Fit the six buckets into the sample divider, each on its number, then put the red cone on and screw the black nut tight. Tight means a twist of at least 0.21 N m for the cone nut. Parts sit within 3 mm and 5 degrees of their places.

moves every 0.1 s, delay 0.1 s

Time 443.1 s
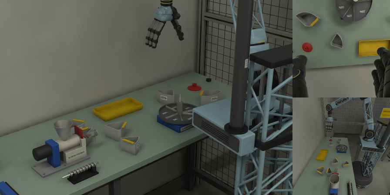C525 R528683821500600500415500448152t500408676i530590678m500590678r470590678e594572735

hold
B495500500
B482500500
B466500500
B457500500
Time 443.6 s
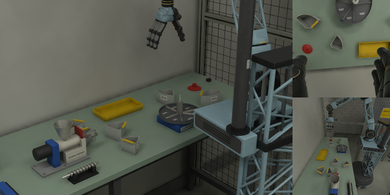C525 R532683815500600500415500448152t500408676i530590678m500590678r470590678e598572728

B457500500
B465500500
B480500500
hold
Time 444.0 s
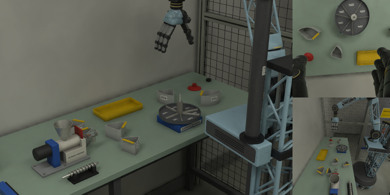C525 R540682802500600501415500448152t500408676i530590678m500590678r470590678e605572717

hold
hold
hold
hold
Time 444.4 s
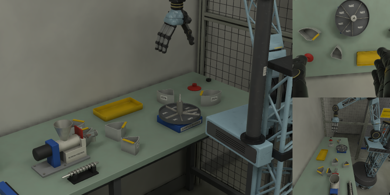C525 R540682802500600500415500448152t500408676i530590678m500590678r470590678e606572716

hold
hold
R500500500
R499505502500499500500t500503500i500497500m500497500r500497500
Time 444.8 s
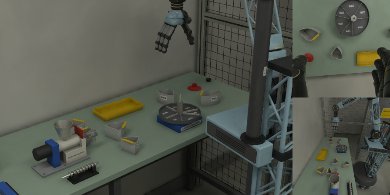C525 R540682802500600500415500448152t500408676i530590678m500590678r470590678e606572716

R498510503500498500500t500507500i500493500m500493500r500493500
R497512504500498500500t500510500i500490500m500490500r500490500
R497512504500498500500t500510499i500490499m500490499r500490499
R496516506500497500500t500509499i500490499m500490499r500490499
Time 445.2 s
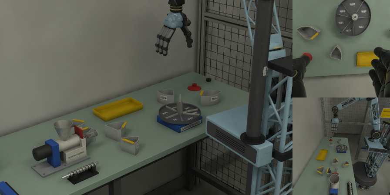C525 R539687803500600500416500446142t500416677i530581679m500581679r470581679e605573718

R495521508500496500500t500508500i500490500m500490500r500490500
R494524508500496500500t500507500i500490500m500490500r500490500
R494525508500496500500t500507500i500489500m500489500r500489500
R494526509500496501500t500507500i500489500m500489500r500489500
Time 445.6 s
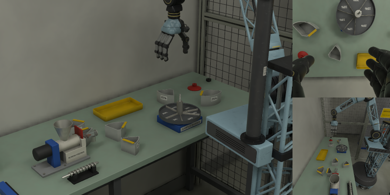C525 R537696807500600500419500441120t500426676i530568678m500568678r470568678e602576724

R494526509500496501500t500507499i500489500m500489500r500489500
R494526509501495500500t500508499i500488500m500488500r500488500
R494526508501495500500t500509499i500488500m500488500r500488500
R493527509500495500500t500509500i500488500m500488500r500488500
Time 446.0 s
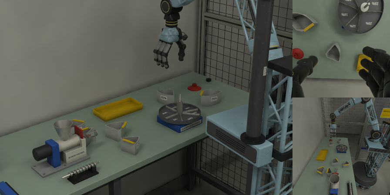C525 R534708811500600500424500435097t500434676i530554678m500554678r470554678e599581732

R494526510500496501500t500510500i500489500m500489500r500489500
R494526510501496501500t500511500i500489500m500489500r500489500
R494526509501495500500t500511500i500488500m500488500r500488500
R493526509500495500500t500510500i500488500m500488500r500488500
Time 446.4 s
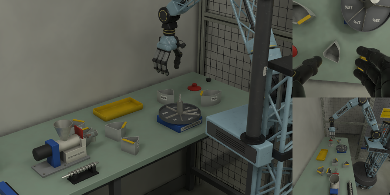C525 R531719815500600500428500430073t500445676i530541678m500541678r470541678e595587740

R494527509500496500500t500511500i500488500m500488500r500488500
R495526509501496501500t500511500i500488500m500488500r500488500
R494524508501496501500t500512500i500488500m500488500r500488500
R494524508500496500500t500512500i500490500m500490500r500490500
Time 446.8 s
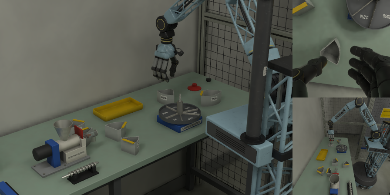C525 R528732819500600500434500425043t500458676i530525678m500525678r470525678e591595750

R495523508500496500500t500512500i500495500m500495500r500495500
R496518507501497500500t500512500i500496500m500496500r500496500
R497513505501497500500t500512500i500498500m500498500r500498500
R497511503t500505500i500499500m500499500r500499500
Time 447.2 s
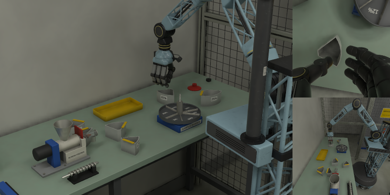C525 R526740822500600500437500422025t500470676i530519678m500519678r470519678e588600754

R498511504500498501500t500506498i500496499m500496499r500496499
R499506503t500501500i500499500m500499500r500499500
R500502501500500500500t500504500i500501500m500501500r500501500
Rt500503501i500502500m500502500r500502500
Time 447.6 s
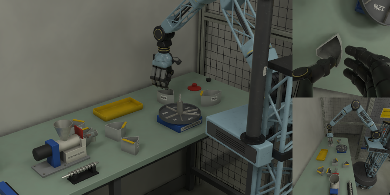C525 R526744824500600500439500421017t500476675i530517678m500517678r470517678e588603757

Rt500501500i500501500m500501500r500501500
R501501500t500507498i500495499m500495499r500495499
R501510498500499500500t500501500i500501500m500501500r500501500
R500520497500498500500t500506498i500498499m500498499r500498499
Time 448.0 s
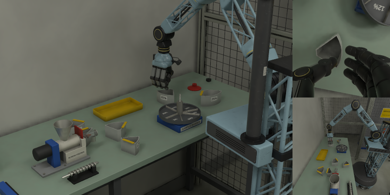C525 R526744823500600500439500421013t500480675i530516677m500516677r470516677e587603757

R500529498500498500500t500499501i500502501m500502501r500502501
R500531499500498500500i500499501m500499501r500499501
R501525499t500502502i500497501m500497501r500497501
R500515500t500503501i500495500m500495500r500495500
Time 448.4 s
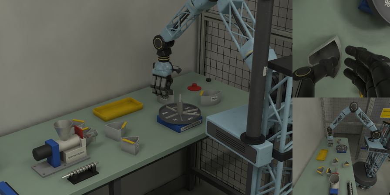C525 R526756823500600500441500419013t500481675i530517678m500517678r470517678e585608761

R500507499t500505501i500494500m500494500r500494500
R500502500t500506500i500494500m500494500r500494500
Rt500506500i500494500m500494500r500494500
Rt500506500
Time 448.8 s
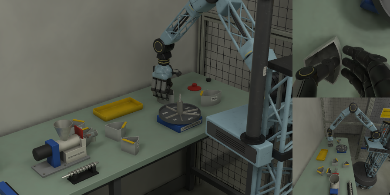C525 R526759823500600500442500419001t500486676i530510679m500511679r470510679e584611762

Rt500510495i500495497m500494497r500495497
Rt500520489i500491495m500488494r500491495
Rt500528483i500487493m500483491r500487493
hold
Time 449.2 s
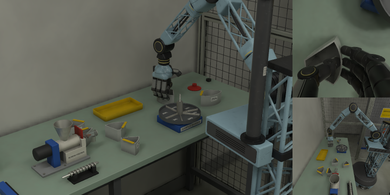C525 R526759823500600500441500419000t500490675i530506677m500510678r470506677e584611762

Ri500487494m500482491r500487494
hold
hold
R500498500
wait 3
R500489500
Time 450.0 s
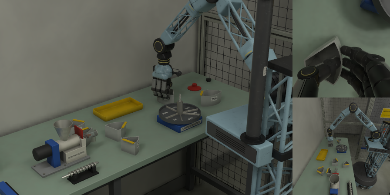C525 R526759823500600500441500419000t500490675i530506677m500510678r470506677e584611762

R500477500
R500464499
R501457499
R501461501
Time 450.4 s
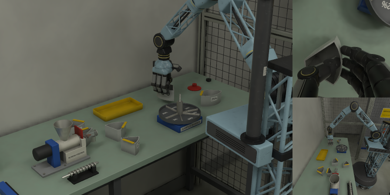C525 R526750822500600500441500419000t500490675i530506677m500510678r470506677e586606759

R500472501
R499486500
hold
hold
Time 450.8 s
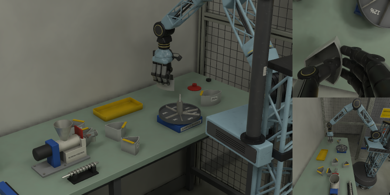C525 R526738823500600500442500419000t500490675i530506676m500510678r470506677e590600755

hold
hold
Ri500488495m500481491r500488495
R500500500
hold
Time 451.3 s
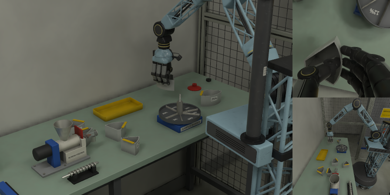C525 R526738823500600500441500419000t500490675i530506677m500510678r470506677e590600755

hold
hold
R505494491501496500500
R510489480501490500500
R516481467500483500500
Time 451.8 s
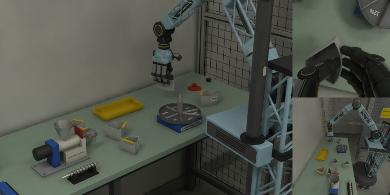C525 R526738821500600500443500418000t500490675i530505677m500509678r470506677e590599754

R520477459500478500500e522470471
R522474454500476500500e524467465
R523472451500475500500
R524473452499475500500
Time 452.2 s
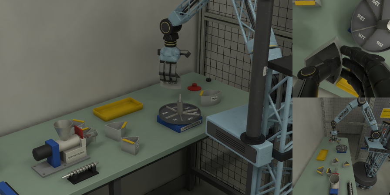C525 R534728804500600501471501404000t500490675i530505677m500509678r470506677e599587742

R524473452499475499500
R523473451499474499500
R523473451499474500500
R523475453499475500500
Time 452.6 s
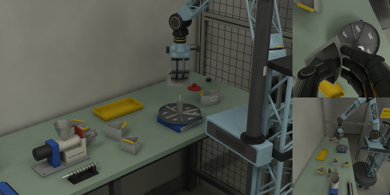C525 R544717783499600501509501400000t500490675i530505677m500509678r470506677e611574723

R523477455499476499500
R522489454499476499500
R522505453499476500500
R519526462499480500500
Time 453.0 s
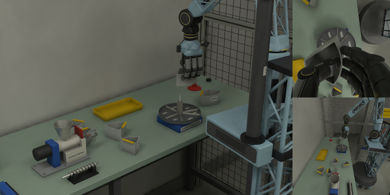C525 R554709763499600501545502411000t500490675i530505677m500509678r470506677e618566699

R513542475499487499500
R506542487499493499500
R503531493499496500500
R502515494i500489495m500480490r500489495
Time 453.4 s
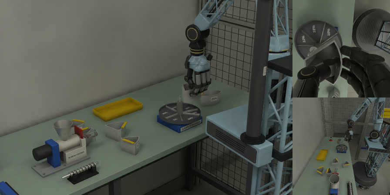C525 R560724751500600500563500422000t500490675i530505677m500509678r470506677e617567702

R501504498
R500500500
hold
hold
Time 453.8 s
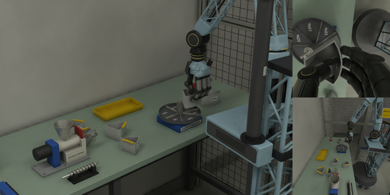C525 R560728749500600500564500423000t500490675i530506677m500509678r470506677e617568706

R498510501501499500500
R497521503
R497529503
R498530502
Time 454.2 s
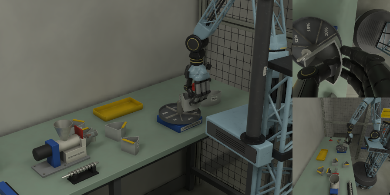C525 R559734750500600500565500424000t500490675i530506677m500509678r470506677e615569712

R499526500
R500519500
R500514500
R500510499
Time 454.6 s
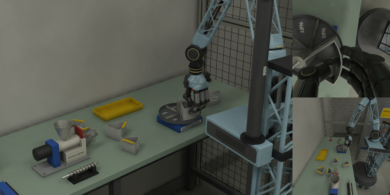C525 R559745751500600500565500424000t500490675i530506677m500509678r470506677e609574723

R500505499
R501501500
hold
hold
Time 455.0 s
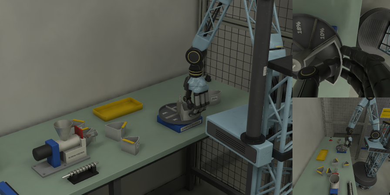C525 R559747750500600501565501424000t500490675i530505677m500509678r470506677e607576726

Rt500520490i500492497m500484493r500492497
R500500500500499500500t500507497i500497499m500494498r500497499
Rt500499500i500501500m500501500r500501500
hold
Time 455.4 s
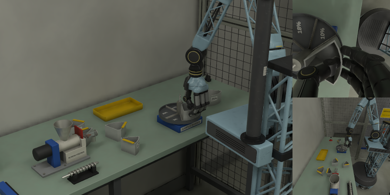C525 R559747750500600501565500424000t500489676i530506677m500510678r470506677e607576726

R500500500500501500500i500501500r500501500
Rt500500499m500501500r500501500
Rt500498500i500503500m500503500r500503500
Rt500493500i500509500m500507500r500509500
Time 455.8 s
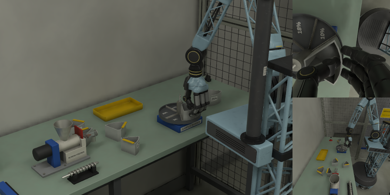C525 R559747751500600501565500424002t500487676i530508677m500512678r470508677e607576725

Rt500491500i500510501r500510501
Rt500497500i500504501m500501500r500504501
R500494500t500499500i500502501m500500499r500502501
R500484500m500499500
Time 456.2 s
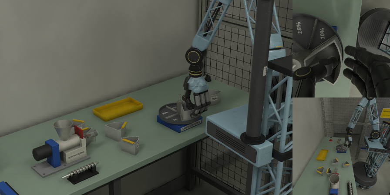C525 R559746751500600500565500424012t500481676i530515678m500516678r470516678e608575725

R495472499500501500500i500501500
R487461497499503500500
R472465494499508499500
R457480490499512498500
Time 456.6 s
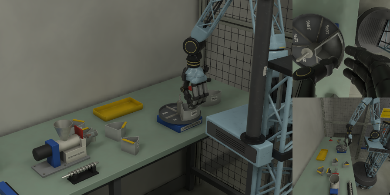C525 R555734750500600500562500421012t500481676i530516678m500516678r470516678e612571716

R445494489498515498500
R443501489497516498500e466513516
R444503487498516498500e463515516
R444504487498516499500e463515515
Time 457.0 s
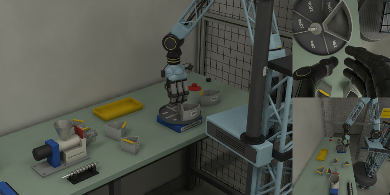C525 R532731745503600497542496410012t500481676i530516678m500516678r470516678e602574718

R444505488498516499500e463516514
R444505488498515499500
R444505487498515499500
R444504487498516500500
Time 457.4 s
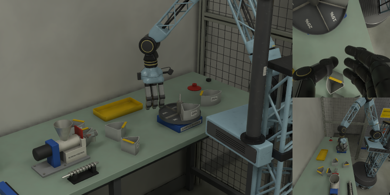C525 R507733739505600493520492402012t500481676i530516678m500516678r470516678e586581724

R445504488498516500500
R445504488498515500500
R445505488498515500500
R445505487498516500500
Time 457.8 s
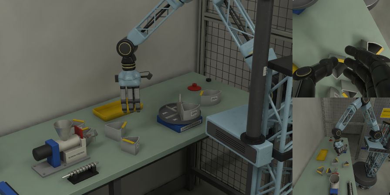C525 R483735734504599489496489401012t500481676i530516678m500516678r470516678e569590727

R445504487498516501500
R445504488498516501500
R445504488498516501500
R444505488497516501500
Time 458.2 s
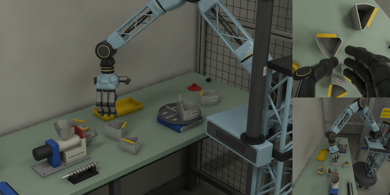C525 R458737728502599485471486405012t500481676i530516678m500516678r470516678e554601727

R446505488497515501500
R448504489498515501500
R456503490499513502500
R468503493499509502500e482516490
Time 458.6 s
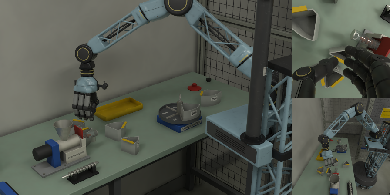C525 R435738723498598481451483415012t500481676i530516678m500516678r470516678e539614724

R483501497499505501500e490509494
R494500499
hold
hold
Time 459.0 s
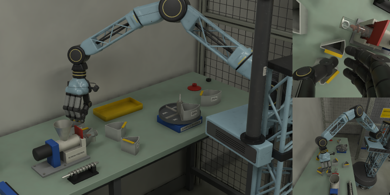C525 R428739722496598480445481419012t500481676i530516678m500516678r470516678e533619721

hold
hold
R499508494501500501500
R498517487502500502500
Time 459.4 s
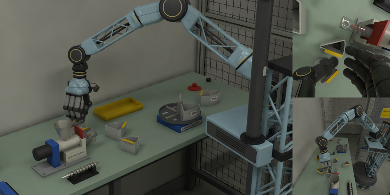C525 R428739721495598481445481418012t500481676i530516678m500516678r470516678e533619721

R498525483502500502500
R499527485502500502500
R501524490
R502519495
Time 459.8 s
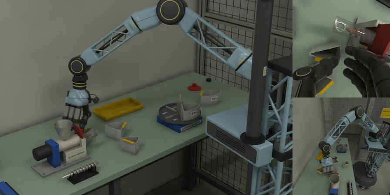C525 R427751715493598483446482418012t500481676i530516678m500516678r470516678e530622718

R503513499
R502510499t500501500i500498500m500498500r500498500
R501508499t500505500i500495500m500494500r500495500
R500508499r500494500
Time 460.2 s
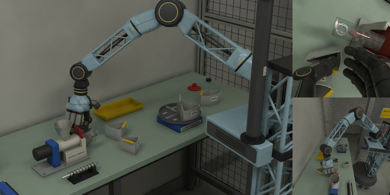C525 R428756714493598483446482418011t500482676i530514678m500516678r470515678e529623719

R500505500i500496500m500494499r500494499
Rt500504500i500496500m500494499r500494499
Rt500502499i500499500m500498499r500499499
Rt500510496i500496498m500495498r500496498
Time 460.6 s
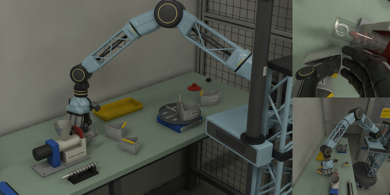C525 R428758714493598483446482418000t500486676i530509678m500510678r470508678e528624719

Rt500515492i500494496m500492496r500494497
R500500500t500515493i500494497
Rt500516492i500494497m500489495r500494497
Rt500516492m500488495r500494497
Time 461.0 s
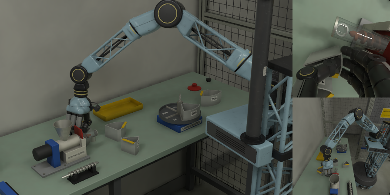C525 R428758714493598483446482418000t500489674i530507676m500510678r470506676e528625719

R500498501i500493498r500493497
R500490502t500516492
R500478504
R500464507
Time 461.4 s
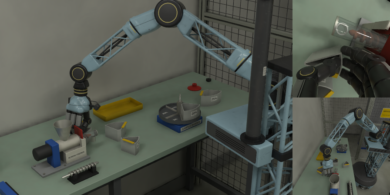C525 R428755715493598483446482418000t500489674i530506677m500510678r470505676e529624719

R500456509
R500461507t500519490i500492496m500486494r500492497
R500472505t500522488i500490495m500484493r500490496
R500486503t500525486i500489494m500483492r500489495
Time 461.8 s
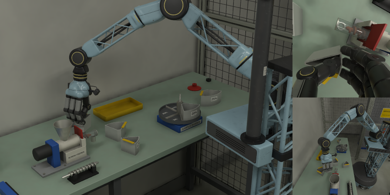C525 R428739718492598483446482418000t500489674i530506677m500509677r470505676e534617719

Ri500490495
hold
hold
R504490502500503500500
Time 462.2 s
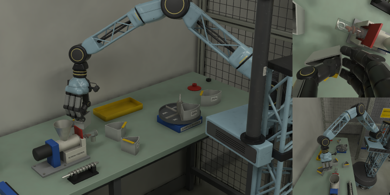C525 R428737718493598483446482418000t500489674i530506676m500509677r470505676e535615719

R510481504500508500500
R526479509501520500500
R541483514501532499500
R549487517501538499500
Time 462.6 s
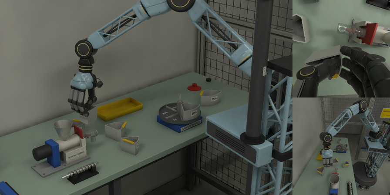C525 R435730721489598486429482432000t500489674i530506676m500509677r470505676e541608717

R551489518501540499500
R550491518500541498500e530466473
R550491518500541498500
R550491518501541498500
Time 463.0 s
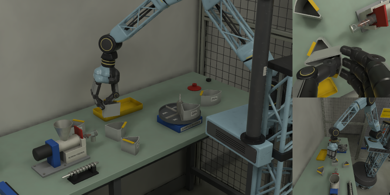C525 R457726729484599494403483485000t500489674i530506676m500509677r470505676e556590708

R550491519501541497500
R550491518500540497500
R549492518500540498500
R549491519500541498500
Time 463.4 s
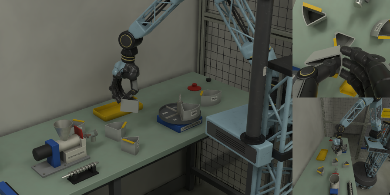C525 R479722737485599504412485545000t500489674i530506676m500509677r470505676e567580697

R550491518500541497500
R549492518500541497500
R549492519500541498500
R549491519499540498500
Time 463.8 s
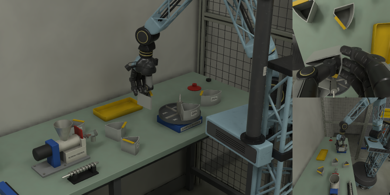C525 R501719745491599510455487589000t500489674i530506676m500509677r470505676e577574689

R549491519499540498500t500524487i500490496m500482492r500488494
R548491519499541498500
R548492519499541498500
R549492520499540498500
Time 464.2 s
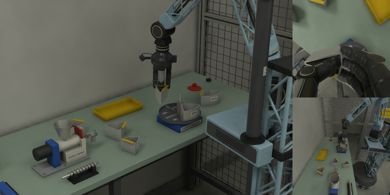C525 R523715753499599511515489598000t500489674i530506677m500509677r470504676e586570686

R549491520499540498500
R549491520499541499500
R549492520499541499500
R549496520499541499500
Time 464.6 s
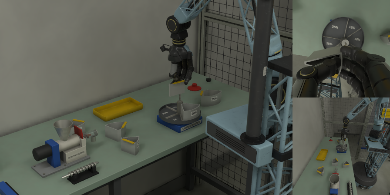C525 R545712762505600507570491571000t500489674i530506677m500509677r470504676e593568686

R548504520499540499500e498501504
R542520518500534499500e483506509
R533533514500527499500e471511515
R521534509500518500500e471512517
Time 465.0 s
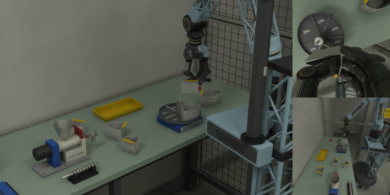C525 R564717769507600502597492523000t500489674i530506677m500509677r470504676e593568688

R512527505500510500500
R506514502
hold
hold
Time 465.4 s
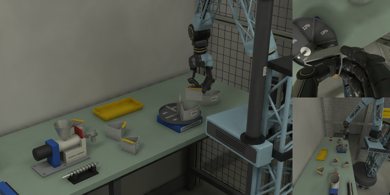C525 R569727771508600501599492510000t500489674i530506677m500509677r470504676e583573695

hold
hold
R497509499502499500500
R494520497503499501500
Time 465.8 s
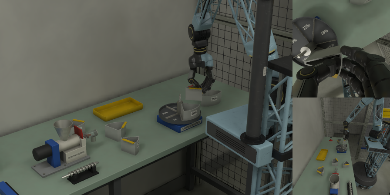C525 R569727771508600502599492510000t500489674i530506677m500509677r470504676e583573694

R494529498
R497531500
R500526500
R500519499
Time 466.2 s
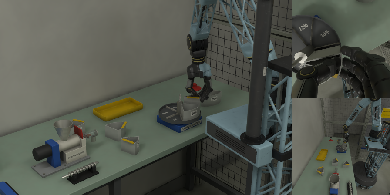C525 R567740771507600504599492511000t500489674i530506677m500509677r470504676e575577700

R500514499
R500511500
hold
R501501500
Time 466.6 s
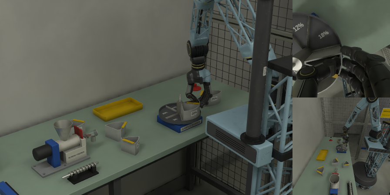C525 R567746771507600504599492511000t500489674i530506677m500509677r470504676e571580704

hold
R500500500
Rt500518491i500492497m500486494r500491496
Rt500506497i500497499m500495498r500497499
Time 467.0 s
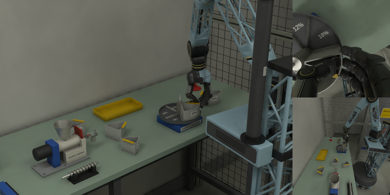C525 R567746771507600504599493511000t500489674i530506677m500509677r470504676e571580705

R500500500500499500500t500499500i500501500m500501500r500501500
hold
R500501500500500500500i500501500m500501500r500501500
Rt500499500i500501500r500501500
Rt500497500i500503500m500503500r500503500
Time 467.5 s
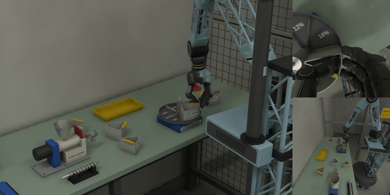C525 R567746771507600504599493511000t500487675i530508677m500511678r470506676e571580704

Rt500493500i500509500m500507500r500510500
Rt500491500r500510501
Rt500495501r500508502
R500498500i500503501r500504502
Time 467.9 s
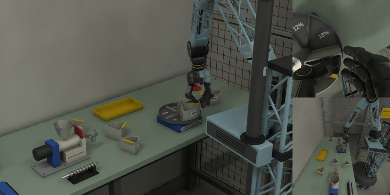C525 R567746771507600504599493511011t500482675i530515677m500516678r470513676e571580705

R500489500r500502501
R500477500
R500462500r500501500
R499451500
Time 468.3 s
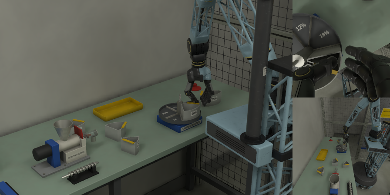C525 R567741771507600504599493511015t500480676i530518678m500518678r470517678e574578701

R491447497500496500500
R481451495500490500500
R466470491499483500500
R452492487499476500500
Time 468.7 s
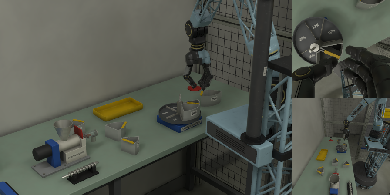C525 R563719769506600505598494518015t500480676i530518678m500518678r470518678e589569689

R445508485499473500500
R446515484498473501500
R448518485498473501500
R447518485499473501500
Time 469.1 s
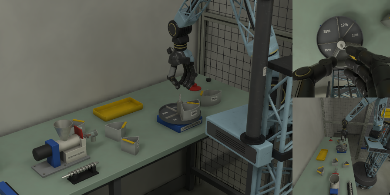C525 R541720763504600505584494553015t500480676i530518678m500518678r470518678e583572688

R446518485499473501500
R447518485498473502500
R447519485498473502500
R447518485498473501500
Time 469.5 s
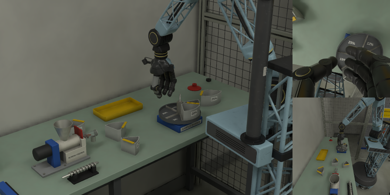C525 R518728757502600504556495583015t500480676i530518678m500518678r470518678e570578691

R447518484498473501500
R447519485498474501500
R447519486499474501500
R446518485499473501500
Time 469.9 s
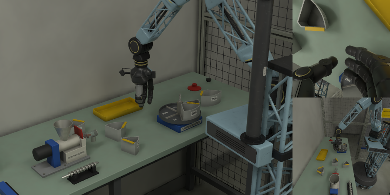C525 R495736750501600502519498598015t500480676i530518678m500518678r470518678e557586695

R447517485498474501500
R451517486498476501500
R462514489499481501500
R474509493499486501500
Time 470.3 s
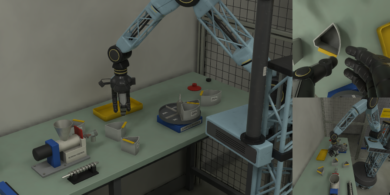C525 R472743744501600500480500598015t500480676i530518678m500518678r470518678e545596699

R487504496
R497501500500498501500
R500500500
hold
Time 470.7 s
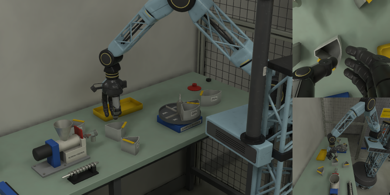C525 R465746742501600500468500595015t500480676i530518678m500518678r470518678e541600700

R500502500
R500509500e495504498
R501517500500501500500
R500524500
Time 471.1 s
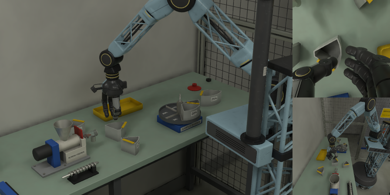C525 R465747742500600500467500595015t500480676i530518678m500518678r470518678e540601700

R500526500t500501500i500498500m500499500r500498500
R501522500t500505500i500495500m500495500r500495500
R501514500
R501506500i500495500m500495500r500495500
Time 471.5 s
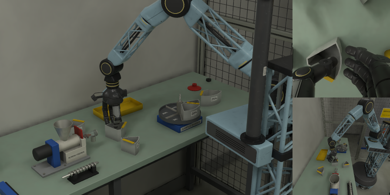C525 R465758742500600500468500595013t500481676i530516678m500517678r470516678e536606702

Rt500505500i500495500m500495500r500495500
Ri500495500m500495500r500495500
Rt500504500i500495500m500495500r500495500
R500500500t500502500m500499500
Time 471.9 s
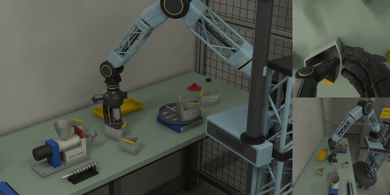C525 R465759742500600500468500595002t500486676i530510678m500511678r470510678e535607702

Rt500510496i500495498m500495498r500496498
Rt500520490i500491495m500489495r500491495
Rt500528484i500487493m500484492r500487493
R500498500t500526485m500484492
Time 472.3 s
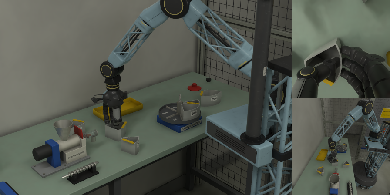C525 R465759742500600500468500595000t500489675i530506677m500510678r470506677e535607702

R500489500t500526485i500487494m500482492r500487494
R500478500
R501464500
R501456501
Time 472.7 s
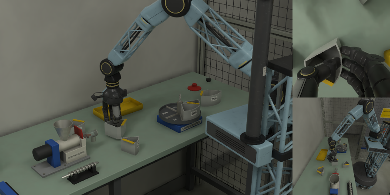C525 R465755742500600500468500595000t500490675i530505677m500510678r470505677e537605701

R500460501
R500472500
R499486499
hold
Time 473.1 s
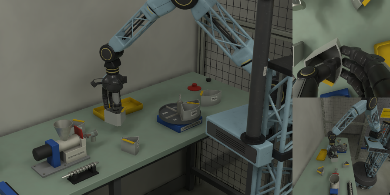C525 R465739742500600500468500595000t500490675i530505677m500510678r470505677e544597698

hold
hold
R509496505500503500500
R520491510500506500500
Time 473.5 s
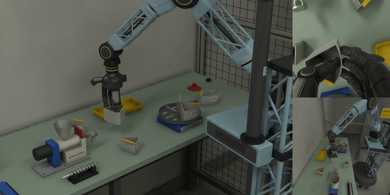C525 R465738742500600500468500595000t500490675i530505677m500510678r470505677e544597698

R532485517500509500500
R541482522500512500500
R547480525500513500500
R549480525500514499500
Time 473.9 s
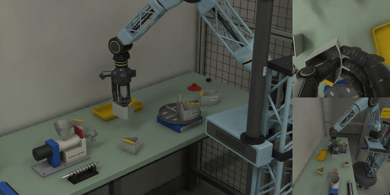C525 R480732750500600501484499599000t500490675i530505677m500510678r470505677e556588699

R549479526500514499500
R548479526499514499500
R549479526499514499500
R549479526500514499500
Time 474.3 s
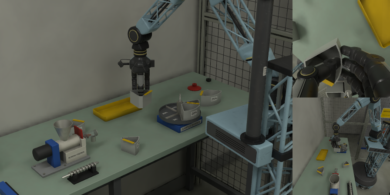C525 R499724760500600500502500600000t500490675i530505677m500510678r470505677e566582700

R548480525500514499500
R548480526500514498500
R548479526500514498500
R548479525500514499500
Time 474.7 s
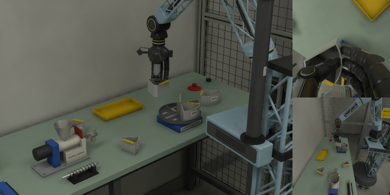C525 R520715771500600500524500597000t500490675i530505677m500510678r470505677e578576700

R549481526500514499500
R549485527500514499500
R547500526500513499500i500488495m500481491r500488495e507499505
R543517522500512499500
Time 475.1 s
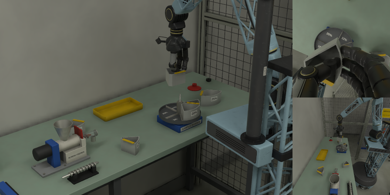C525 R542707782501600500544499590000t500490675i530505677m500510678r470505677e588572700

R531535517500509499500
R520544511500506499500
R511539505500504499500
R506527502
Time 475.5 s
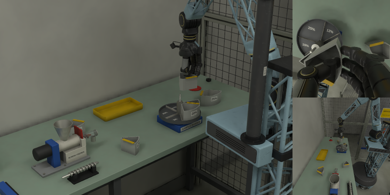C525 R556721790502600500556499583000t500490675i530505677m500510678r470505677e584575708

R503513501
hold
R500499499
R500499499
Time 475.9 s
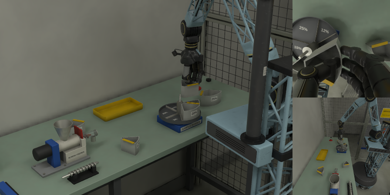C525 R558728791502600500558499582000t500490675i530505677m500510678r470505677e580578712

hold
hold
R498509497501500501500
R497520494502500501500
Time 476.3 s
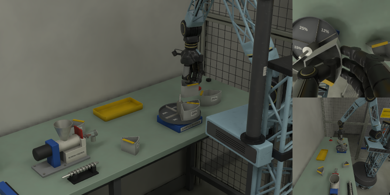C525 R558728790502600500557499582000t500490675i530505677m500510678r470505677e580578711

R497529495
R498531496
R500526499
R501519499
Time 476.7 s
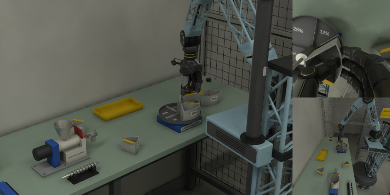C525 R557742789502600502557498582000t500490675i530505677m500510678r470505677e575583717

R501514499
R500511500
R500506500
hold
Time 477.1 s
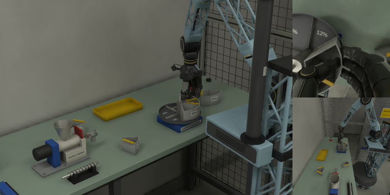C525 R557747788502600502557498582000t500490675i530505677m500510678r470505677e573585720

hold
Rt500520490i500491496m500485493r500492496
R500500500500499500500t500507497i500497499m500495498r500497499
Rt500499500i500501500m500501500r500501500
hold
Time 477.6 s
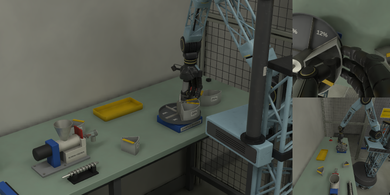C525 R557747788501600502557498582000t500489675i530506677m500510678r470506677e573585720

Rt500499500r500501500
R500501500i500501500m500501500r500501500
Rt500498500i500503500m500503500r500503500
Rt500493500i500510500m500507500r500509500
Rt500490500i500510500r500510501
Rt500493501m500504500
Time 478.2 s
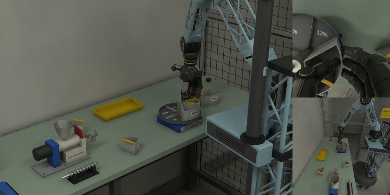C525 R557747788501600502557498582008t500484675i530512677m500516678r470512677e573585721

R500494500t500497501m500501500
R500484500i500501501
R500469500t500501500
R500455500
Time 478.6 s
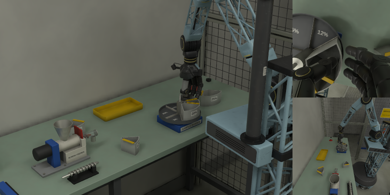C525 R557743788501600502557498582016t500479676i530518678m500518678r470517678e576582716

R497447496500502499500
R492446489499505499500
R483459477499509500500
R474481464500514500500
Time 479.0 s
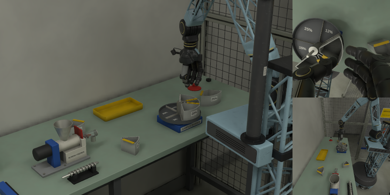C525 R555723786502600502560498580015t500480676i530518678m500518678r470517678e584575706

R468500455500518499500
R465511453499518500500
R467516454499518500500
R468517454499518500500
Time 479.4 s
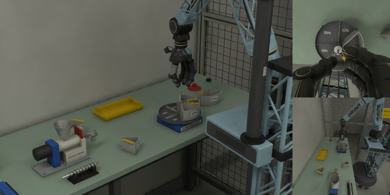C525 R542720768502600501577498564015t500480676i530518678m500518678r470517678e584572694

R467517453500518501500
R467517454500518501500
R469517454499518501500e479507478
R468516454499518501500e478508476
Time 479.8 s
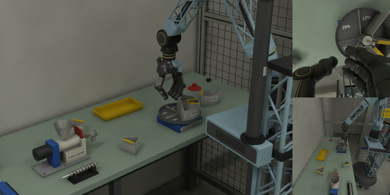C525 R528728748502600501592498540015t500480676i530518678m500518678r470517678e576574686

R467516453500518500500e479509476
R468516454500518501500e480510476
R468517455500518501500e479511475
R468517454500518501500
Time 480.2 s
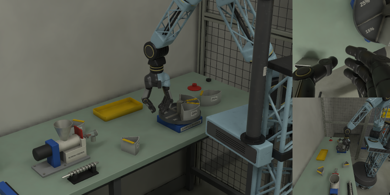C525 R513735728501600500599499513015t500480676i530518678m500518678r470517678e567578675

R468517454500518501500
R469516456500517501500
R474513463500514501500
R480510473499511501500
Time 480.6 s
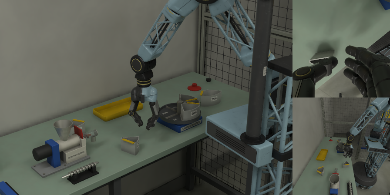C525 R499742708501600501599499486015t500480676i530518678m500518678r470517678e557584662

R488506484499507501500
R496502493
hold
R501499501
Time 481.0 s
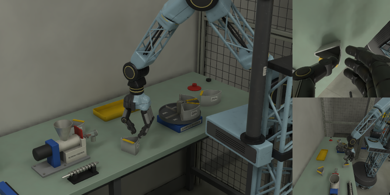C525 R493745700500600500597500475015t500480676i530518678m500518678r470517678e553588656

hold
hold
R500509500
R499518499
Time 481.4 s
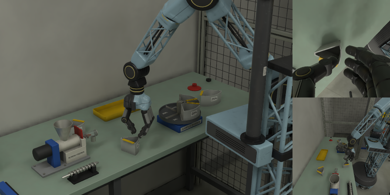C525 R493745700500600500597500475015t500480676i530518678m500518678r470517678e554587657

R498525499
R500526499t500502500i500498500m500498500r500498500
R501521500t500506500i500494500m500495500r500495500
R501514500m500495500r500495500
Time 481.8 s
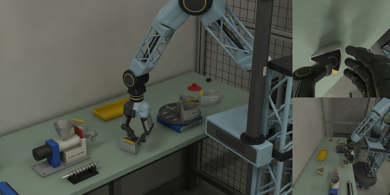C525 R493755700500600500597500475015t500480676i530518678m500518678r470517678e547593658

R500506500t500506500i500494500m500495500r500495500
R500502500t500506500i500494500m500495500r500495500
Rt500506500i500494500m500495500r500495500
Rt500501499i500499499m500499499r500499499
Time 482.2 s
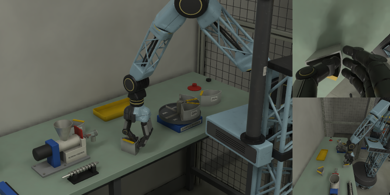C525 R493759700500600500597500475001t500487676i530510679m500512679r470511678e544595659

Rt500510495i500495497m500494497r500496498
Rt500520488i500490494m500488494r500491495
Rt500527484i500486493m500484493r500487494
Ri500488494m500484493
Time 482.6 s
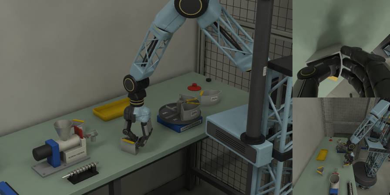C525 R493759700500600500597500475000t500490675i530506677m500511678r470508677e544595659

R501497500t500525486i500488495m500484493
R501489500r500488495
R500478500
R500465500
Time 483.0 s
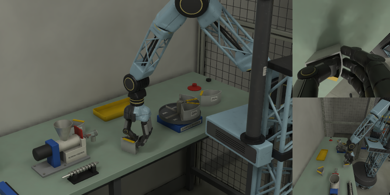C525 R493757700500600500597500475000t500491674i530506676m500511678r470507676e546593659

R500457501
R500461500
R500472500
R500487500
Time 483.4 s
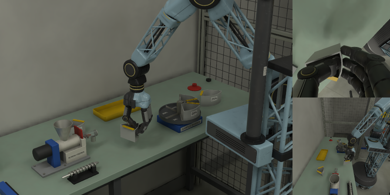C525 R493741700500600500597500475000t500491674i530506676m500511678r470507677e556585656

R500496500
hold
hold
R504497509500495500500
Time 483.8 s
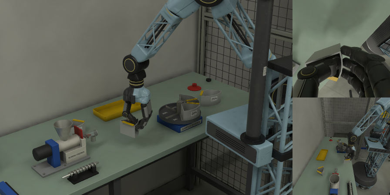C525 R493738700500600500597500475000t500491674i530506676m500511678r470507677e559584656

R509494520500488500500
R514490532499480500500
R518487541499473500500
R521486547500470500500
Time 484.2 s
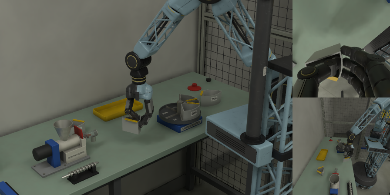C525 R496736707500600500600500492000t500491674i530506676m500511678r470507677e561582662

R522485549500469500500
R521485549500468500500
R521485550500468499500
R522486549500468499500
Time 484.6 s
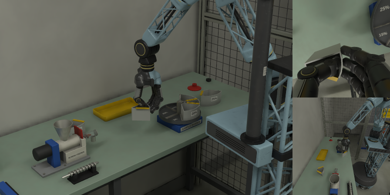C525 R506729728501600500592500539000t500491674i530506676m500511678r470507677e567578677

R521486549500468500500
R522486549500468500500t500524487m500483493r500487494
R522487549500468499500
R521490550500467499500
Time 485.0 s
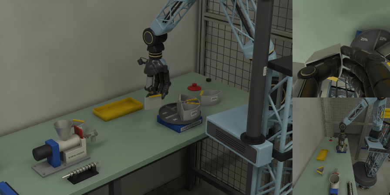C525 R515723750501600500563499578000t500491674i530506676m500511678r470507676e573576689

R521495550500467499500
R522501550500468500500
R522507549500468500500
R521512548501469500500
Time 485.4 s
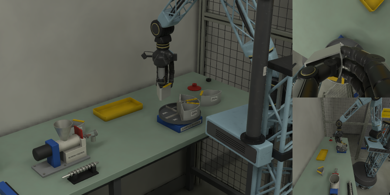C525 R525721772502600501519498598000t500490675i530506677m500510678r470506676e576577701

R519515544501471500500
R515512534501477500500
R511508523501485500500
R506504511500492500500
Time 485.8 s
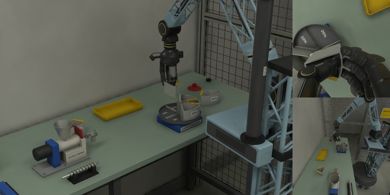C525 R533727791502600503476498597000t500490675i530506677m500510678r470506676e577581715

hold
hold
hold
R501509497501500501500
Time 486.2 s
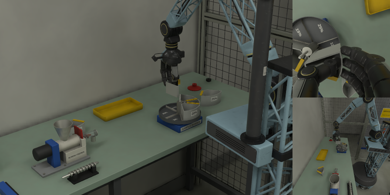C525 R535728793502600503469498595000t500490675i530506677m500510678r470506676e577582718

R503520494501500502500
R503529494501500501500
R502531496
R500527498e486512510
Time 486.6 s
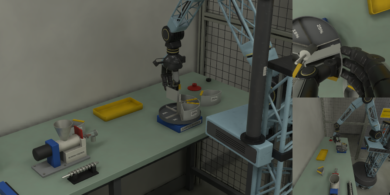C525 R535736792500600504469496595000t500490675i530506677m500510678r470506676e575583720

R500520499
R500514499
R501511500
hold
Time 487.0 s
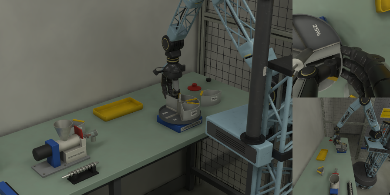C525 R535746791501600504469496595000t500490675i530506677m500510678r470506676e571588724

R500501499
hold
hold
R500500500
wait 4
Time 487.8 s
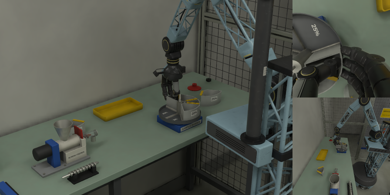C525 R535747791500600504469496595000t500490675i530506677m500510678r470506676e570588724

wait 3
R500501500t500517492i500492497m500488495r500491496
R500501499500499500500t500505498i500498499m500496499r500497499
Rt500499500i500501500m500501500r500501500
hold
R500502500t500499500m500501500r500501500
Ri500501500r500501500
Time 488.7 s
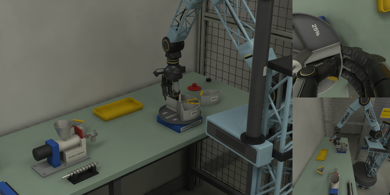C525 R535747791500600505468496595001t500488675i530508677m500512678r470508677e570588724

Rt500497500i500503500m500503500r500503500
Rt500492500i500510500m500507500r500508500
Rt500491500i500509501r500508501
Rt500494500m500503500r500507501
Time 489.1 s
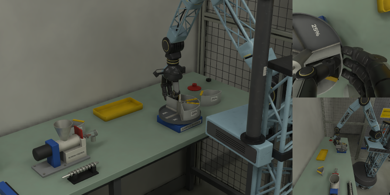C525 R535747791500600504468496595006t500486675i530511677m500515678r470511677e570588724

R500493500500501500500t500497501i500503501
R500482500
R507474503500509500500
R517471508499524500500
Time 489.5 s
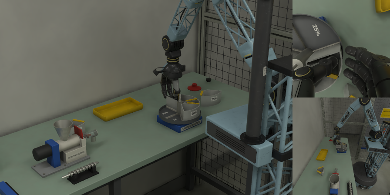C525 R535744791500600504469496595015t500480676i530517678m500518678r470517678e572587723

R525476512499536500500
R529486514499544500500
R531494515499547500500
R532497516500547500500
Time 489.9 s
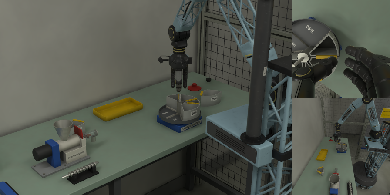C525 R545734796501600503518497598015t500479676i530517678m500518678r470518678e575583718

R532497515500547500500
R532497515500547500500
R532500516500547500500
R532504516500547500500
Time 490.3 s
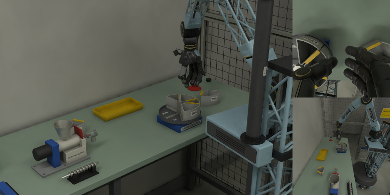C525 R559732802502600501579498561015t500479676i530517678m500518678r470518678e573584719

R531507515500547500500
R531511515500547500500
R532514515500547500500e483518515
R532516515500546500500
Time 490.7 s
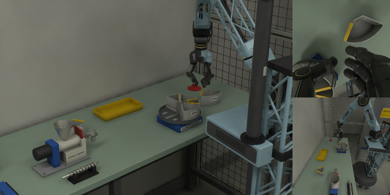C525 R573735809501600499600499494015t500479676i530517678m500518678r470518678e568589723

R531517515501545500500
R531517515501545499500
R526514512501538499500
R518511508501527500500
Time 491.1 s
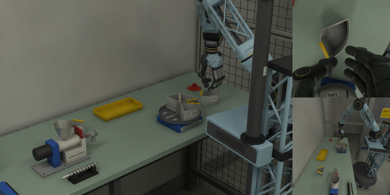C525 R587743815500600499572499431015t500479676i530517678m500518678r470518678e562598732

R510506504501515500500
R505502502500506500500
hold
hold
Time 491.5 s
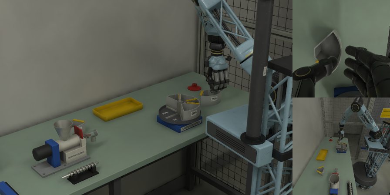C525 R592746818500600500551500414015t500479676i530517678m500518678r470518678e560602736

R500501500
R500509499500500499500
R500518499500501499500
R500525500
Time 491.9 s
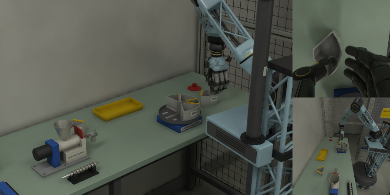C525 R592748818500600500550499414015t500479676i530517678m500518678r470518678e559603736

R500526500501501500500t500502500i500499500m500498500r500499500
R500521500t500506500i500495500m500495500r500496500
R500514500m500495500
R500506500t500506500i500495500m500495500r500496500
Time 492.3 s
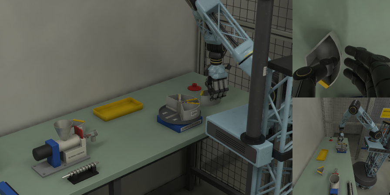C525 R592758818501600500549500413010t500482676i530515678m500515678r470516678e558608742

Rt500506500i500495500m500495500r500496500
Rt500506500i500495500m500495500r500496500
Rt500501500i500495500m500495500r500496500
Rm500499499r500496500
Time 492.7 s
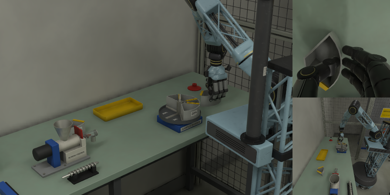C525 R592759818501600500549500413000t500488677i530509678m500511679r470511678e558609742

Rt500503499i500499500m500498499r500501500
Rt500514494i500495498m500493497r500496498
Rt500524488i500490495m500487495r500491496
R500499500t500530483i500486493m500482492r500486494
R500490500t500528484m500481492
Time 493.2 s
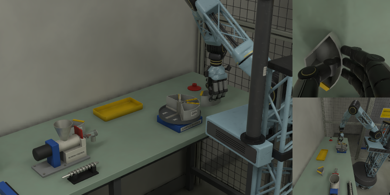C525 R592759818501600500549500413000t500490676i530506678m500511678r470508677e558609742

R500478500i500486493
R500464500
R501456500
R500461500
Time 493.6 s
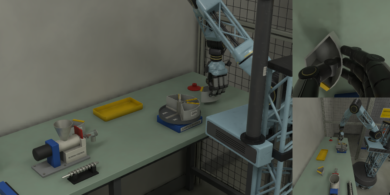C525 R592751818501600500549500413000t500491675i530506677m500511678r470507677e559604738

R500472500e502490487
R500486501e499496494
R500495501e500499499
Re500501501
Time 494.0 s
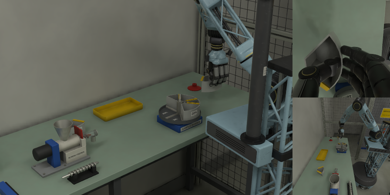C525 R592738818501600501549500413000t500491675i530506677m500511678r470507677e560599731

hold
R500498499
R498490499500497501500
R495481497500491501500
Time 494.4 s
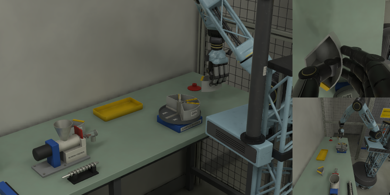C525 R592738818501600500550500413000t500491675i530506677m500511678r470507677e560599731

R487478491500478500500
R478481485500465500500
R472484482500457500500
R471485482500454501500
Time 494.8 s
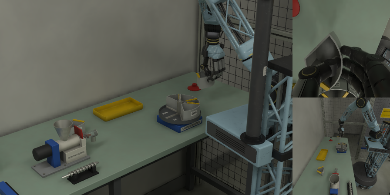C525 R585729813500600500580500439000t500491675i530506677m500511678r470507677e565591724

R471486481500453501500i500487494m500480491r500488494
R471487481500454501500
R470487481499454501500
R470486482499454500500
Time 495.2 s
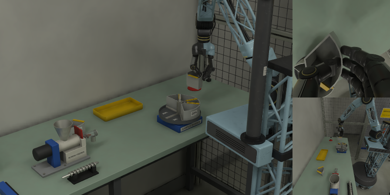C525 R570723804500600500599500515000t500491675i530506677m500511678r470507676e575581714

R471486482499454500500
R471487481499454501500
R471487481499454501500
R472487481499454501500e510493489
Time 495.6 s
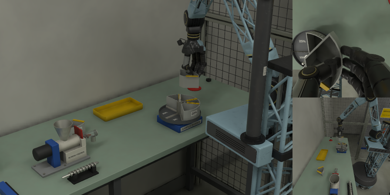C525 R559718797501600500572500570000t500491675i530506677m500511678r470507676e580577710

R471486481499454501500
R470487481499454501500
R471486482499454500500
R472487482499454500500
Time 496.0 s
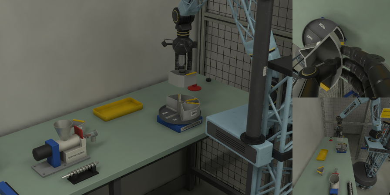C525 R546712789501600499509500600000t500491675i530506677m500511678r470507676e585574705

R470487482499454501500
R471487481499454501500
R472489481500454500500
R471493481500455500500
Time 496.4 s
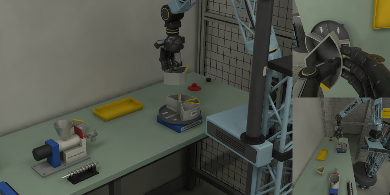C525 R533707780501600500442501582000t500491675i530506677m500511678r470507676e588573703

R471507482499456500500
R474523484499458500500
R480538487500467500500
R486545490500477500500
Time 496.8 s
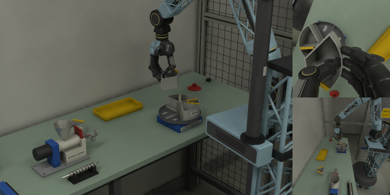C525 R521713773502600501405501530000t500491675i530506677m500511678r470507676e585574705

R491539494500485501500
R495527497500491501500
R498512497500496500500
R500503499500499500500
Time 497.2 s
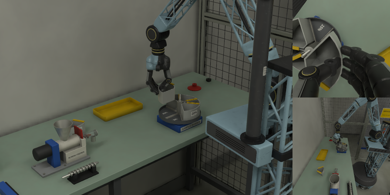C525 R517728771501600502400501510000t500491675i530506677m500511678r470507676e578579711

R500499500
hold
hold
hold
R503510499e494503502
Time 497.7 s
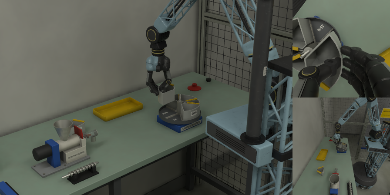C525 R517728771501600502400501509000t500491675i530506677m500511678r470507676e577579711

R506521499499499501500t500526485e491506506
R505529499e489510511
R504530500
R502525500
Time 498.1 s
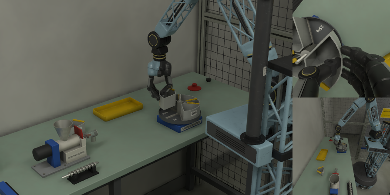C525 R519736770500600501400500509000t500491675i530506677m500511678r470507676e574582714

R501519500
R501514500
R501511499
hold
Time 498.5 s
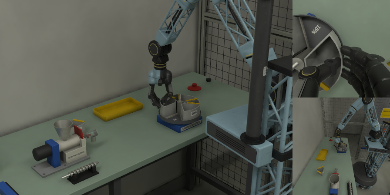C525 R519746770500600501400500509000t500491675i530506677m500511678r470507676e569586719

R500501499
hold
hold
R500499500
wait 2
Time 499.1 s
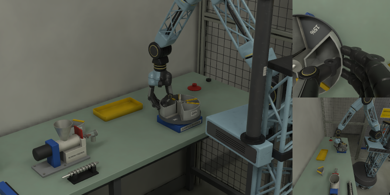C525 R519747770500600501400500509000t500491675i530506677m500511678r470507676e569587719

hold
R500500500t500522488i500489495m500482492r500490495
R501501500t500510496i500495498m500492497r500496498
Rt500499500i500501500m500500501r500501500
Rm500501500
Ri500501500
Rt500500499m500501499r500501499
Rt500498500i500502500m500502500r500502500
Rt500493500i500508500m500506500r500507501
Rt500490500i500512500m500508499r500510501
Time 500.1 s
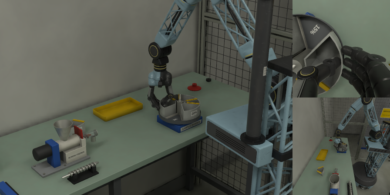C525 R519747770500600501400500509003t500488676i530509678m500514679r470510676e569587719

Rt500492500i500508500m500504499r500508501
R500495500t500496500m500501500r500504501
R500485500
R492477497500495500500m500499500
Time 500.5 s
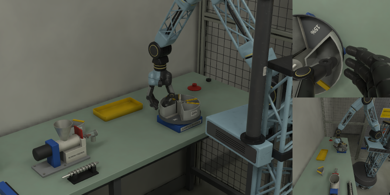C525 R519746770500600501400500509016t500480676i530518678m500519678r470518678e569586719

R479474492500485500500
R465481487500475500500
R457492483500469500500
R453501482500466500500
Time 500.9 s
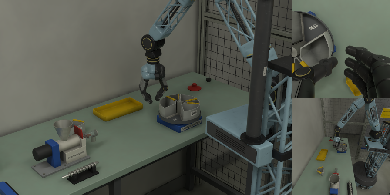C525 R508737766500600501402500481015t500480676i530518678m500518678r470518678e572584715

R451505482500465500500
R452506481499465500500
R452505481499466501500
R452505481500466501500e478518506
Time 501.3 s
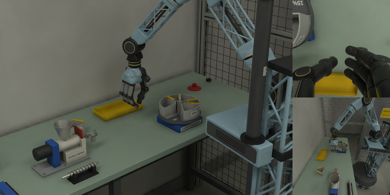C525 R487739758501600500425501434015t500480676i530518678m500518678r470518678e564590719

R452505481500465501500e477519505
R452506481500465501500
R453506483500466501500
R453505482500466501500
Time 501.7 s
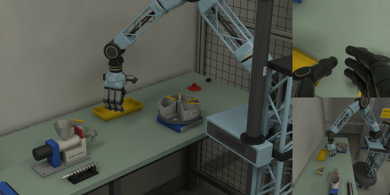C525 R466741750500600500469500405015t500480676i530518678m500518678r470518678e554598722

R452505481500465501500
R452505481500465500500
R452506481500466500500
R453506482500466501500
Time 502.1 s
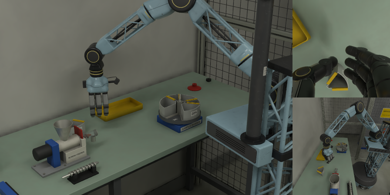C525 R445743742501600500522500402015t500480676i530518678m500518678r470518678e543611726

R455505483500467501500
R462504485500472501500
R471504489500480501500
R483502494500488501500
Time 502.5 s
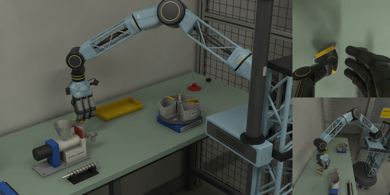C525 R427745735501600500562499422015t500480676i530518678m500518678r470518678e532626727

R494500497500495501500
hold
hold
hold
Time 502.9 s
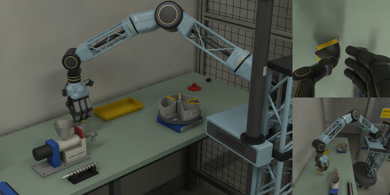C525 R424746734500600500568500427015t500480676i530518678m500518678r470518678e529629726

hold
R500509500500501501500
R499519500500502501500
R499526500500502500500
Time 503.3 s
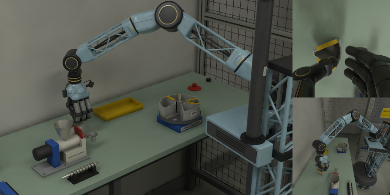C525 R424748734500600500567500426015t500480676i530518678m500518678r470518678e529630726

R499527500t500502500m500498500r500498500
R501522500500501500500t500505500i500496501m500495500r500495500
R501514501r500495500
R501506501t500505500i500496500m500495500r500495500
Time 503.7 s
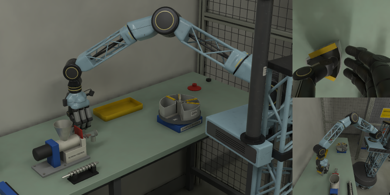C525 R423759734500600500566500425009t500483676i530516678m500515678r470515678e526636727

R500502500t500505500i500494500m500495500r500495500
Rt500505500i500494500m500495500r500495500
Rt500505500i500495500m500495500r500495500
Rt500504498i500498499m500498499r500498499
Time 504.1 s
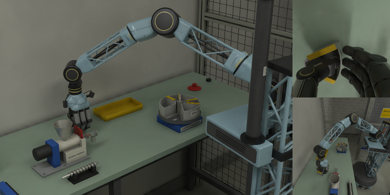C525 R423760734500600500566500425001t500487676i530510679m500511678r470510678e525636727

Rt500515492i500493496m500492496r500493496
Rt500524486i500488494m500486493r500489494
Rt500526485i500487494m500483492r500488494
Rr500488495
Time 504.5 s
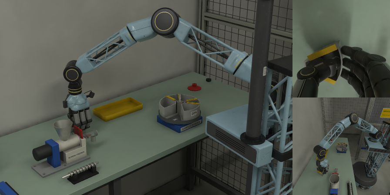C525 R423760734500600500566500425000t500490674i530507677m500510678r470506676e525636727

hold
R500498501
hold
hold
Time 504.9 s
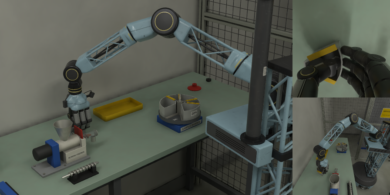C525 R423760734500600500566500425000t500490674i530506676m500510678r470506676e525636727

hold
R501489500
R501477500
R500463500
R500456500
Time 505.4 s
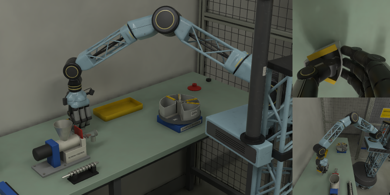C525 R423755734500600500566500425000t500490674i530506676m500510678r470506676e527634727

R500460500
R501472500
R500486500
hold
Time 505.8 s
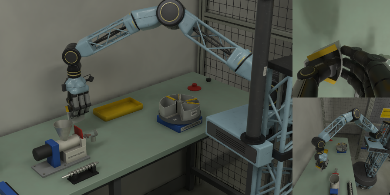C525 R424738734500600500566500425000t500490674i530506676m500510678r470506676e531626726

hold
hold
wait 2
R500500500i500489495m500483492
hold
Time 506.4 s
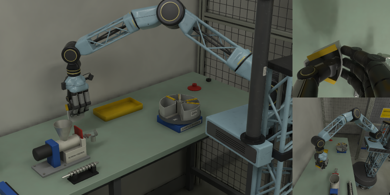C525 R423738734500600500566500425000t500490674i530506676m500510678r470506676e531626726

hold
hold
R511497501500503500500
R523494503500506500500
R538489505500511501500e526465500
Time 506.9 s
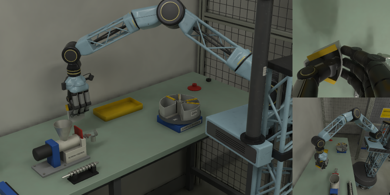C525 R425738734500600500564500423000t500490674i530506676m500510678r470506676e532625726

R550486505500514500500e534457498
R556485505500516500500e538456498
R557485506499517500500e539458496
R558485507499517499500
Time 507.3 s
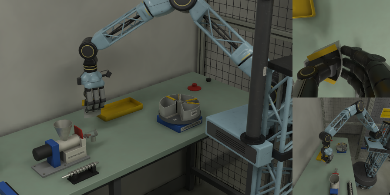C525 R448733736499600500545501411000t500490674i530506676m500510678r470506676e550603725

R558485506499516499500
R558485506500516499500
R558485507500517499500
R558485506499517499500
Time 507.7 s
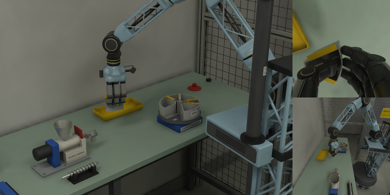C525 R470727739498600500525501403000t500490674i530506676m500510678r470506676e563591721

R558486506499517499500
R558489506499517499500
R558493506499517499500m500482491
R558499507500517499500
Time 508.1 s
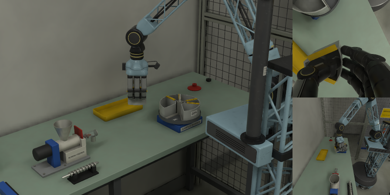C525 R495722741498600500499500400000t500490674i530506676m500510678r470506676e581579714

R558505507500517499500
R556511506500516499500
R551515505499515499500
R540513504500511499500
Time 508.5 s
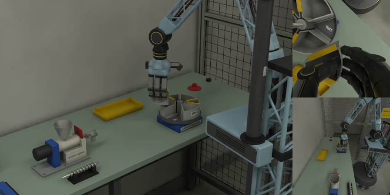C525 R520724744498600500473499404000t500490674i530506676m500510677r470506676e594572708

R527509503500508499500
R513504501
hold
hold
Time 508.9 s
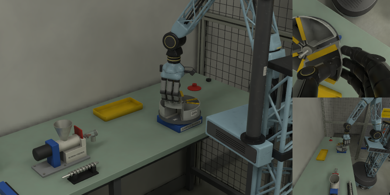C525 R533729745498600499461499408000t500490674i530506676m500510677r470506676e598571707

R500499500
hold
hold
R501510503
R502521505
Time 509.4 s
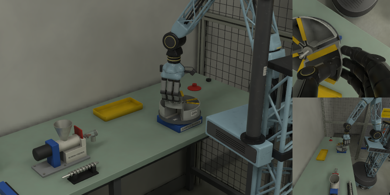C525 R533729745499600499462499408000t500490674i530506676m500510677r470506676e598571707

R502529505
R501530502
R501526500e481511513
R500520500
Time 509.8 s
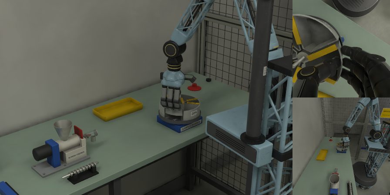C525 R534740747499600499461499408000t500490674i530506676m500510677r470506676e591575715

R500514500
R501510500
R501505500
hold
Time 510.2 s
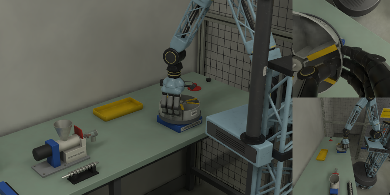C525 R534747747499600499462499408000t500490674i530506676m500510677r470506676e586579719

hold
Rt500518491i500492497m500486494r500492497
Rt500506497i500497499m500495498r500497499
Rt500499500i500501500m500501500r500501500
R500501500
Ri500501500m500501500r500501500
Rt500499500i500501500r500501500
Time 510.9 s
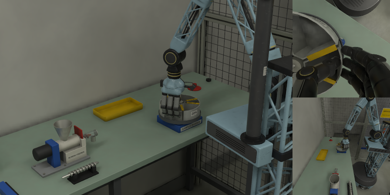C525 R534748747499600499462499408000t500488675i530508677m500512678r470507677e586579719

Rt500497500i500503500m500503500r500503500
Rt500493500i500509500m500507500r500509500
Rt500492501i500508501r500509501
Rt500495501i500506501m500504500
R500495500i500503501m500501500
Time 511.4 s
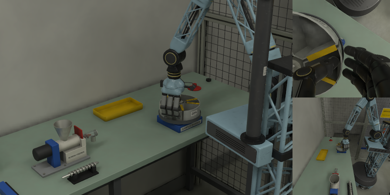C525 R534748747499600499462499408013t500482675i530516677m500518678r470515677e585579719

R500485500
R501472500t500499500r500501500
R501458500500500499500
R500454500
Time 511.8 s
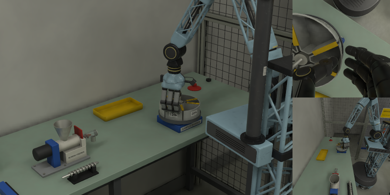C525 R534736747499600500462499408015t500480676i530517678m500518678r470517678e593574712

R499461500500500499500
R499474500
R500489500
R500498500
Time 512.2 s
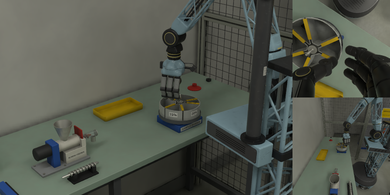C525 R534724747500600500462500408015t500480676i530517678m500518678r470518678e599570705

hold
hold
Rt500498501i500504501m500502501r500504501
Rt500484506i500521506m500516505r500521506
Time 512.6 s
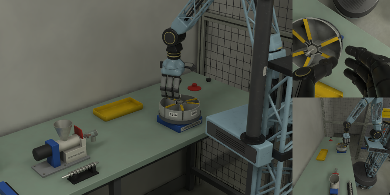C525 R534724747500600500462500408015t500480676i530517678m500518678r470518678e600570705

Rt500458508i500558504m500541507r500557504
Rt500439502i500585489m500558502r500585489
Rt500443495i500574481m500556495r500574481
Rt500461492i500552476
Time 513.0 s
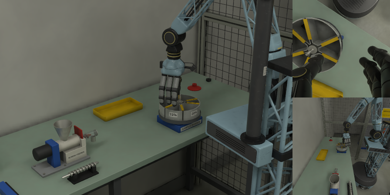C525 R534724747500600500462500408106t500436684i530586680m500565685r470586679e600570705

Ri500525484r500519489
Ri500514489r500513490
Rt500496498i500506495r500511491
R500496500t500501499m500498499r500508493
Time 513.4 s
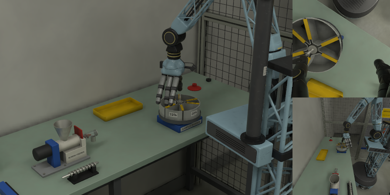C525 R534724747500600500462500408152t500409677i530623659m500590679r470618662e600570705

R500486500t500505499m500494499
R502475505t500508500m500491500
R505467515501501500500t500510500m500490500
R508470528t500510500m500490500
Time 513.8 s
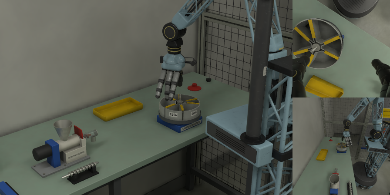C525 R534717748500600500462500408144t500415676i530625657m500582678r470624657e603568701

R512488543500502500500t500509499m500490499
R514507553499502500500t500507499m500490499
R516517556499502499500t500506499m500490500
R516519555500502499500t500506499m500489500
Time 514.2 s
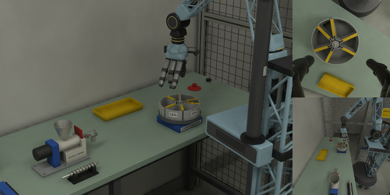C525 R540713767500600499459499409120t500425676i530625657m500569678r470624657e605569705

R516518554501502500500t500507500m500489500
R516519555501503500500t500508500m500488500
R516519555t500509500m500489500e493517535
R516519555501502500500t500509500m500488500e494518535
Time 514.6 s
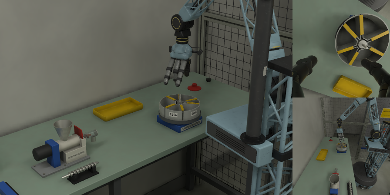C525 R547721791500600499456499410099t500433676i530625657m500555678r470624657e602575722

R516519554501502500500t500509500m500488500e496520536
R516519555501502500500t500509500m500488500
R516519555502502501500t500509500m500489500
R515519554502502501500t500509500m500489500
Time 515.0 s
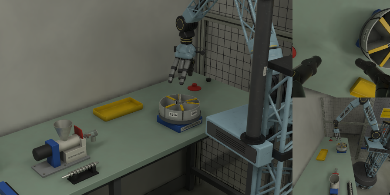C525 R554730815500600499453499412076t500443676i530625657m500541678r470624657e600584739

R516519554501503500500t500509500m500495500
R516519555t500510500m500495500
R516519555501502500500t500511500m500496500
R516518554t500512500
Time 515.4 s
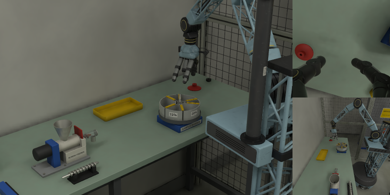C525 R561738839500600499451499413057t500453676i530625657m500533678r470624657e601597755

R515519554501502500500t500512500
R515519554502503500500t500505499i500499501m500492498r500499501
R514518552t500501500i500499500m500500501r500501500
R513516546501502501500t500502500m500501501
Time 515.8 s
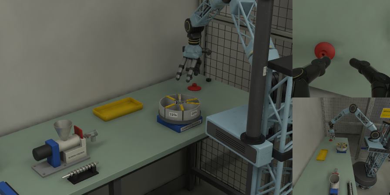C525 R569746863501600499448500415041t500464676i530625657m500528677r470624657e603612770

R510513536t500504500m500497500r500500501
R506508523501501500500t500513497i500500499m500482494r500495504
R502502509t500501500i500505495m500502500r500499500
Rt500500501m500507501r500502498
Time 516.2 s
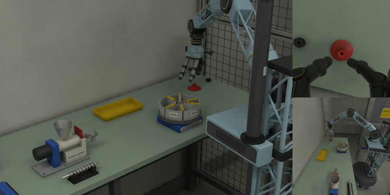C525 R573751876500600499446499416027t500470675i530618663m500520675r470621660e605626780

Rr500505496
hold
R499503500r500504496
R499512499r500502498e495504501
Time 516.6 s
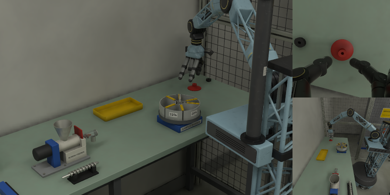C525 R573751876500600500446500416039t500467676i530619662m500530678r470623658e605626780

R499521498
R499526498
R499525499501500500500t500504500m500498501
R500519500t500506500m500496501
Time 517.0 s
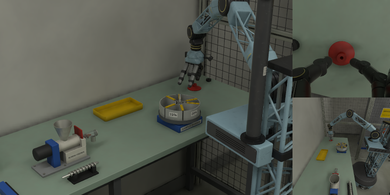C525 R572760876500600500446500416040t500467676i530619662m500530678r470625657e603630782

R500511500
R500505499t500506500m500494500
Rt500506500m500494500
Rt500506500m500494500
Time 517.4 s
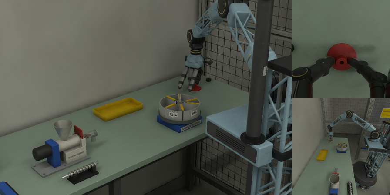C525 R572764876500600500446500416028t500474676i530619662m500525678r470625657e602632783

R500500500t500506500m500494500
Rt500502499m500496498
Rt500505498i500503497m500490496r500496504
Rt500508496i500499501m500485494r500493506
Rt500510496i500495504m500484494r500493506
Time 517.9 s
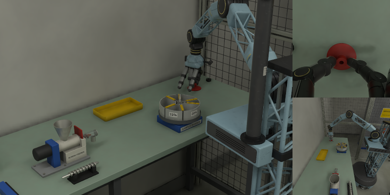C525 R572764876500600500446500416022t500477676i530619662m500522678r470624657e602632783

R500496500i500494504r500492506
R500489500i500494505r500492506
R500479500i500494504r500492506
R500468500i500492505r500492505
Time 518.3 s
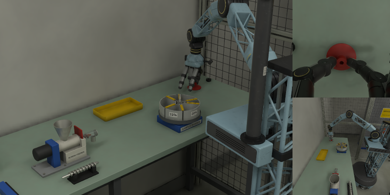C525 R572761876500600501446501416021t500478676i530611668m500522678r470613666e603630782

R500464500r500492505
R500471500i500495503r500493504
R500481500i500495502r500492504
R500492500
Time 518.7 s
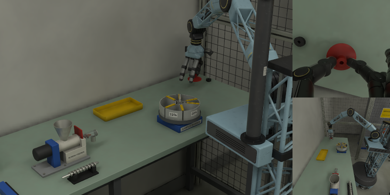C525 R572749876500600501446501416021t500478676i530604672m500522678r470605671e604624779

R500497500i500496502r500494503
Ri500495502r500494503
hold
R499498497
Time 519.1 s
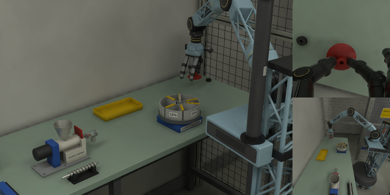C525 R572747876500600500446500416021t500478676i530599674m500522678r470598675e604623778

R496496488i500498501
R492492476
R487487463
R483483454500501500500
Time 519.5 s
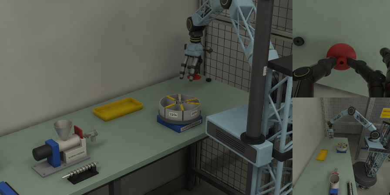C525 R570745870500600501446500416021t500478676i530595676m500522678r470595676e604619775

R481481449
R481481447e491465466
R481482447
R481482448499501500500
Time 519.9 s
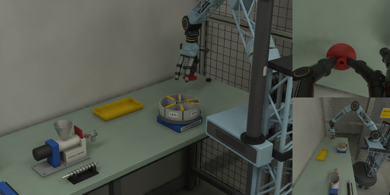C525 R562738849500600501445501416021t500478676i530595676m500522678r470595676e601603761

R482482448
R481482448
R481481448
R481482448
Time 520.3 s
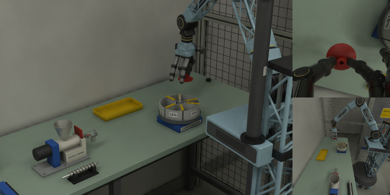C525 R554730826500600502444501417021t500478676i530595676m500522678r470595676e599590746

R481484447498501500500
R481487447
R480490446499501499500
R480493446
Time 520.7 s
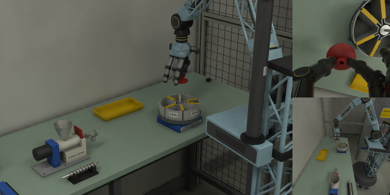C525 R544723800500600501443500418021t500478676i530595676m500522678r470595676e598579727

R481495448
R483498454
R488499465
R492500478499501500500
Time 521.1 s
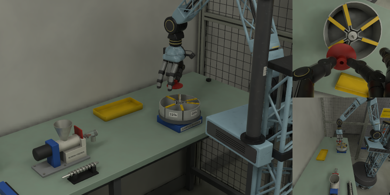C525 R537721781500600501443501418021t500478676i530595676m500522678r470595676e597575718

R496500490
hold
hold
R508501496499500500500
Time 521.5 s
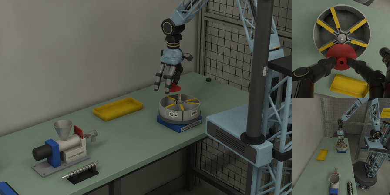C525 R535721775500600501442501419021t500478676i530595676m500522678r470595676e596574716

R516503490
R519504488499500500500
R518505488498500500500
R512506492
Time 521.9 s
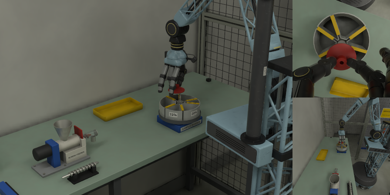C525 R540723771500600499442500419021t500478676i530595676m500522678r470595676e599573714

R506506497
R502504499
hold
hold
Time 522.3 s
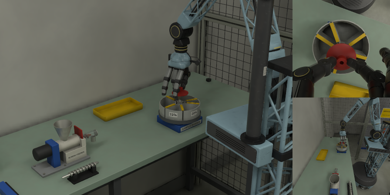C525 R543725769500600498442498419021t500478676i530595676m500522678r470595676e600572714

hold
hold
R500501500
R500502500
R500504500
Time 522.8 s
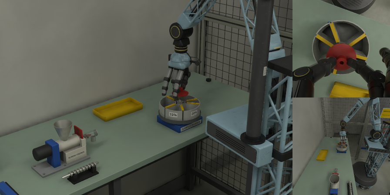C525 R543725769500600498442498419021t500478676i530595676m500522678r470595676e600573714

R500505500
R500505500
R500505500
R500505500
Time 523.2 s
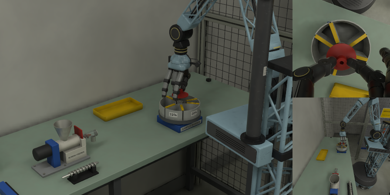C525 R543727769500600498442498419021t500478676i530595676m500522678r470595676e599573715

R500505500e495502501
R500506500
R500506500
R500505500
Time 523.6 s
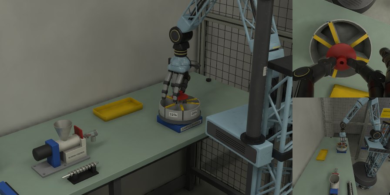C525 R543730769500600498442498419021t500478676i530595676m500522678r470595676e597574716

R500505500
R500505500
R500505500
R500505500
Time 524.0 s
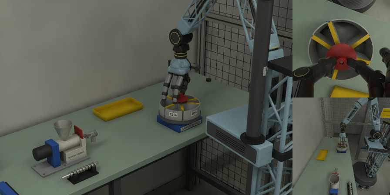C525 R543732769500600498442499419021t500478676i530595676m500522678r470595676e596575718

R500505500
R500506500
R501506500
R500504500
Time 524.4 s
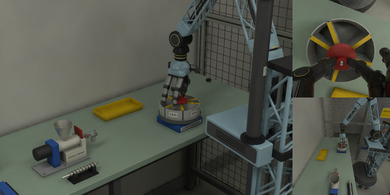C525 R543735769500600498442498419021t500478676i530595676m500522678r470595676e595576719

R500502500
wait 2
Rt500506498m500490497
R500500500500499500500t500501499m500497499
Rt500499500m500501500
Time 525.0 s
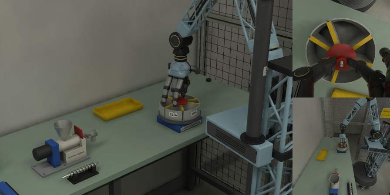C525 R543736769500600498442498419021t500478676i530595676m500522678r470595676e595576720

R500500500500500500500
R500500500500501500500t500499500m500501500
Rt500499500
Rt500496500m500503500
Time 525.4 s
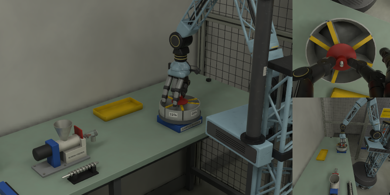C525 R543736769500600498442498418024t500476676i530595676m500524678r470595676e595576720

Rt500491500i500512494m500507500r500512494
Rt500490500i500517491m500508500r500519490
Rt500493500i500520488r500519489
R500493500i500516489r500513491
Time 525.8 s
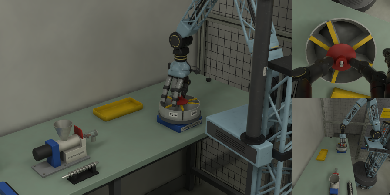C525 R543736769500600498442498419037t500469676i530604672m500529678r470605672e595576720

R501483500i500513490
R503472506500501500500i500509493r500505496
R506463515500504500500r500505496
R511471530500507500500i500502498r500505496
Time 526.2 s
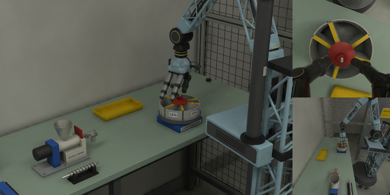C525 R544729770500600498442499419043t500466676i530622659m500532678r470616664e598574716

R517490544500510500500i500501499r500505496
R519507553500512499500r500505495
R520514556500513499500i500503497r500504496
R520515554500513500500r500504496
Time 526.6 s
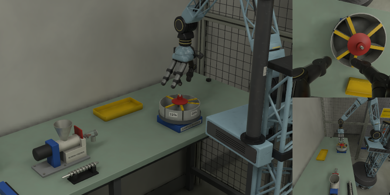C525 R550723787500600498431499428043t500466676i530622659m500532678r470621660e601575720

R521515553501513500500r500503497
R521516553501513500500
R520516553501513500500e494520532
R520516554502513500500r500503497
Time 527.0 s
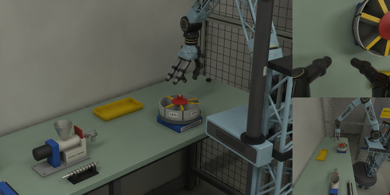C525 R559729810500600498418498443043t500466676i530622659m500532678r470620661e599583736

R520515553502512500500
R520515553501512500500r500503497
R520516553501513500500r500503497
R520516553501513500500r500503497
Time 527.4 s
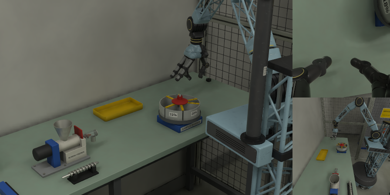C525 R568736834499600498409499460043t500466676i530622659m500532678r470619662e598593751

R520515553502513500500r500503497
R520515553502513500500
R520516553501512499500
R520516553501512500500
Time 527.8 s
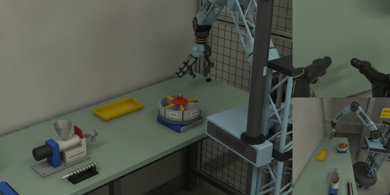C525 R577743857499600499402499479043t500466676i530622659m500532678r470616664e599607765

R520516554501513500500
R520515552501513500500
R519515550502512500500
R516513542502510500500
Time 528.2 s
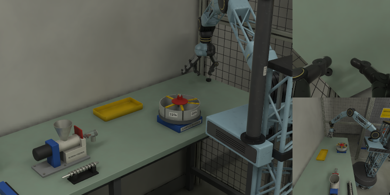C525 R586749880500600498400500498043t500466676i530622659m500532678r470616665e602627780

R512509531501507500500r500506495
R507505518501504500500
R502502507
Rr500505496
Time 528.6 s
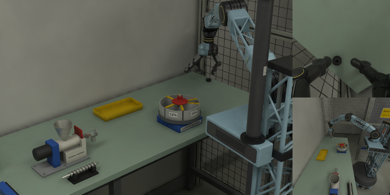C525 R592754894500600499400500509043t500466676i530622659m500532678r470617663e604642788

Rr500505496
Rr500505496
R503503505500502500500r500504496
R508507514500504500500
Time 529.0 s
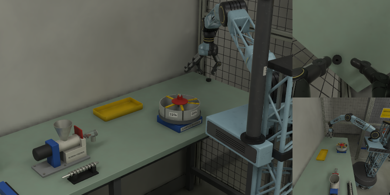C525 R592754895500600500400500509043t500466676i530622659m500532678r470622659e604642788

R510518517500505500500r500503497
R507529513i500503497m500499500r500503497
R503530506501502500500t500504500m500496500
R501522502t500505500m500494500
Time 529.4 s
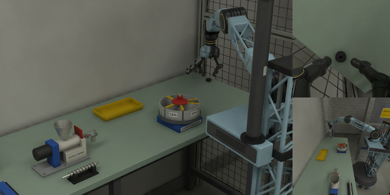C525 R595761900500600499401500515043t500466676i530622659m500532678r470622660e606654792

R500511500t500505500i500503497m500494500
R500504500t500505500m500494500
Rt500505500m500494500
Rt500505500m500495500
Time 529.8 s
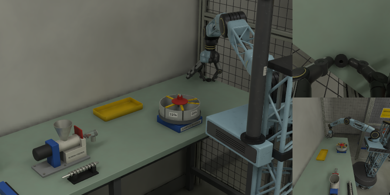C525 R595767901500600500401500516032t500471676i530621660m500526678r470621660e606657793

Rt500501500m500499500
Rt500503499i500503497m500493498r500503497
Rt500506498i500499501m500488496r500499501
Rt500509497i500495504m500484494r500495504
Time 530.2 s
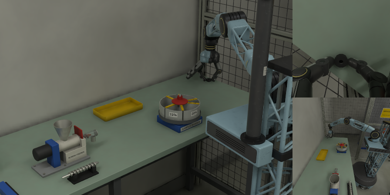C525 R595767901500600500401500516027t500473676i530620661m500523678r470620661e606657793

Ri500493506r500493506
R499496500t500510497i500492506m500485495r500492506
R499488500i500493505r500493505
R499475500i500495503e497487496
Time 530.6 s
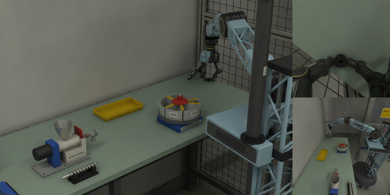C525 R595766901500600500401500516026t500473676i530611668m500522678r470611668e606657793

R500465499
R500466499i500501499r500501499
R501473500
R501485500
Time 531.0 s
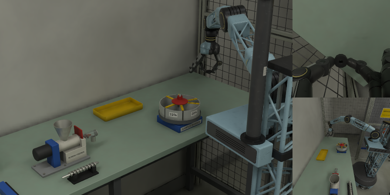C525 R595752901500600501401500516026t500473676i530603673m500522678r470604673e606648790

R500493500
hold
hold
R499500499500499500500
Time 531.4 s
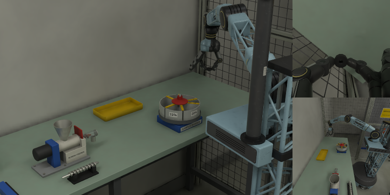C525 R595750901500600500401500516026t500473676i530603673m500522678r470603673e606647790

R496497491500494500500
R492494480500488500500
R487490467500481500500
R483487457500476500500
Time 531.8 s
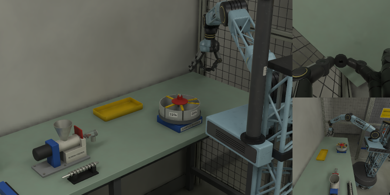C525 R593748895500600501400500503026t500473676i530603673m500522678r470603673e605642788

R481484451500472500500
R479483448499470500500
R479484448499470500500
R479485448499470500500
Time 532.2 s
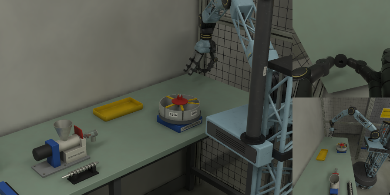C525 R583741871500600501410500456026t500473676i530603674m500522678r470603673e605614772

R480484447499470500500e500463469
R480484447499469500500e501465469
R479484448499469500500e504468470
R480484449499470500500e506471471
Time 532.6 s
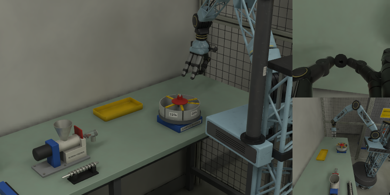C525 R575736851500600501436501424026t500473676i530603674m500522678r470603673e605602762

R479485448499470500500e506474471
R479485448499470500500e506476471
R480484448499470500500e506477471
R480484448499470500500e507479472
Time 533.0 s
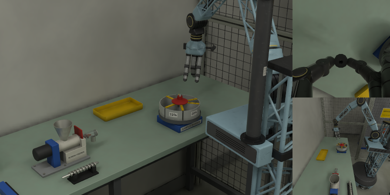C525 R566729828500600501476501403026t500473676i530603674m500522678r470603673e607589748

R479485448499470500500
R480485448499470500500
R480487448499470500500
R479490448499469500500
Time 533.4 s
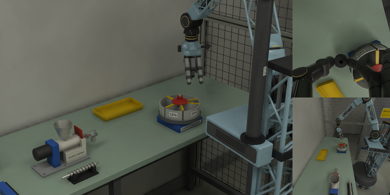C525 R556722802500600501528501404026t500473676i530603674m500522678r470603673e610578731

R478495447499469500500
R479500448499470500500
R482504453499473500500
R484506460499477500500e509500503
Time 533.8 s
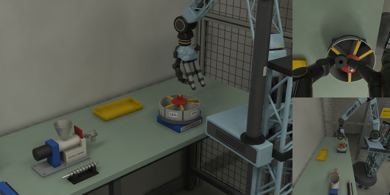C525 R548721782500600501564501423026t500473676i530603674m500522678r470603673e611575724

R486507465499480500500e516504513
R490506472499483500500e514505514
R492505479499488500500e509504511
R495502489499494500500
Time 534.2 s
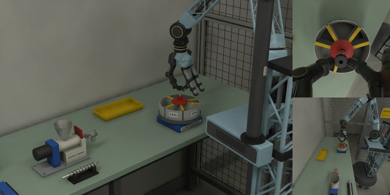C525 R542724768500600501583500445025t500473676i530603674m500522678r470603673e615575726

hold
R500500500
hold
hold
R504504504e505504508
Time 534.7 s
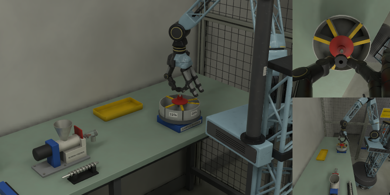C525 R541725766500600500585500447025t500473676i530603674m500522678r470603673e616576728

R506507508e508507515
R505508507e508507515
R502507503e504506512
Re501504507
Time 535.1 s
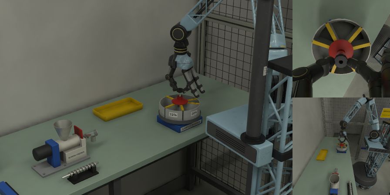C525 R543727769500600500585500447025t500473676i530603674m500522678r470603673e619578732

R500501500501500499500
hold
hold
hold
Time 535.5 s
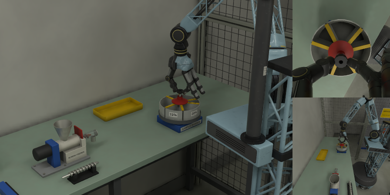C525 R543728768501600501585500447025t500473676i530603674m500522678r470603673e618579734

R500501500e504503504
R500502500e506504508
R500503501e505504508
R500503500e505504508
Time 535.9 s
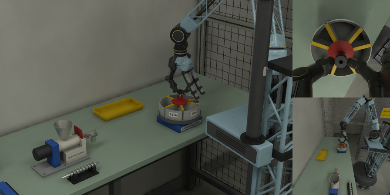C525 R543729769501600501585500447025t500473676i530603674m500522678r470603673e620580735

R500503500e505505508
R500503500e505504508
R500504500e504505508
R500503500e504504507
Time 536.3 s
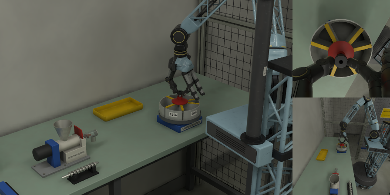C525 R543730769501600501585500447025t500474676i530603674m500522678r470603673e622582739

hold
R500501501
hold
R500500500
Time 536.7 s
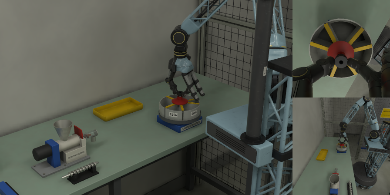C525 R543731768501600501585499447025t500474675i530603674m500523678r470603673e623583741

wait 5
R500500501500501500500
R500500501500510501500
R500500501500521501500
R500500501500527500500
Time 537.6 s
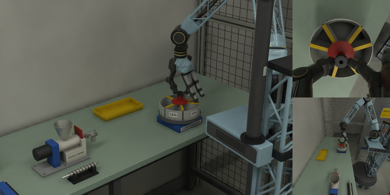C525 R543731768500600501579500438025t500474675i530603674m500523678r470603673e622582740

R500500501500528500500
R501500500501528500500
R501500500501528500500
R500500500500528500500
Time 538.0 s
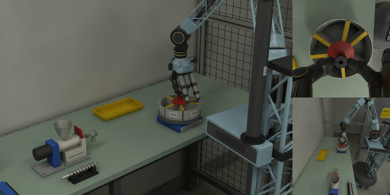C525 R543731768501600501547500412025t500474675i530603674m500522678r470603673e618580736

R501500500500528500500
R501500500501528500500
R501500500501528500500
R501500500500528500500
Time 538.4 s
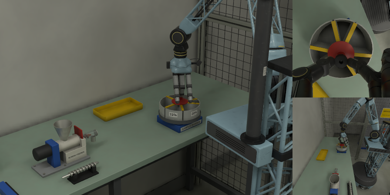C525 R543731769501600501506501400025t500474676i530603674m500522678r470603673e614578731

R500500500500528500500
R500500500501528500500
R501500500501528500500
R501500500500527500500
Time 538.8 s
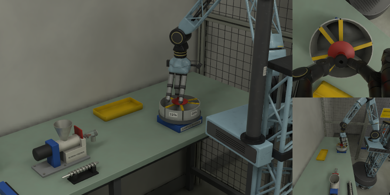C525 R543731769501600501464501407025t500474676i530603674m500522678r470603673e610576728

R501500500500527500500
R500500500500528500500
R500500500501528500500
R500500500501527500500
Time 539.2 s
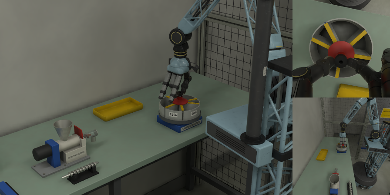C525 R543731769501600501428501430025t500474676i530603674m500522678r470603673e607576725

R500500499500527500500
R500500500500527500500
R500500500500527500500
R500500499501528500500
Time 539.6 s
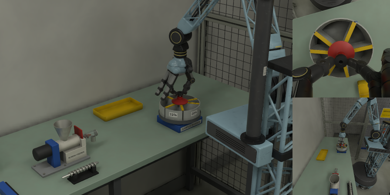C525 R543731769501600501405501470025t500474676i530603674m500522678r470603673e603575721

R500500499501528500500
R500500500500527500500
R500500500500527500500
R500500500500527500500
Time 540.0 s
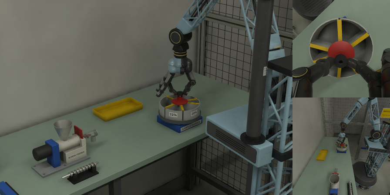C525 R543731769501600501400501507025t500474676i530603674m500522678r470603673e601574719

R500500500500527500500
R500500500500528500500
R500500499501528500500
R500500500501527500500
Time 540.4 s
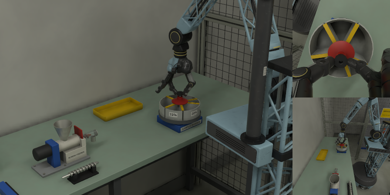C525 R543731769501600501412500548025t500474676i530603674m500522678r470603673e598574717

R500500500500527500500
R499500500500521500500
R499500500500510500500
hold
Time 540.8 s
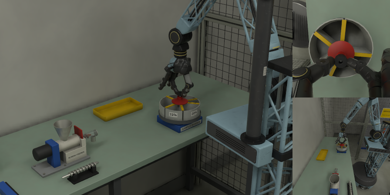C525 R543731769501600501434500575025t500474676i530603674m500522678r470603673e596574715

hold
R499500500500501500500
R499500500500511500500
R499500500500521500500
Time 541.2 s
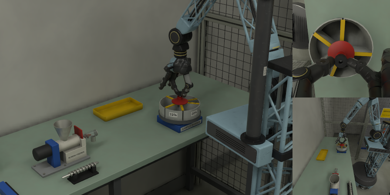C525 R543731769501600501437500578025t500474676i530603674m500522678r470603673e596574715

R499500500500526500500
R499500500501528500500
R499500500501528500500
R499500500500527500500
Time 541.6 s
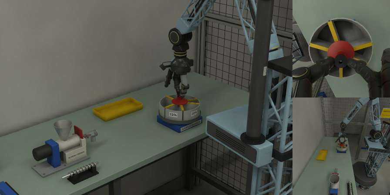C525 R543731769501600501473499596025t500474676i530602674m500522678r470603673e594574713

R499500500500527500500
R499500500500528500500
R499500500501528500500
R499500500501527500500
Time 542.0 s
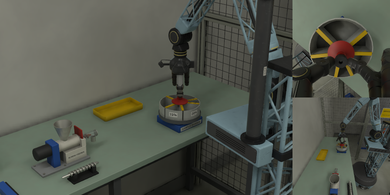C525 R543731769501600500515499599025t500474676i530602674m500522678r470603673e591574711

R499500500501527500500
R498500500500527500500
R498500501500528501500
R499500501501528501500
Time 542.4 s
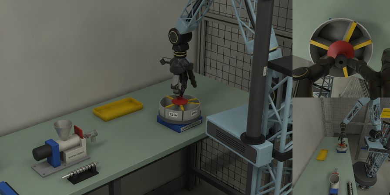C525 R543731769501600500554499584025t500474676i530602674m500522678r470603673e588574709

R499500501501527500500
R499500501500527500500
R499500501500527500500
R499500501501527500500
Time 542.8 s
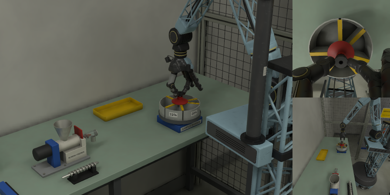C525 R543731769501600500584499555025t500474675i530602674m500522678r470603673e586574707

R499500501501528500500
R499500501500528500500
R499500501500527501500
R499500501501527500500
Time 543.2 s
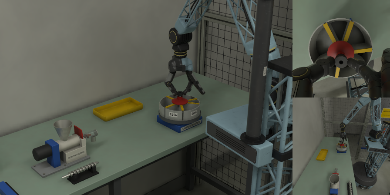C525 R543731769501600500599499515025t500474675i530602674m500523678r470603673e583575704

R499500501501528500500
R499500501501528500500
R499500501500527500500
R500500501500527500500
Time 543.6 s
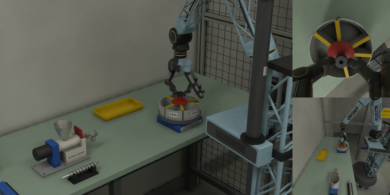C525 R543731769501600500596499473025t500474675i530602674m500523678r470603673e581575702

R500500501501528500500
R500500501501528500500
R499501501501527501500
R499500500500527501500
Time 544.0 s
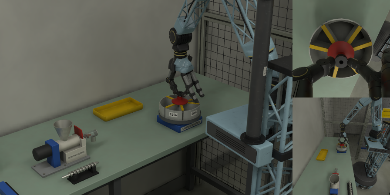C525 R543731769501600501577500436025t500474675i530602674m500523678r470603673e577576699

R500500500500527500500
R501501501500528500500
R500500500501520500500
R500500500501508500500
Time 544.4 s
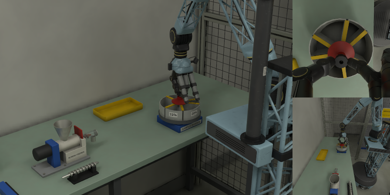C525 R543731769500600501543501409025t500474675i530602674m500523678r470603673e572577695

hold
R500500500500500500500
hold
Rm500485495e495502497
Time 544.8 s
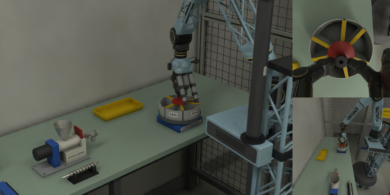C525 R543731769500600501541501409025t500474675i530602674m500523678r470603673e571577694

Rt500504499i500503498m500493498r500502499
R500500500500499500500t500499500i500501500m500500501r500501500e494502497
Rm500501500e495502497
hold
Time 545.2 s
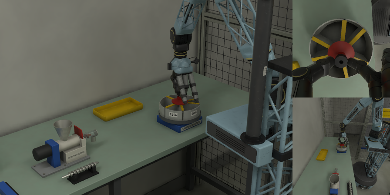C525 R543731769500600501542501409028t500473676i530602674m500524679r470603673e569578692

R500501500500492500500t500499500m500501499r500499501
R501501500500481500500t500498500i500502499m500502500r500501499
R501501501500469500500t500494500i500506496m500506500r500506496
R501501501500459500500t500492500i500512492m500508500r500513491
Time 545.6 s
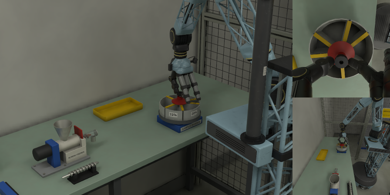C525 R543731769500600501565500424033t500471676i530606672m500527678r470604672e571577694

R501501500499454500500t500495500i500512491m500505500r500514490
R501501500499453500500t500498500i500510493r500512491
R500501501499453501500i500512490r500510492
R500501500499453501500r500507494
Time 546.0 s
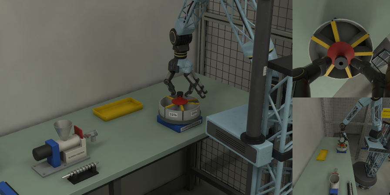C525 R543732769500600500597500476043t500466676i530614666m500532678r470619662e575576699

R500500500500453500500i500509492
R500499500500454500500i500505496
R500500500500455501500i500505496r500503497
R501500501500455501500i500505496
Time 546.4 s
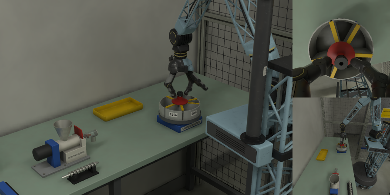C525 R543732769500600500589500546043t500466676i530621660m500532678r470622660e581575703

R501500500499455500500
R500500500499455500500
R500500500500455500500
R500500500500455501500
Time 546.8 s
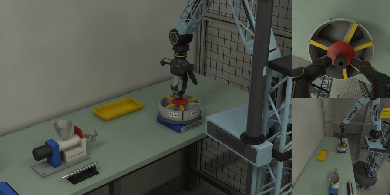C525 R543732769500600500539500592043t500466676i530625657m500532678r470622659e586575708

R500500500500455501500
R500500500500455500500
R500499500500455500500
R500499500499455500500
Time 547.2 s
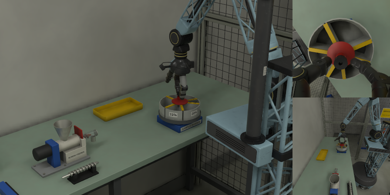C525 R543732769500600501471500596043t500466676i530625657m500532678r470622659e590574711

R501500500499455500500
R500500500500455500500
R500500500500455501500
R500500500500455500500
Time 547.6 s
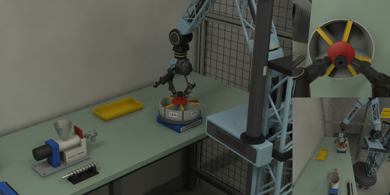C525 R543732769500600500416500555043t500466676i530625657m500532678r470622659e594574715

R501500500500455500500
R500500500499455500500
R500500500499455500500
R500500500500455500500
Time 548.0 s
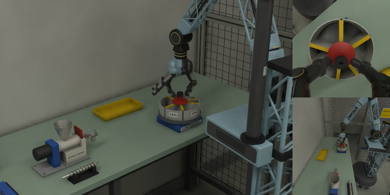C525 R543732769500600500401500488043t500466676i530625657m500532678r470622659e598575719

R500500499500455501500
R500500499500454501500
R501500501500454500500
R501500500500453500500
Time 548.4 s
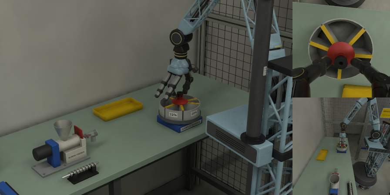C525 R543732769500600500432500427043t500466676i530625657m500532678r470622659e603575722

R500500500500453500500
R500500500500453500500
R500500500499453500500
R500500500499453500500
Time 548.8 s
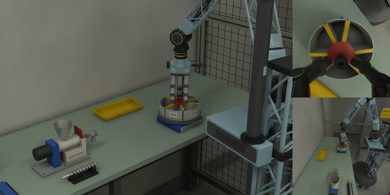C525 R543732769500600500498500400043t500466676i530625657m500532678r470622659e608576727

R500500501500453500500
R500500500500453501500
R500500500500452501500
R501499500500456500500
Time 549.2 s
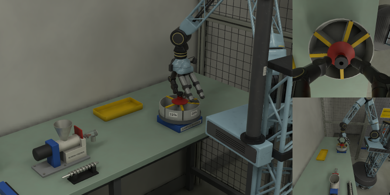C525 R543732769500600500565500424043t500466676i530625657m500532678r470622659e615579734

R500500500500474500500
hold
hold
hold
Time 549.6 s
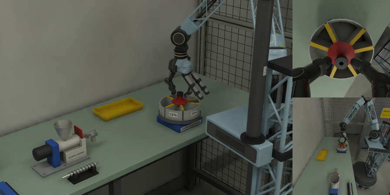C525 R543732769500600500586500449043t500466676i530625657m500532678r470622659e619581738

Rt500502500m500497500r500503497
Rt500505500m500494500
R500500500500501500500e503502502
Rt500505500m500494500r500503497
Rt500505500m500494500
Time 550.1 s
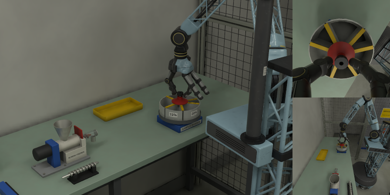C525 R543732769500600500585500448035t500469676i530625657m500527678r470622660e619581738

R500499500500503500500t500505500m500494500
R500500500500512500500t500505500m500499499
R500500500500524500500t500501500m500497499
R500500499500536500500t500505498i500497503m500488496r500502498
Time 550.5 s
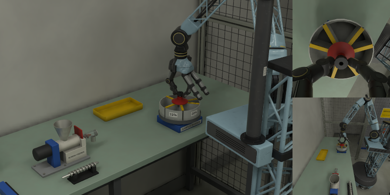C525 R543732769500600500581500441028t500474676i530625657m500524679r470621660e619581738

R500500499500545500500t500510496i500493506m500480493r500498501
R500500500500548500500t500514495i500493506m500476491r500494504
R500499500500548500500i500492506r500493505
R500499500500548499500t500514495i500492506r500496503
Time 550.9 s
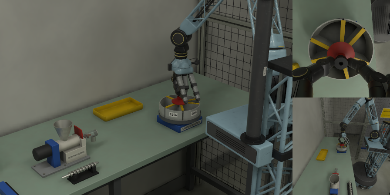C525 R543732769500600500530500405025t500474675i530620661m500523678r470615665e613578732

R501499500500547499500i500492506r500499501
R500499500500547500500i500492505r500501500
R501499500500547500500i500492505
R501499500500547500500i500492505
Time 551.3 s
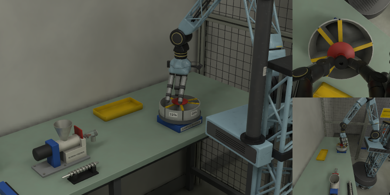C525 R543732769500600500459500409025t500474675i530610668m500522678r470608670e607576726

R500499500500547499500i500492505r500497501
R501499500500546499500i500493504r500496502
R501500500500545499500i500496502r500495503
R501499500501545500500r500493504
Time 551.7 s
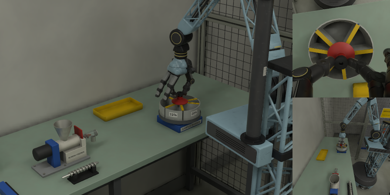C525 R543732769500600500409500458025t500475675i530601674m500523678r470605671e602575721

R501499500501545500500i500498501r500494503
R501500500500545500500
R501500500500546499500
R501499500500546499500i500499500r500497501
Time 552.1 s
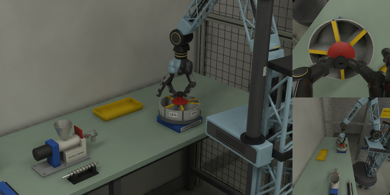C525 R543732769499600500403499526025t500475675i530598675m500523678r470599675e598574717

R501499500500545500500
R501500500500545500500
R501500500500545499500i500497501r500498501
R501499500500545499500
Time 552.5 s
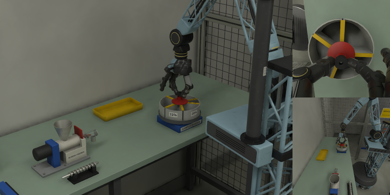C525 R543732769499600500443500582025t500475675i530597675m500523678r470596676e593574714

R501499500500545500500
R501500500500545500500
R501500500500546499500
R501499500500546499500
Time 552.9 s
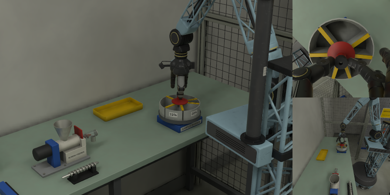C525 R543732769500600500508500600025t500475675i530594676m500522678r470594677e589574710

R501499500500545500500
R501500500500545500500
R501500500500545500500
R500499500500545499500
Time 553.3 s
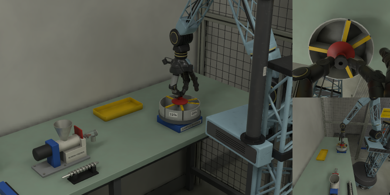C525 R543732769500600500571500571025t500474675i530594676m500522678r470594677e585575706

R500499499500546499500
R500500500501546500500
R500499500501546500500
R500499500500547500500
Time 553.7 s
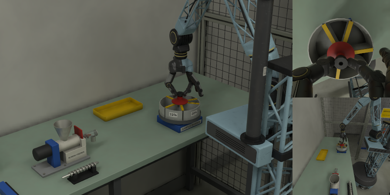C525 R543732769500600500600500508025t500474675i530594676m500522678r470594677e580576702

R500500500500547500500
R500499500500547500500
R500499500500547499500
R500499500500548499500
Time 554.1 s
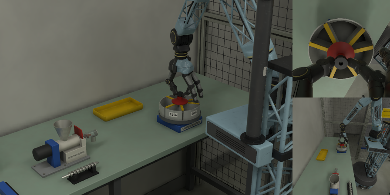C525 R543732769500600500580500441025t500474675i530594676m500522678r470594677e574577698

R500500500500541500500e481506485
R500500500500527500500e475509481
R500499500500517499500e472513478
R500500500500513499500e469516476
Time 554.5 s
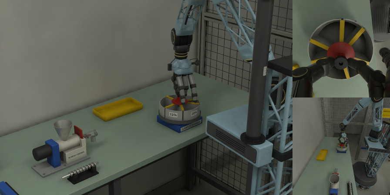C525 R543732769500600499534500406025t500474675i530594676m500522678r470594677e565580691

R500500500500513500500e467518475
R500500500501513500500e465522475
R501500500501513500500e463526474
R501500500500513499500e459533473
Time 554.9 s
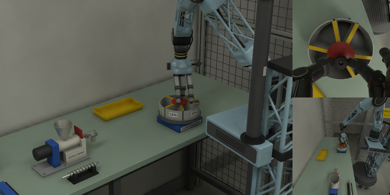C525 R543732769500600500513500401025t500474675i530594676m500522678r470594677e551588681

R500500501500511499500e462534476
R500499500500506500500e479521486
hold
hold
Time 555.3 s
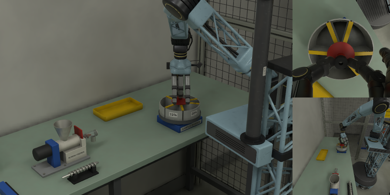C525 R543732768500600500498500400025t500474675i530594676m500522678r470594677e537600672

hold
Rt500509497m500485495e496503498
Rt500502499m500497499e493507495
Rt500499500m500501500e492509495
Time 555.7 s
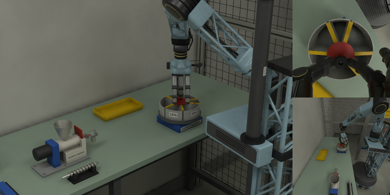C525 R543732769500600500498500400025t500474675i530594676m500523678r470594677e535602671

R500499500500497500500e494507495
R500500501500487500500t500499500e501499500
R501500500500476500500m500500499e515484509
R501500500500465500500t500496500m500503500
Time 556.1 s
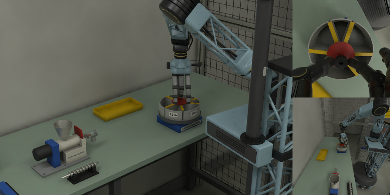C525 R543732769500600500507500400029t500472676i530594676m500524679r470594677e535603670

R501500500500457501500t500492500i500513494m500509500r500513493
R500500500500453500500t500492500i500517491m500509500r500517491
R500499500500452500500t500496500i500520487m500505499r500517490
R501499500500452500500t500499500i500517487m500501500r500516489
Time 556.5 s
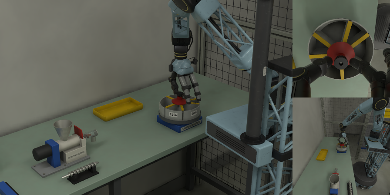C525 R543732769500600500563500423042t500466676i530605672m500531678r470604672e545593677

R501500500500452501500t500501500i500513490m500499500r500514489
R500500500500451501500
R500499500500451500500i500504497r500506495
R500499500500451500500t500501500i500502498
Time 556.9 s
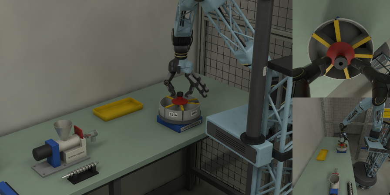C525 R543732769500600500599500486044t500465676i530622659m500532678r470622659e556585684

R500500500500451500500i500502499
R501500500499451500500e518491514
R501499500499451501500
R500499500500452501500
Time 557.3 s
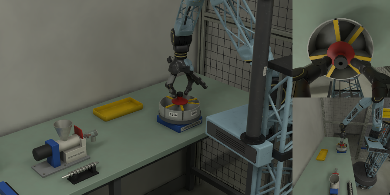C525 R543732769501600500581499558043t500466676i530625657m500532678r470624657e565580691

R501500500500453500500
R500500500500453500500
R499500500499453500500
R500499500499453501500e512497510
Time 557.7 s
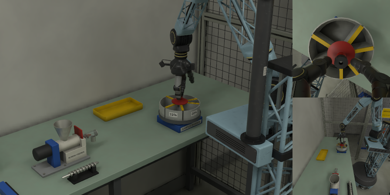C525 R543732769500600501521499598043t500466676i530625657m500532678r470624657e573577697

R501500500500453501500
R500500500500453500500
R500500500500453500500
R500500500499454500500
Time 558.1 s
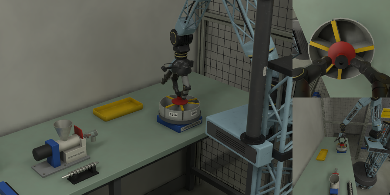C525 R543732769500600500451500587043t500466676i530625657m500532678r470624657e579576702

R501500500499455500500
R500500500500455501500
R500500500500455501500
R501499500500455500500
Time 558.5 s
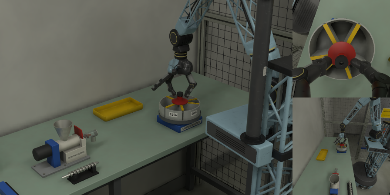C525 R543732769500600500406500535043t500466676i530625657m500532678r470624657e584575706

R500499500500455500500
R500500500500455500500
R500500500499455500500e507500507
R500500500499455500500
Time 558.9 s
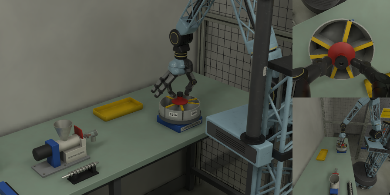C525 R543732769500600501406500466043t500466676i530625657m500532678r470624657e589574710

R500500500500455501500
R501500500500455501500
R501500500500455500500
R500500500500455500500
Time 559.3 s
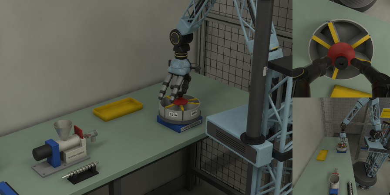C525 R543732769500600500449500414043t500466676i530625657m500532678r470624657e593574713

R500499500500455500500
R500499500500455500500
R500500500499455500500e507501508
R500500500499456500500
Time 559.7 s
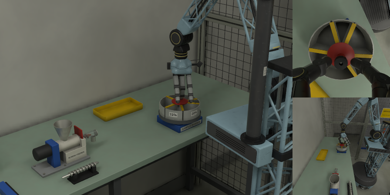C525 R544732769500600500516500401043t500466676i530625657m500532678r470624657e597574717

R500500500500466501500
R500500500500480501500
R500500500500487500500
R500500500500489500500e506501506
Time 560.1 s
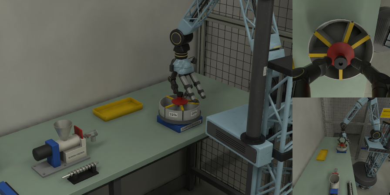C525 R544732769500600500563500422043t500466676i530625657m500532678r470624657e600575720

R501500500500489500500e513502512
R501500500500488500500e518504517
R500500500500488500500e520505520
R500500500500488500500e521506520
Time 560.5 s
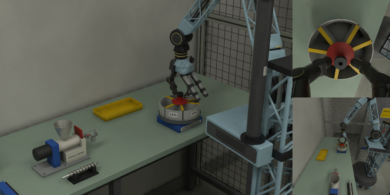C525 R544732769500600500576500435043t500466676i530625657m500532678r470624657e605576724

R500500500499489501500e521507521
R500500500499492501500e516506515
R500500500500497500500
hold
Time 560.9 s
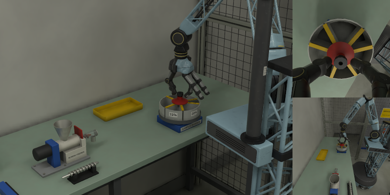C525 R544732769500600500585500448043t500466676i530625657m500532678r470624657e613578732

hold
Rm500499500e504501503
Rt500504500m500496500
R500500500500501500500t500505500m500495500
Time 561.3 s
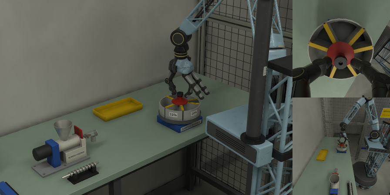C525 R543732769500600500585500448042t500466676i530625657m500532678r470624657e614579733

Rm500495500
Rt500505500m500495500
R500500501500503500500t500505500m500495500
R500500501500512500500t500499500m500495500
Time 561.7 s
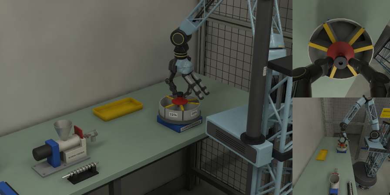C525 R543732769500600500585500447032t500471676i530625657m500526678r470624657e614579733

R500500500500523500500t500501500m500499500
R500500500500535500500t500505498i500498502m500491497r500498502
R500500500500544500500t500511497i500494505m500484494r500493506
R500500500500547500500t500515495i500493506m500478491
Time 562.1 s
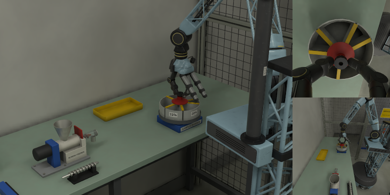C525 R543732769500600500563500422028t500472676i530625657m500524678r470624657e611578730

R500499500501547500500t500513496i500492506r500492506
R499500501501547500500t500513496i500492506m500479492r500492506
R499500501500547500500i500492506r500492506
R500499501500547500500i500492505m500478492r500492505
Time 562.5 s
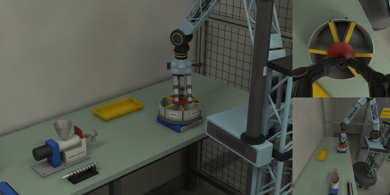C525 R543732769500600500495500400025t500475675i530615665m500523677r470615665e606576725

R500499501500547499500i500492505r500492505
R499500501500546499500i500492505r500492505
R499500501500545500500i500492505r500492505
R500500501501545500500i500492504r500493504
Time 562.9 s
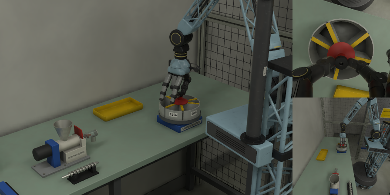C525 R543732769500600500431500428025t500475675i530606671m500523678r470605671e601575721

R500500501500545500500
R500500501500545500500
R500500502500546499500i500496501r500498500
R500500501500546499500
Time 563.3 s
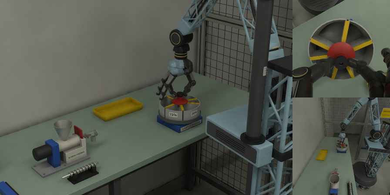C525 R543732769500600500401500488025t500475675i530598675m500523678r470599675e597574717

R500500502500545500500r500498501
R501500502501545500500r500497501
R501500501501545499500
R501500501500545499500
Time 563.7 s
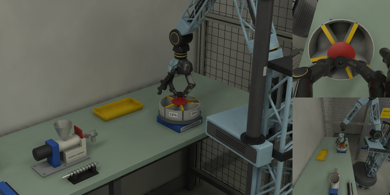C525 R543732769500600500416500555025t500474675i530594676m500522678r470596676e592574713

R501500501500546500500
R501500501500546500500
R501500501500545500500
R501500501500545499500
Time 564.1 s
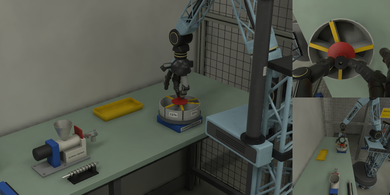C525 R543732769500600500472500596025t500474675i530594676m500522678r470594676e588575710

R501500501500546499500
R501500500500546500500
R501500500500547500500
R501500500500547499500
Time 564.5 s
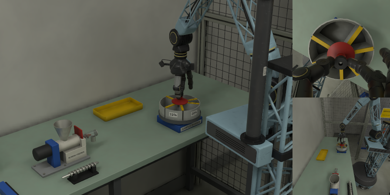C525 R543732769500600499540501592025t500474676i530594676m500522678r470594676e584575706

R500500500500547499500
R500500500501547500500
R500500500501547500500
R500500500500547499500
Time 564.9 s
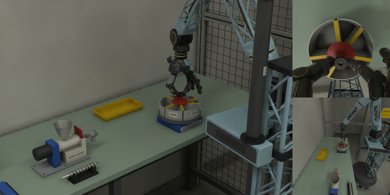C525 R543732769500600500591501542025t500474676i530594676m500522678r470594676e579576702

R500500500500548499500
R500500500500548500500
R499500500500547500500
R499500500500547499500
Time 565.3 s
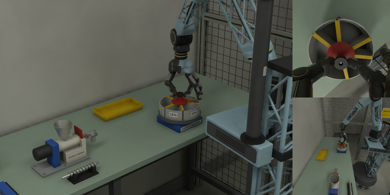C525 R543732769499600500596500471025t500474676i530594676m500522678r470594676e573577697

R499500500501547499500
R499500500501547500500
R499500500500540500500
R499500500500526500500e485507489
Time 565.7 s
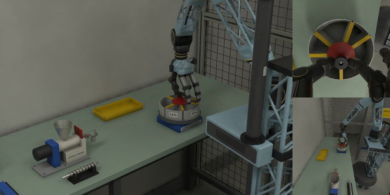C525 R543732769499600500552501415025t500474675i530594676m500522678r470594676e566580691

R499500501500516500500
R499500501500513500500e480511486
R499500501500512499500e470518478
R499500500500512499500e464523475
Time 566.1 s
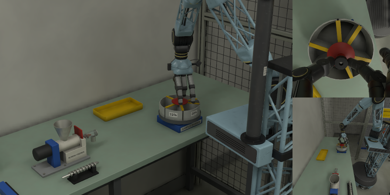C525 R543732769499600500523500403025t500475675i530594676m500523678r470594676e559583686

R500500501500513500500e462527474
R500501501500513500500e459533473
R499500501501510500500e463532476
R499500501501505500500
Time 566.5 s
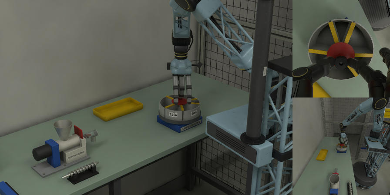C525 R543732769500600500503500400025t500475675i530594676m500523678r470594676e543595675

hold
hold
hold
R500500500500500500500
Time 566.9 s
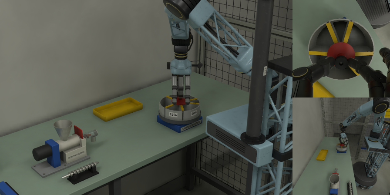C525 R543732769500600500498500400025t500475675i530594676m500523678r470594676e538599672

hold
hold
hold
R500500500500500500500
hold
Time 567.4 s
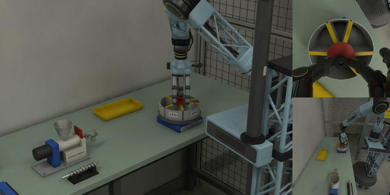C525 R543732769500600500497500400025t500475675i530594676m500522678r470594676e538599672

hold
hold
R500500501500498500500t500511497m500483494e497504499
R499500501t500504499m500493498e493507497
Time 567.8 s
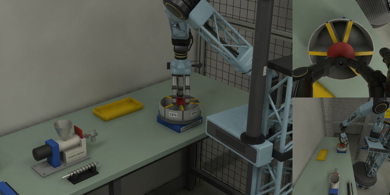C525 R543732769500600500497500400025t500475675i530594676m500522678r470594676e538599672

R499500501500498500500t500499500m500499500e491509496
R499500501500496500500m500500499e493508497
R499500500500487500500t500499500m500500499
R501501500500476500500t500499500e515484510
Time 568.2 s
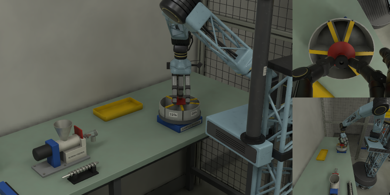C525 R543732769500600500502500400028t500474676i530594676m500525678r470594676e535603670

R502501500500464500500t500497500i500502499m500502500r500502499
R501500500500456500500t500492500i500510495m500506500r500510495
R500500500500453500500t500492500i500516492m500507500r500520489
R501500500500452500500t500495500i500521488m500505500r500520488
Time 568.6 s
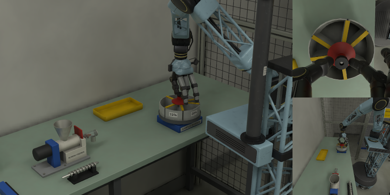C525 R543732769500600500556500417037t500469676i530600673m500529678r470600674e543595676

R501499500500452500500t500499500i500515490m500502500r500515490
R500499500500452500500i500513490r500511492
R500500500500451500500i500509493r500508494
R501500501499450500500r500506495
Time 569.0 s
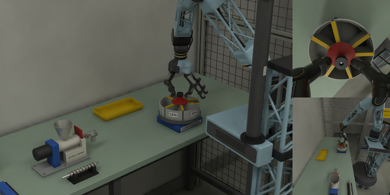C525 R543732769500600500597500477043t500466676i530620661m500532678r470620661e554586683

R501499500499450500500i500503498
R500499500500451501500r500502498
R500500500500451501500
R500500501500452500500i500501499
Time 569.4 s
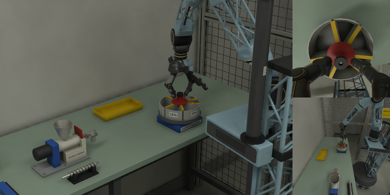C525 R543732769500600500586500551043t500466676i530624658m500532678r470624657e564581691

R500500500500453500500e515494511
R500500500499453501500
R500499500499452501500
R501499501500453500500
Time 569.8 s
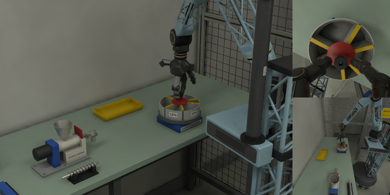C525 R543733769500600500530500595043t500466676i530623658m500532678r470624657e571578697

R500500499500453500500
R500500499500453500500
R501500500500453500500e511498509
R500500500499453500500
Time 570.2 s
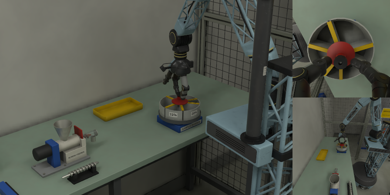C525 R543733769501600500459500591043t500466676i530623658m500532678r470624657e578576702

R500499500499453500500
R500499501500453501500
R501500500500453501500
R500500499500454500500
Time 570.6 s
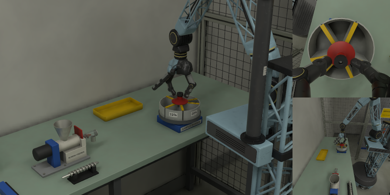C525 R543732769500600501409500541043t500466676i530623658m500532678r470624657e583575706

R500500500499455500500e508499507
R500500500499455500500
R500500500500455500500
R500500500500455501500
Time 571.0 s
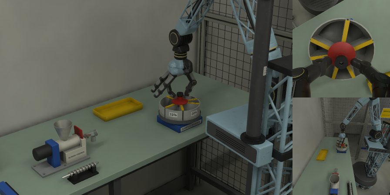C525 R543733769500600500404501472043t500466676i530623658m500532678r470624657e587575710

R501500500500455501500
R501500500500455500500
R500500500500454500500
R500500500499454500500
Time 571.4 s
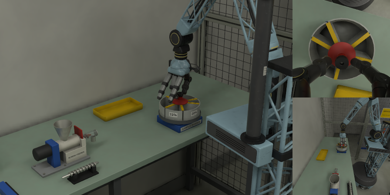C525 R543733769500600501444501417043t500466676i530623658m500532678r470624657e592574713

R501499500499455500500
R500499500500455501500e508500506
R500500500500455501500
R500500500500455500500
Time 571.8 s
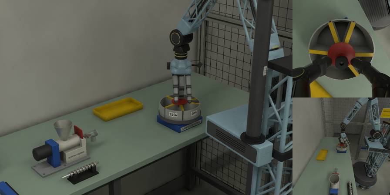C525 R543732769500600500511500401043t500466676i530623658m500532678r470624657e597574717

R500500500500457500500
R500500500500472500500
hold
hold
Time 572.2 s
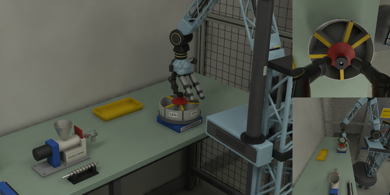C525 R543732769500600500559500419043t500466676i530623658m500532678r470624657e600575721

hold
Rt500501500m500498500
Rt500505500m500495500
Rm500495500
R500500500500501500500t500505500m500495500
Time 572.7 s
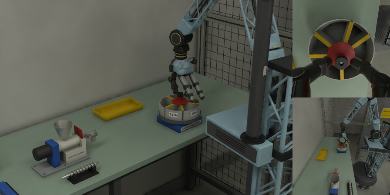C525 R543732769500600500558500419040t500467676i530623658m500530678r470624657e600575721

Rt500505500m500495500
R500500500500503500500t500505500m500495500
R500500500500512500500t500505500m500495500
R500500500500523500500t500501500m500499500
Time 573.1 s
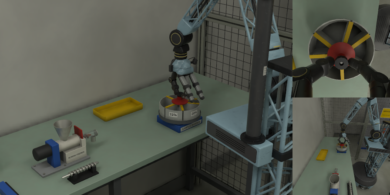C525 R543732769500600500556500417029t500473676i530623658m500525678r470624657e600575721

R500500499500535500500t500508497i500499500m500486495r500497503
R501500499500543500500t500517493i500496503m500472488r500494505
R500500499500546500500t500524490i500493506m500463482r500493506
R500500500500546500500i500493505r500492506
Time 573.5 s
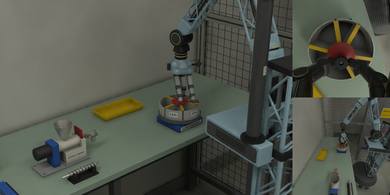C525 R543733769500600500501500400025t500475675i530617663m500523678r470621660e596574717

R500499500500546500500t500524490i500495504m500464483r500492506
R500499500500546499500i500495503r500492506e488499488
R500499500500546499500i500494504r500492505
R500499500500546500500r500492505
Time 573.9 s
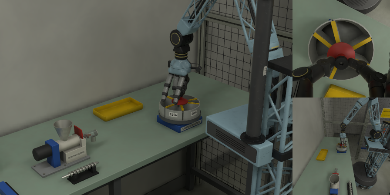C525 R543733769500600500443500418024t500476675i530611668m500523678r470613666e593574714

R500499500501546500500i500494504r500492505
R500499500501546499500r500492505
R500499500500546499500r500492504
R500499500500546500500
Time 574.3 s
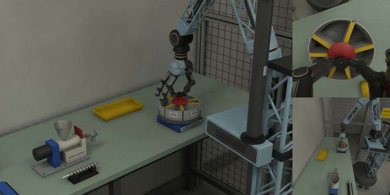C525 R543733769500600501403500475024t500476675i530605672m500523678r470603672e588574710

R500500500500546500500i500500499r500495502e487501489
R500500500500546500500
R500499501500546499500i500499500r500497501
R501499501500546499500i500495502
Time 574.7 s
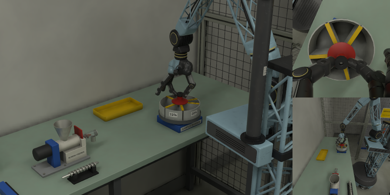C525 R543733769500600500410500544024t500475675i530603673m500523678r470596675e583575706

R501500500500546499500i500494503
R501500501500546499500
R501499501500546500500i500495502
R501499500501547500500
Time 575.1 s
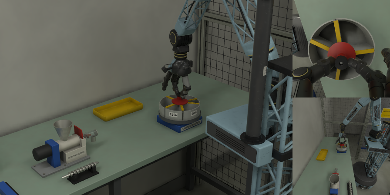C525 R543733769500600500460500592024t500475675i530598675m500523678r470594676e578576702

R501500500500548499500e484505487
R501500500500541499500
R501499500500529500500
R502499500500520500500
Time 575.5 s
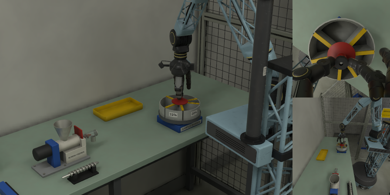C525 R543733769500600500527500596024t500476675i530594676m500523678r470594676e572578697

R501500500500517500500
R501499500500517500500
R501499500500518500500
R501500500499518499500
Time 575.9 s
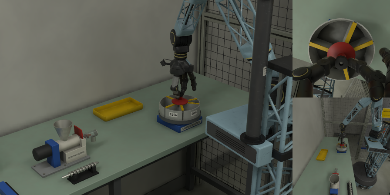C525 R543733769500600500554500584024t500476675i530594676m500523678r470594676e570578695

R501499500500517500500
R501499500500517500500
R502499500500518500500e491503494
R501500500500518500500
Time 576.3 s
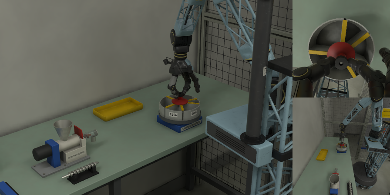C525 R543733769500600500575500566024t500475675i530594676m500522678r470594676e567579693

R501499500500518500500
R501499500500518500500
R501500500500518500500
R501499500500518500500
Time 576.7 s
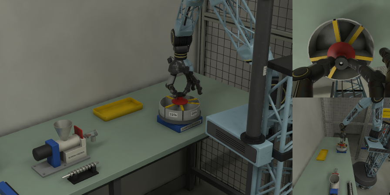C525 R543733769500600500591500540024t500475675i530594676m500523678r470594676e563581690

R501499500500518500500
R501499500500518500500
R501499500500518500500
R501499500500515500500
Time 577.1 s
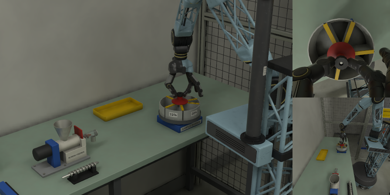C525 R543733769500600500599500515024t500475675i530594676m500523678r470594676e560583688

R501499500499511500500
R500500500500500500500
hold
hold
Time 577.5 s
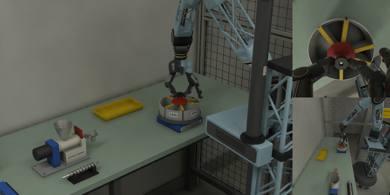C525 R543733769500600500600500505024t500475675i530594676m500523678r470594676e559583688

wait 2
Rt500523490m500466484
Rt500511496m500483494
R501499500500500500500t500499500m500499500
Rm500501500
hold
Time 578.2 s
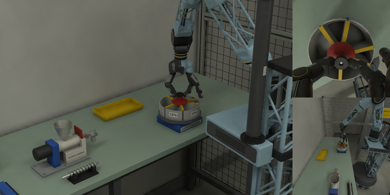C525 R543733769500600500600500507027t500474676i530594676m500524678r470594676e560583687

R500500500500501500500t500500499
Rt500499500i500502499m500501500r500502499
Rt500495500i500506497m500505500r500506498
Rt500490500i500517491m500510500r500515492
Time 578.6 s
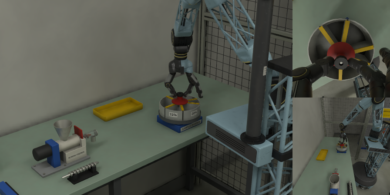C525 R543733769500600500600500507030t500472676i530595676m500525678r470595676e559583687

Rt500490500i500520488r500517491
Rt500494500i500519488r500516490
R500495500t500498500i500513491m500502500r500515489
R500487500i500509493r500512491
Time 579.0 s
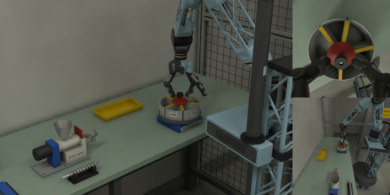C525 R543732769500600500600500507048t500463676i530617663m500534678r470614666e559583687

R500475500i500505495
R500464500i500504497r500504496
R500458500
R500456500r500501499
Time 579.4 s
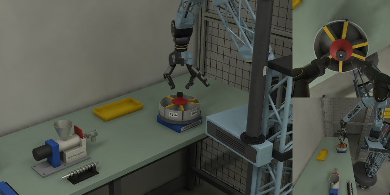C525 R543720769500600500600500507048t500463676i530624657m500535678r470623658e566579683

R500463500
R500473500
R500485501
R500494501
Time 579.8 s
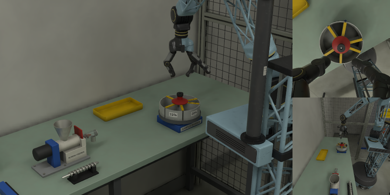C525 R543706769500600500600500506048t500463676i530625657m500535678r470625657e577573678

hold
hold
hold
hold
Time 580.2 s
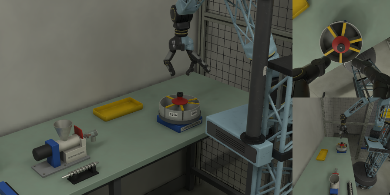C525 R543705769500600500600500507048t500463676i530625657m500535678r470625657e577573678

hold
hold
hold
hold
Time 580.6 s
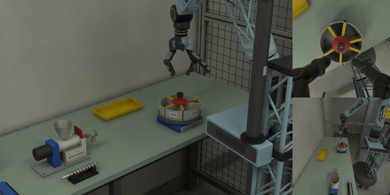C525 R543705769500600500600500507048t500463676i530625657m500535678r470625657e577573678

hold
hold
hold
hold
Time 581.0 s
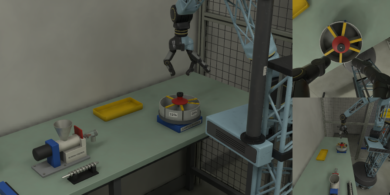C525 R543705769500600500600500507048t500463676i530625657m500535678r470625657e577573678

done
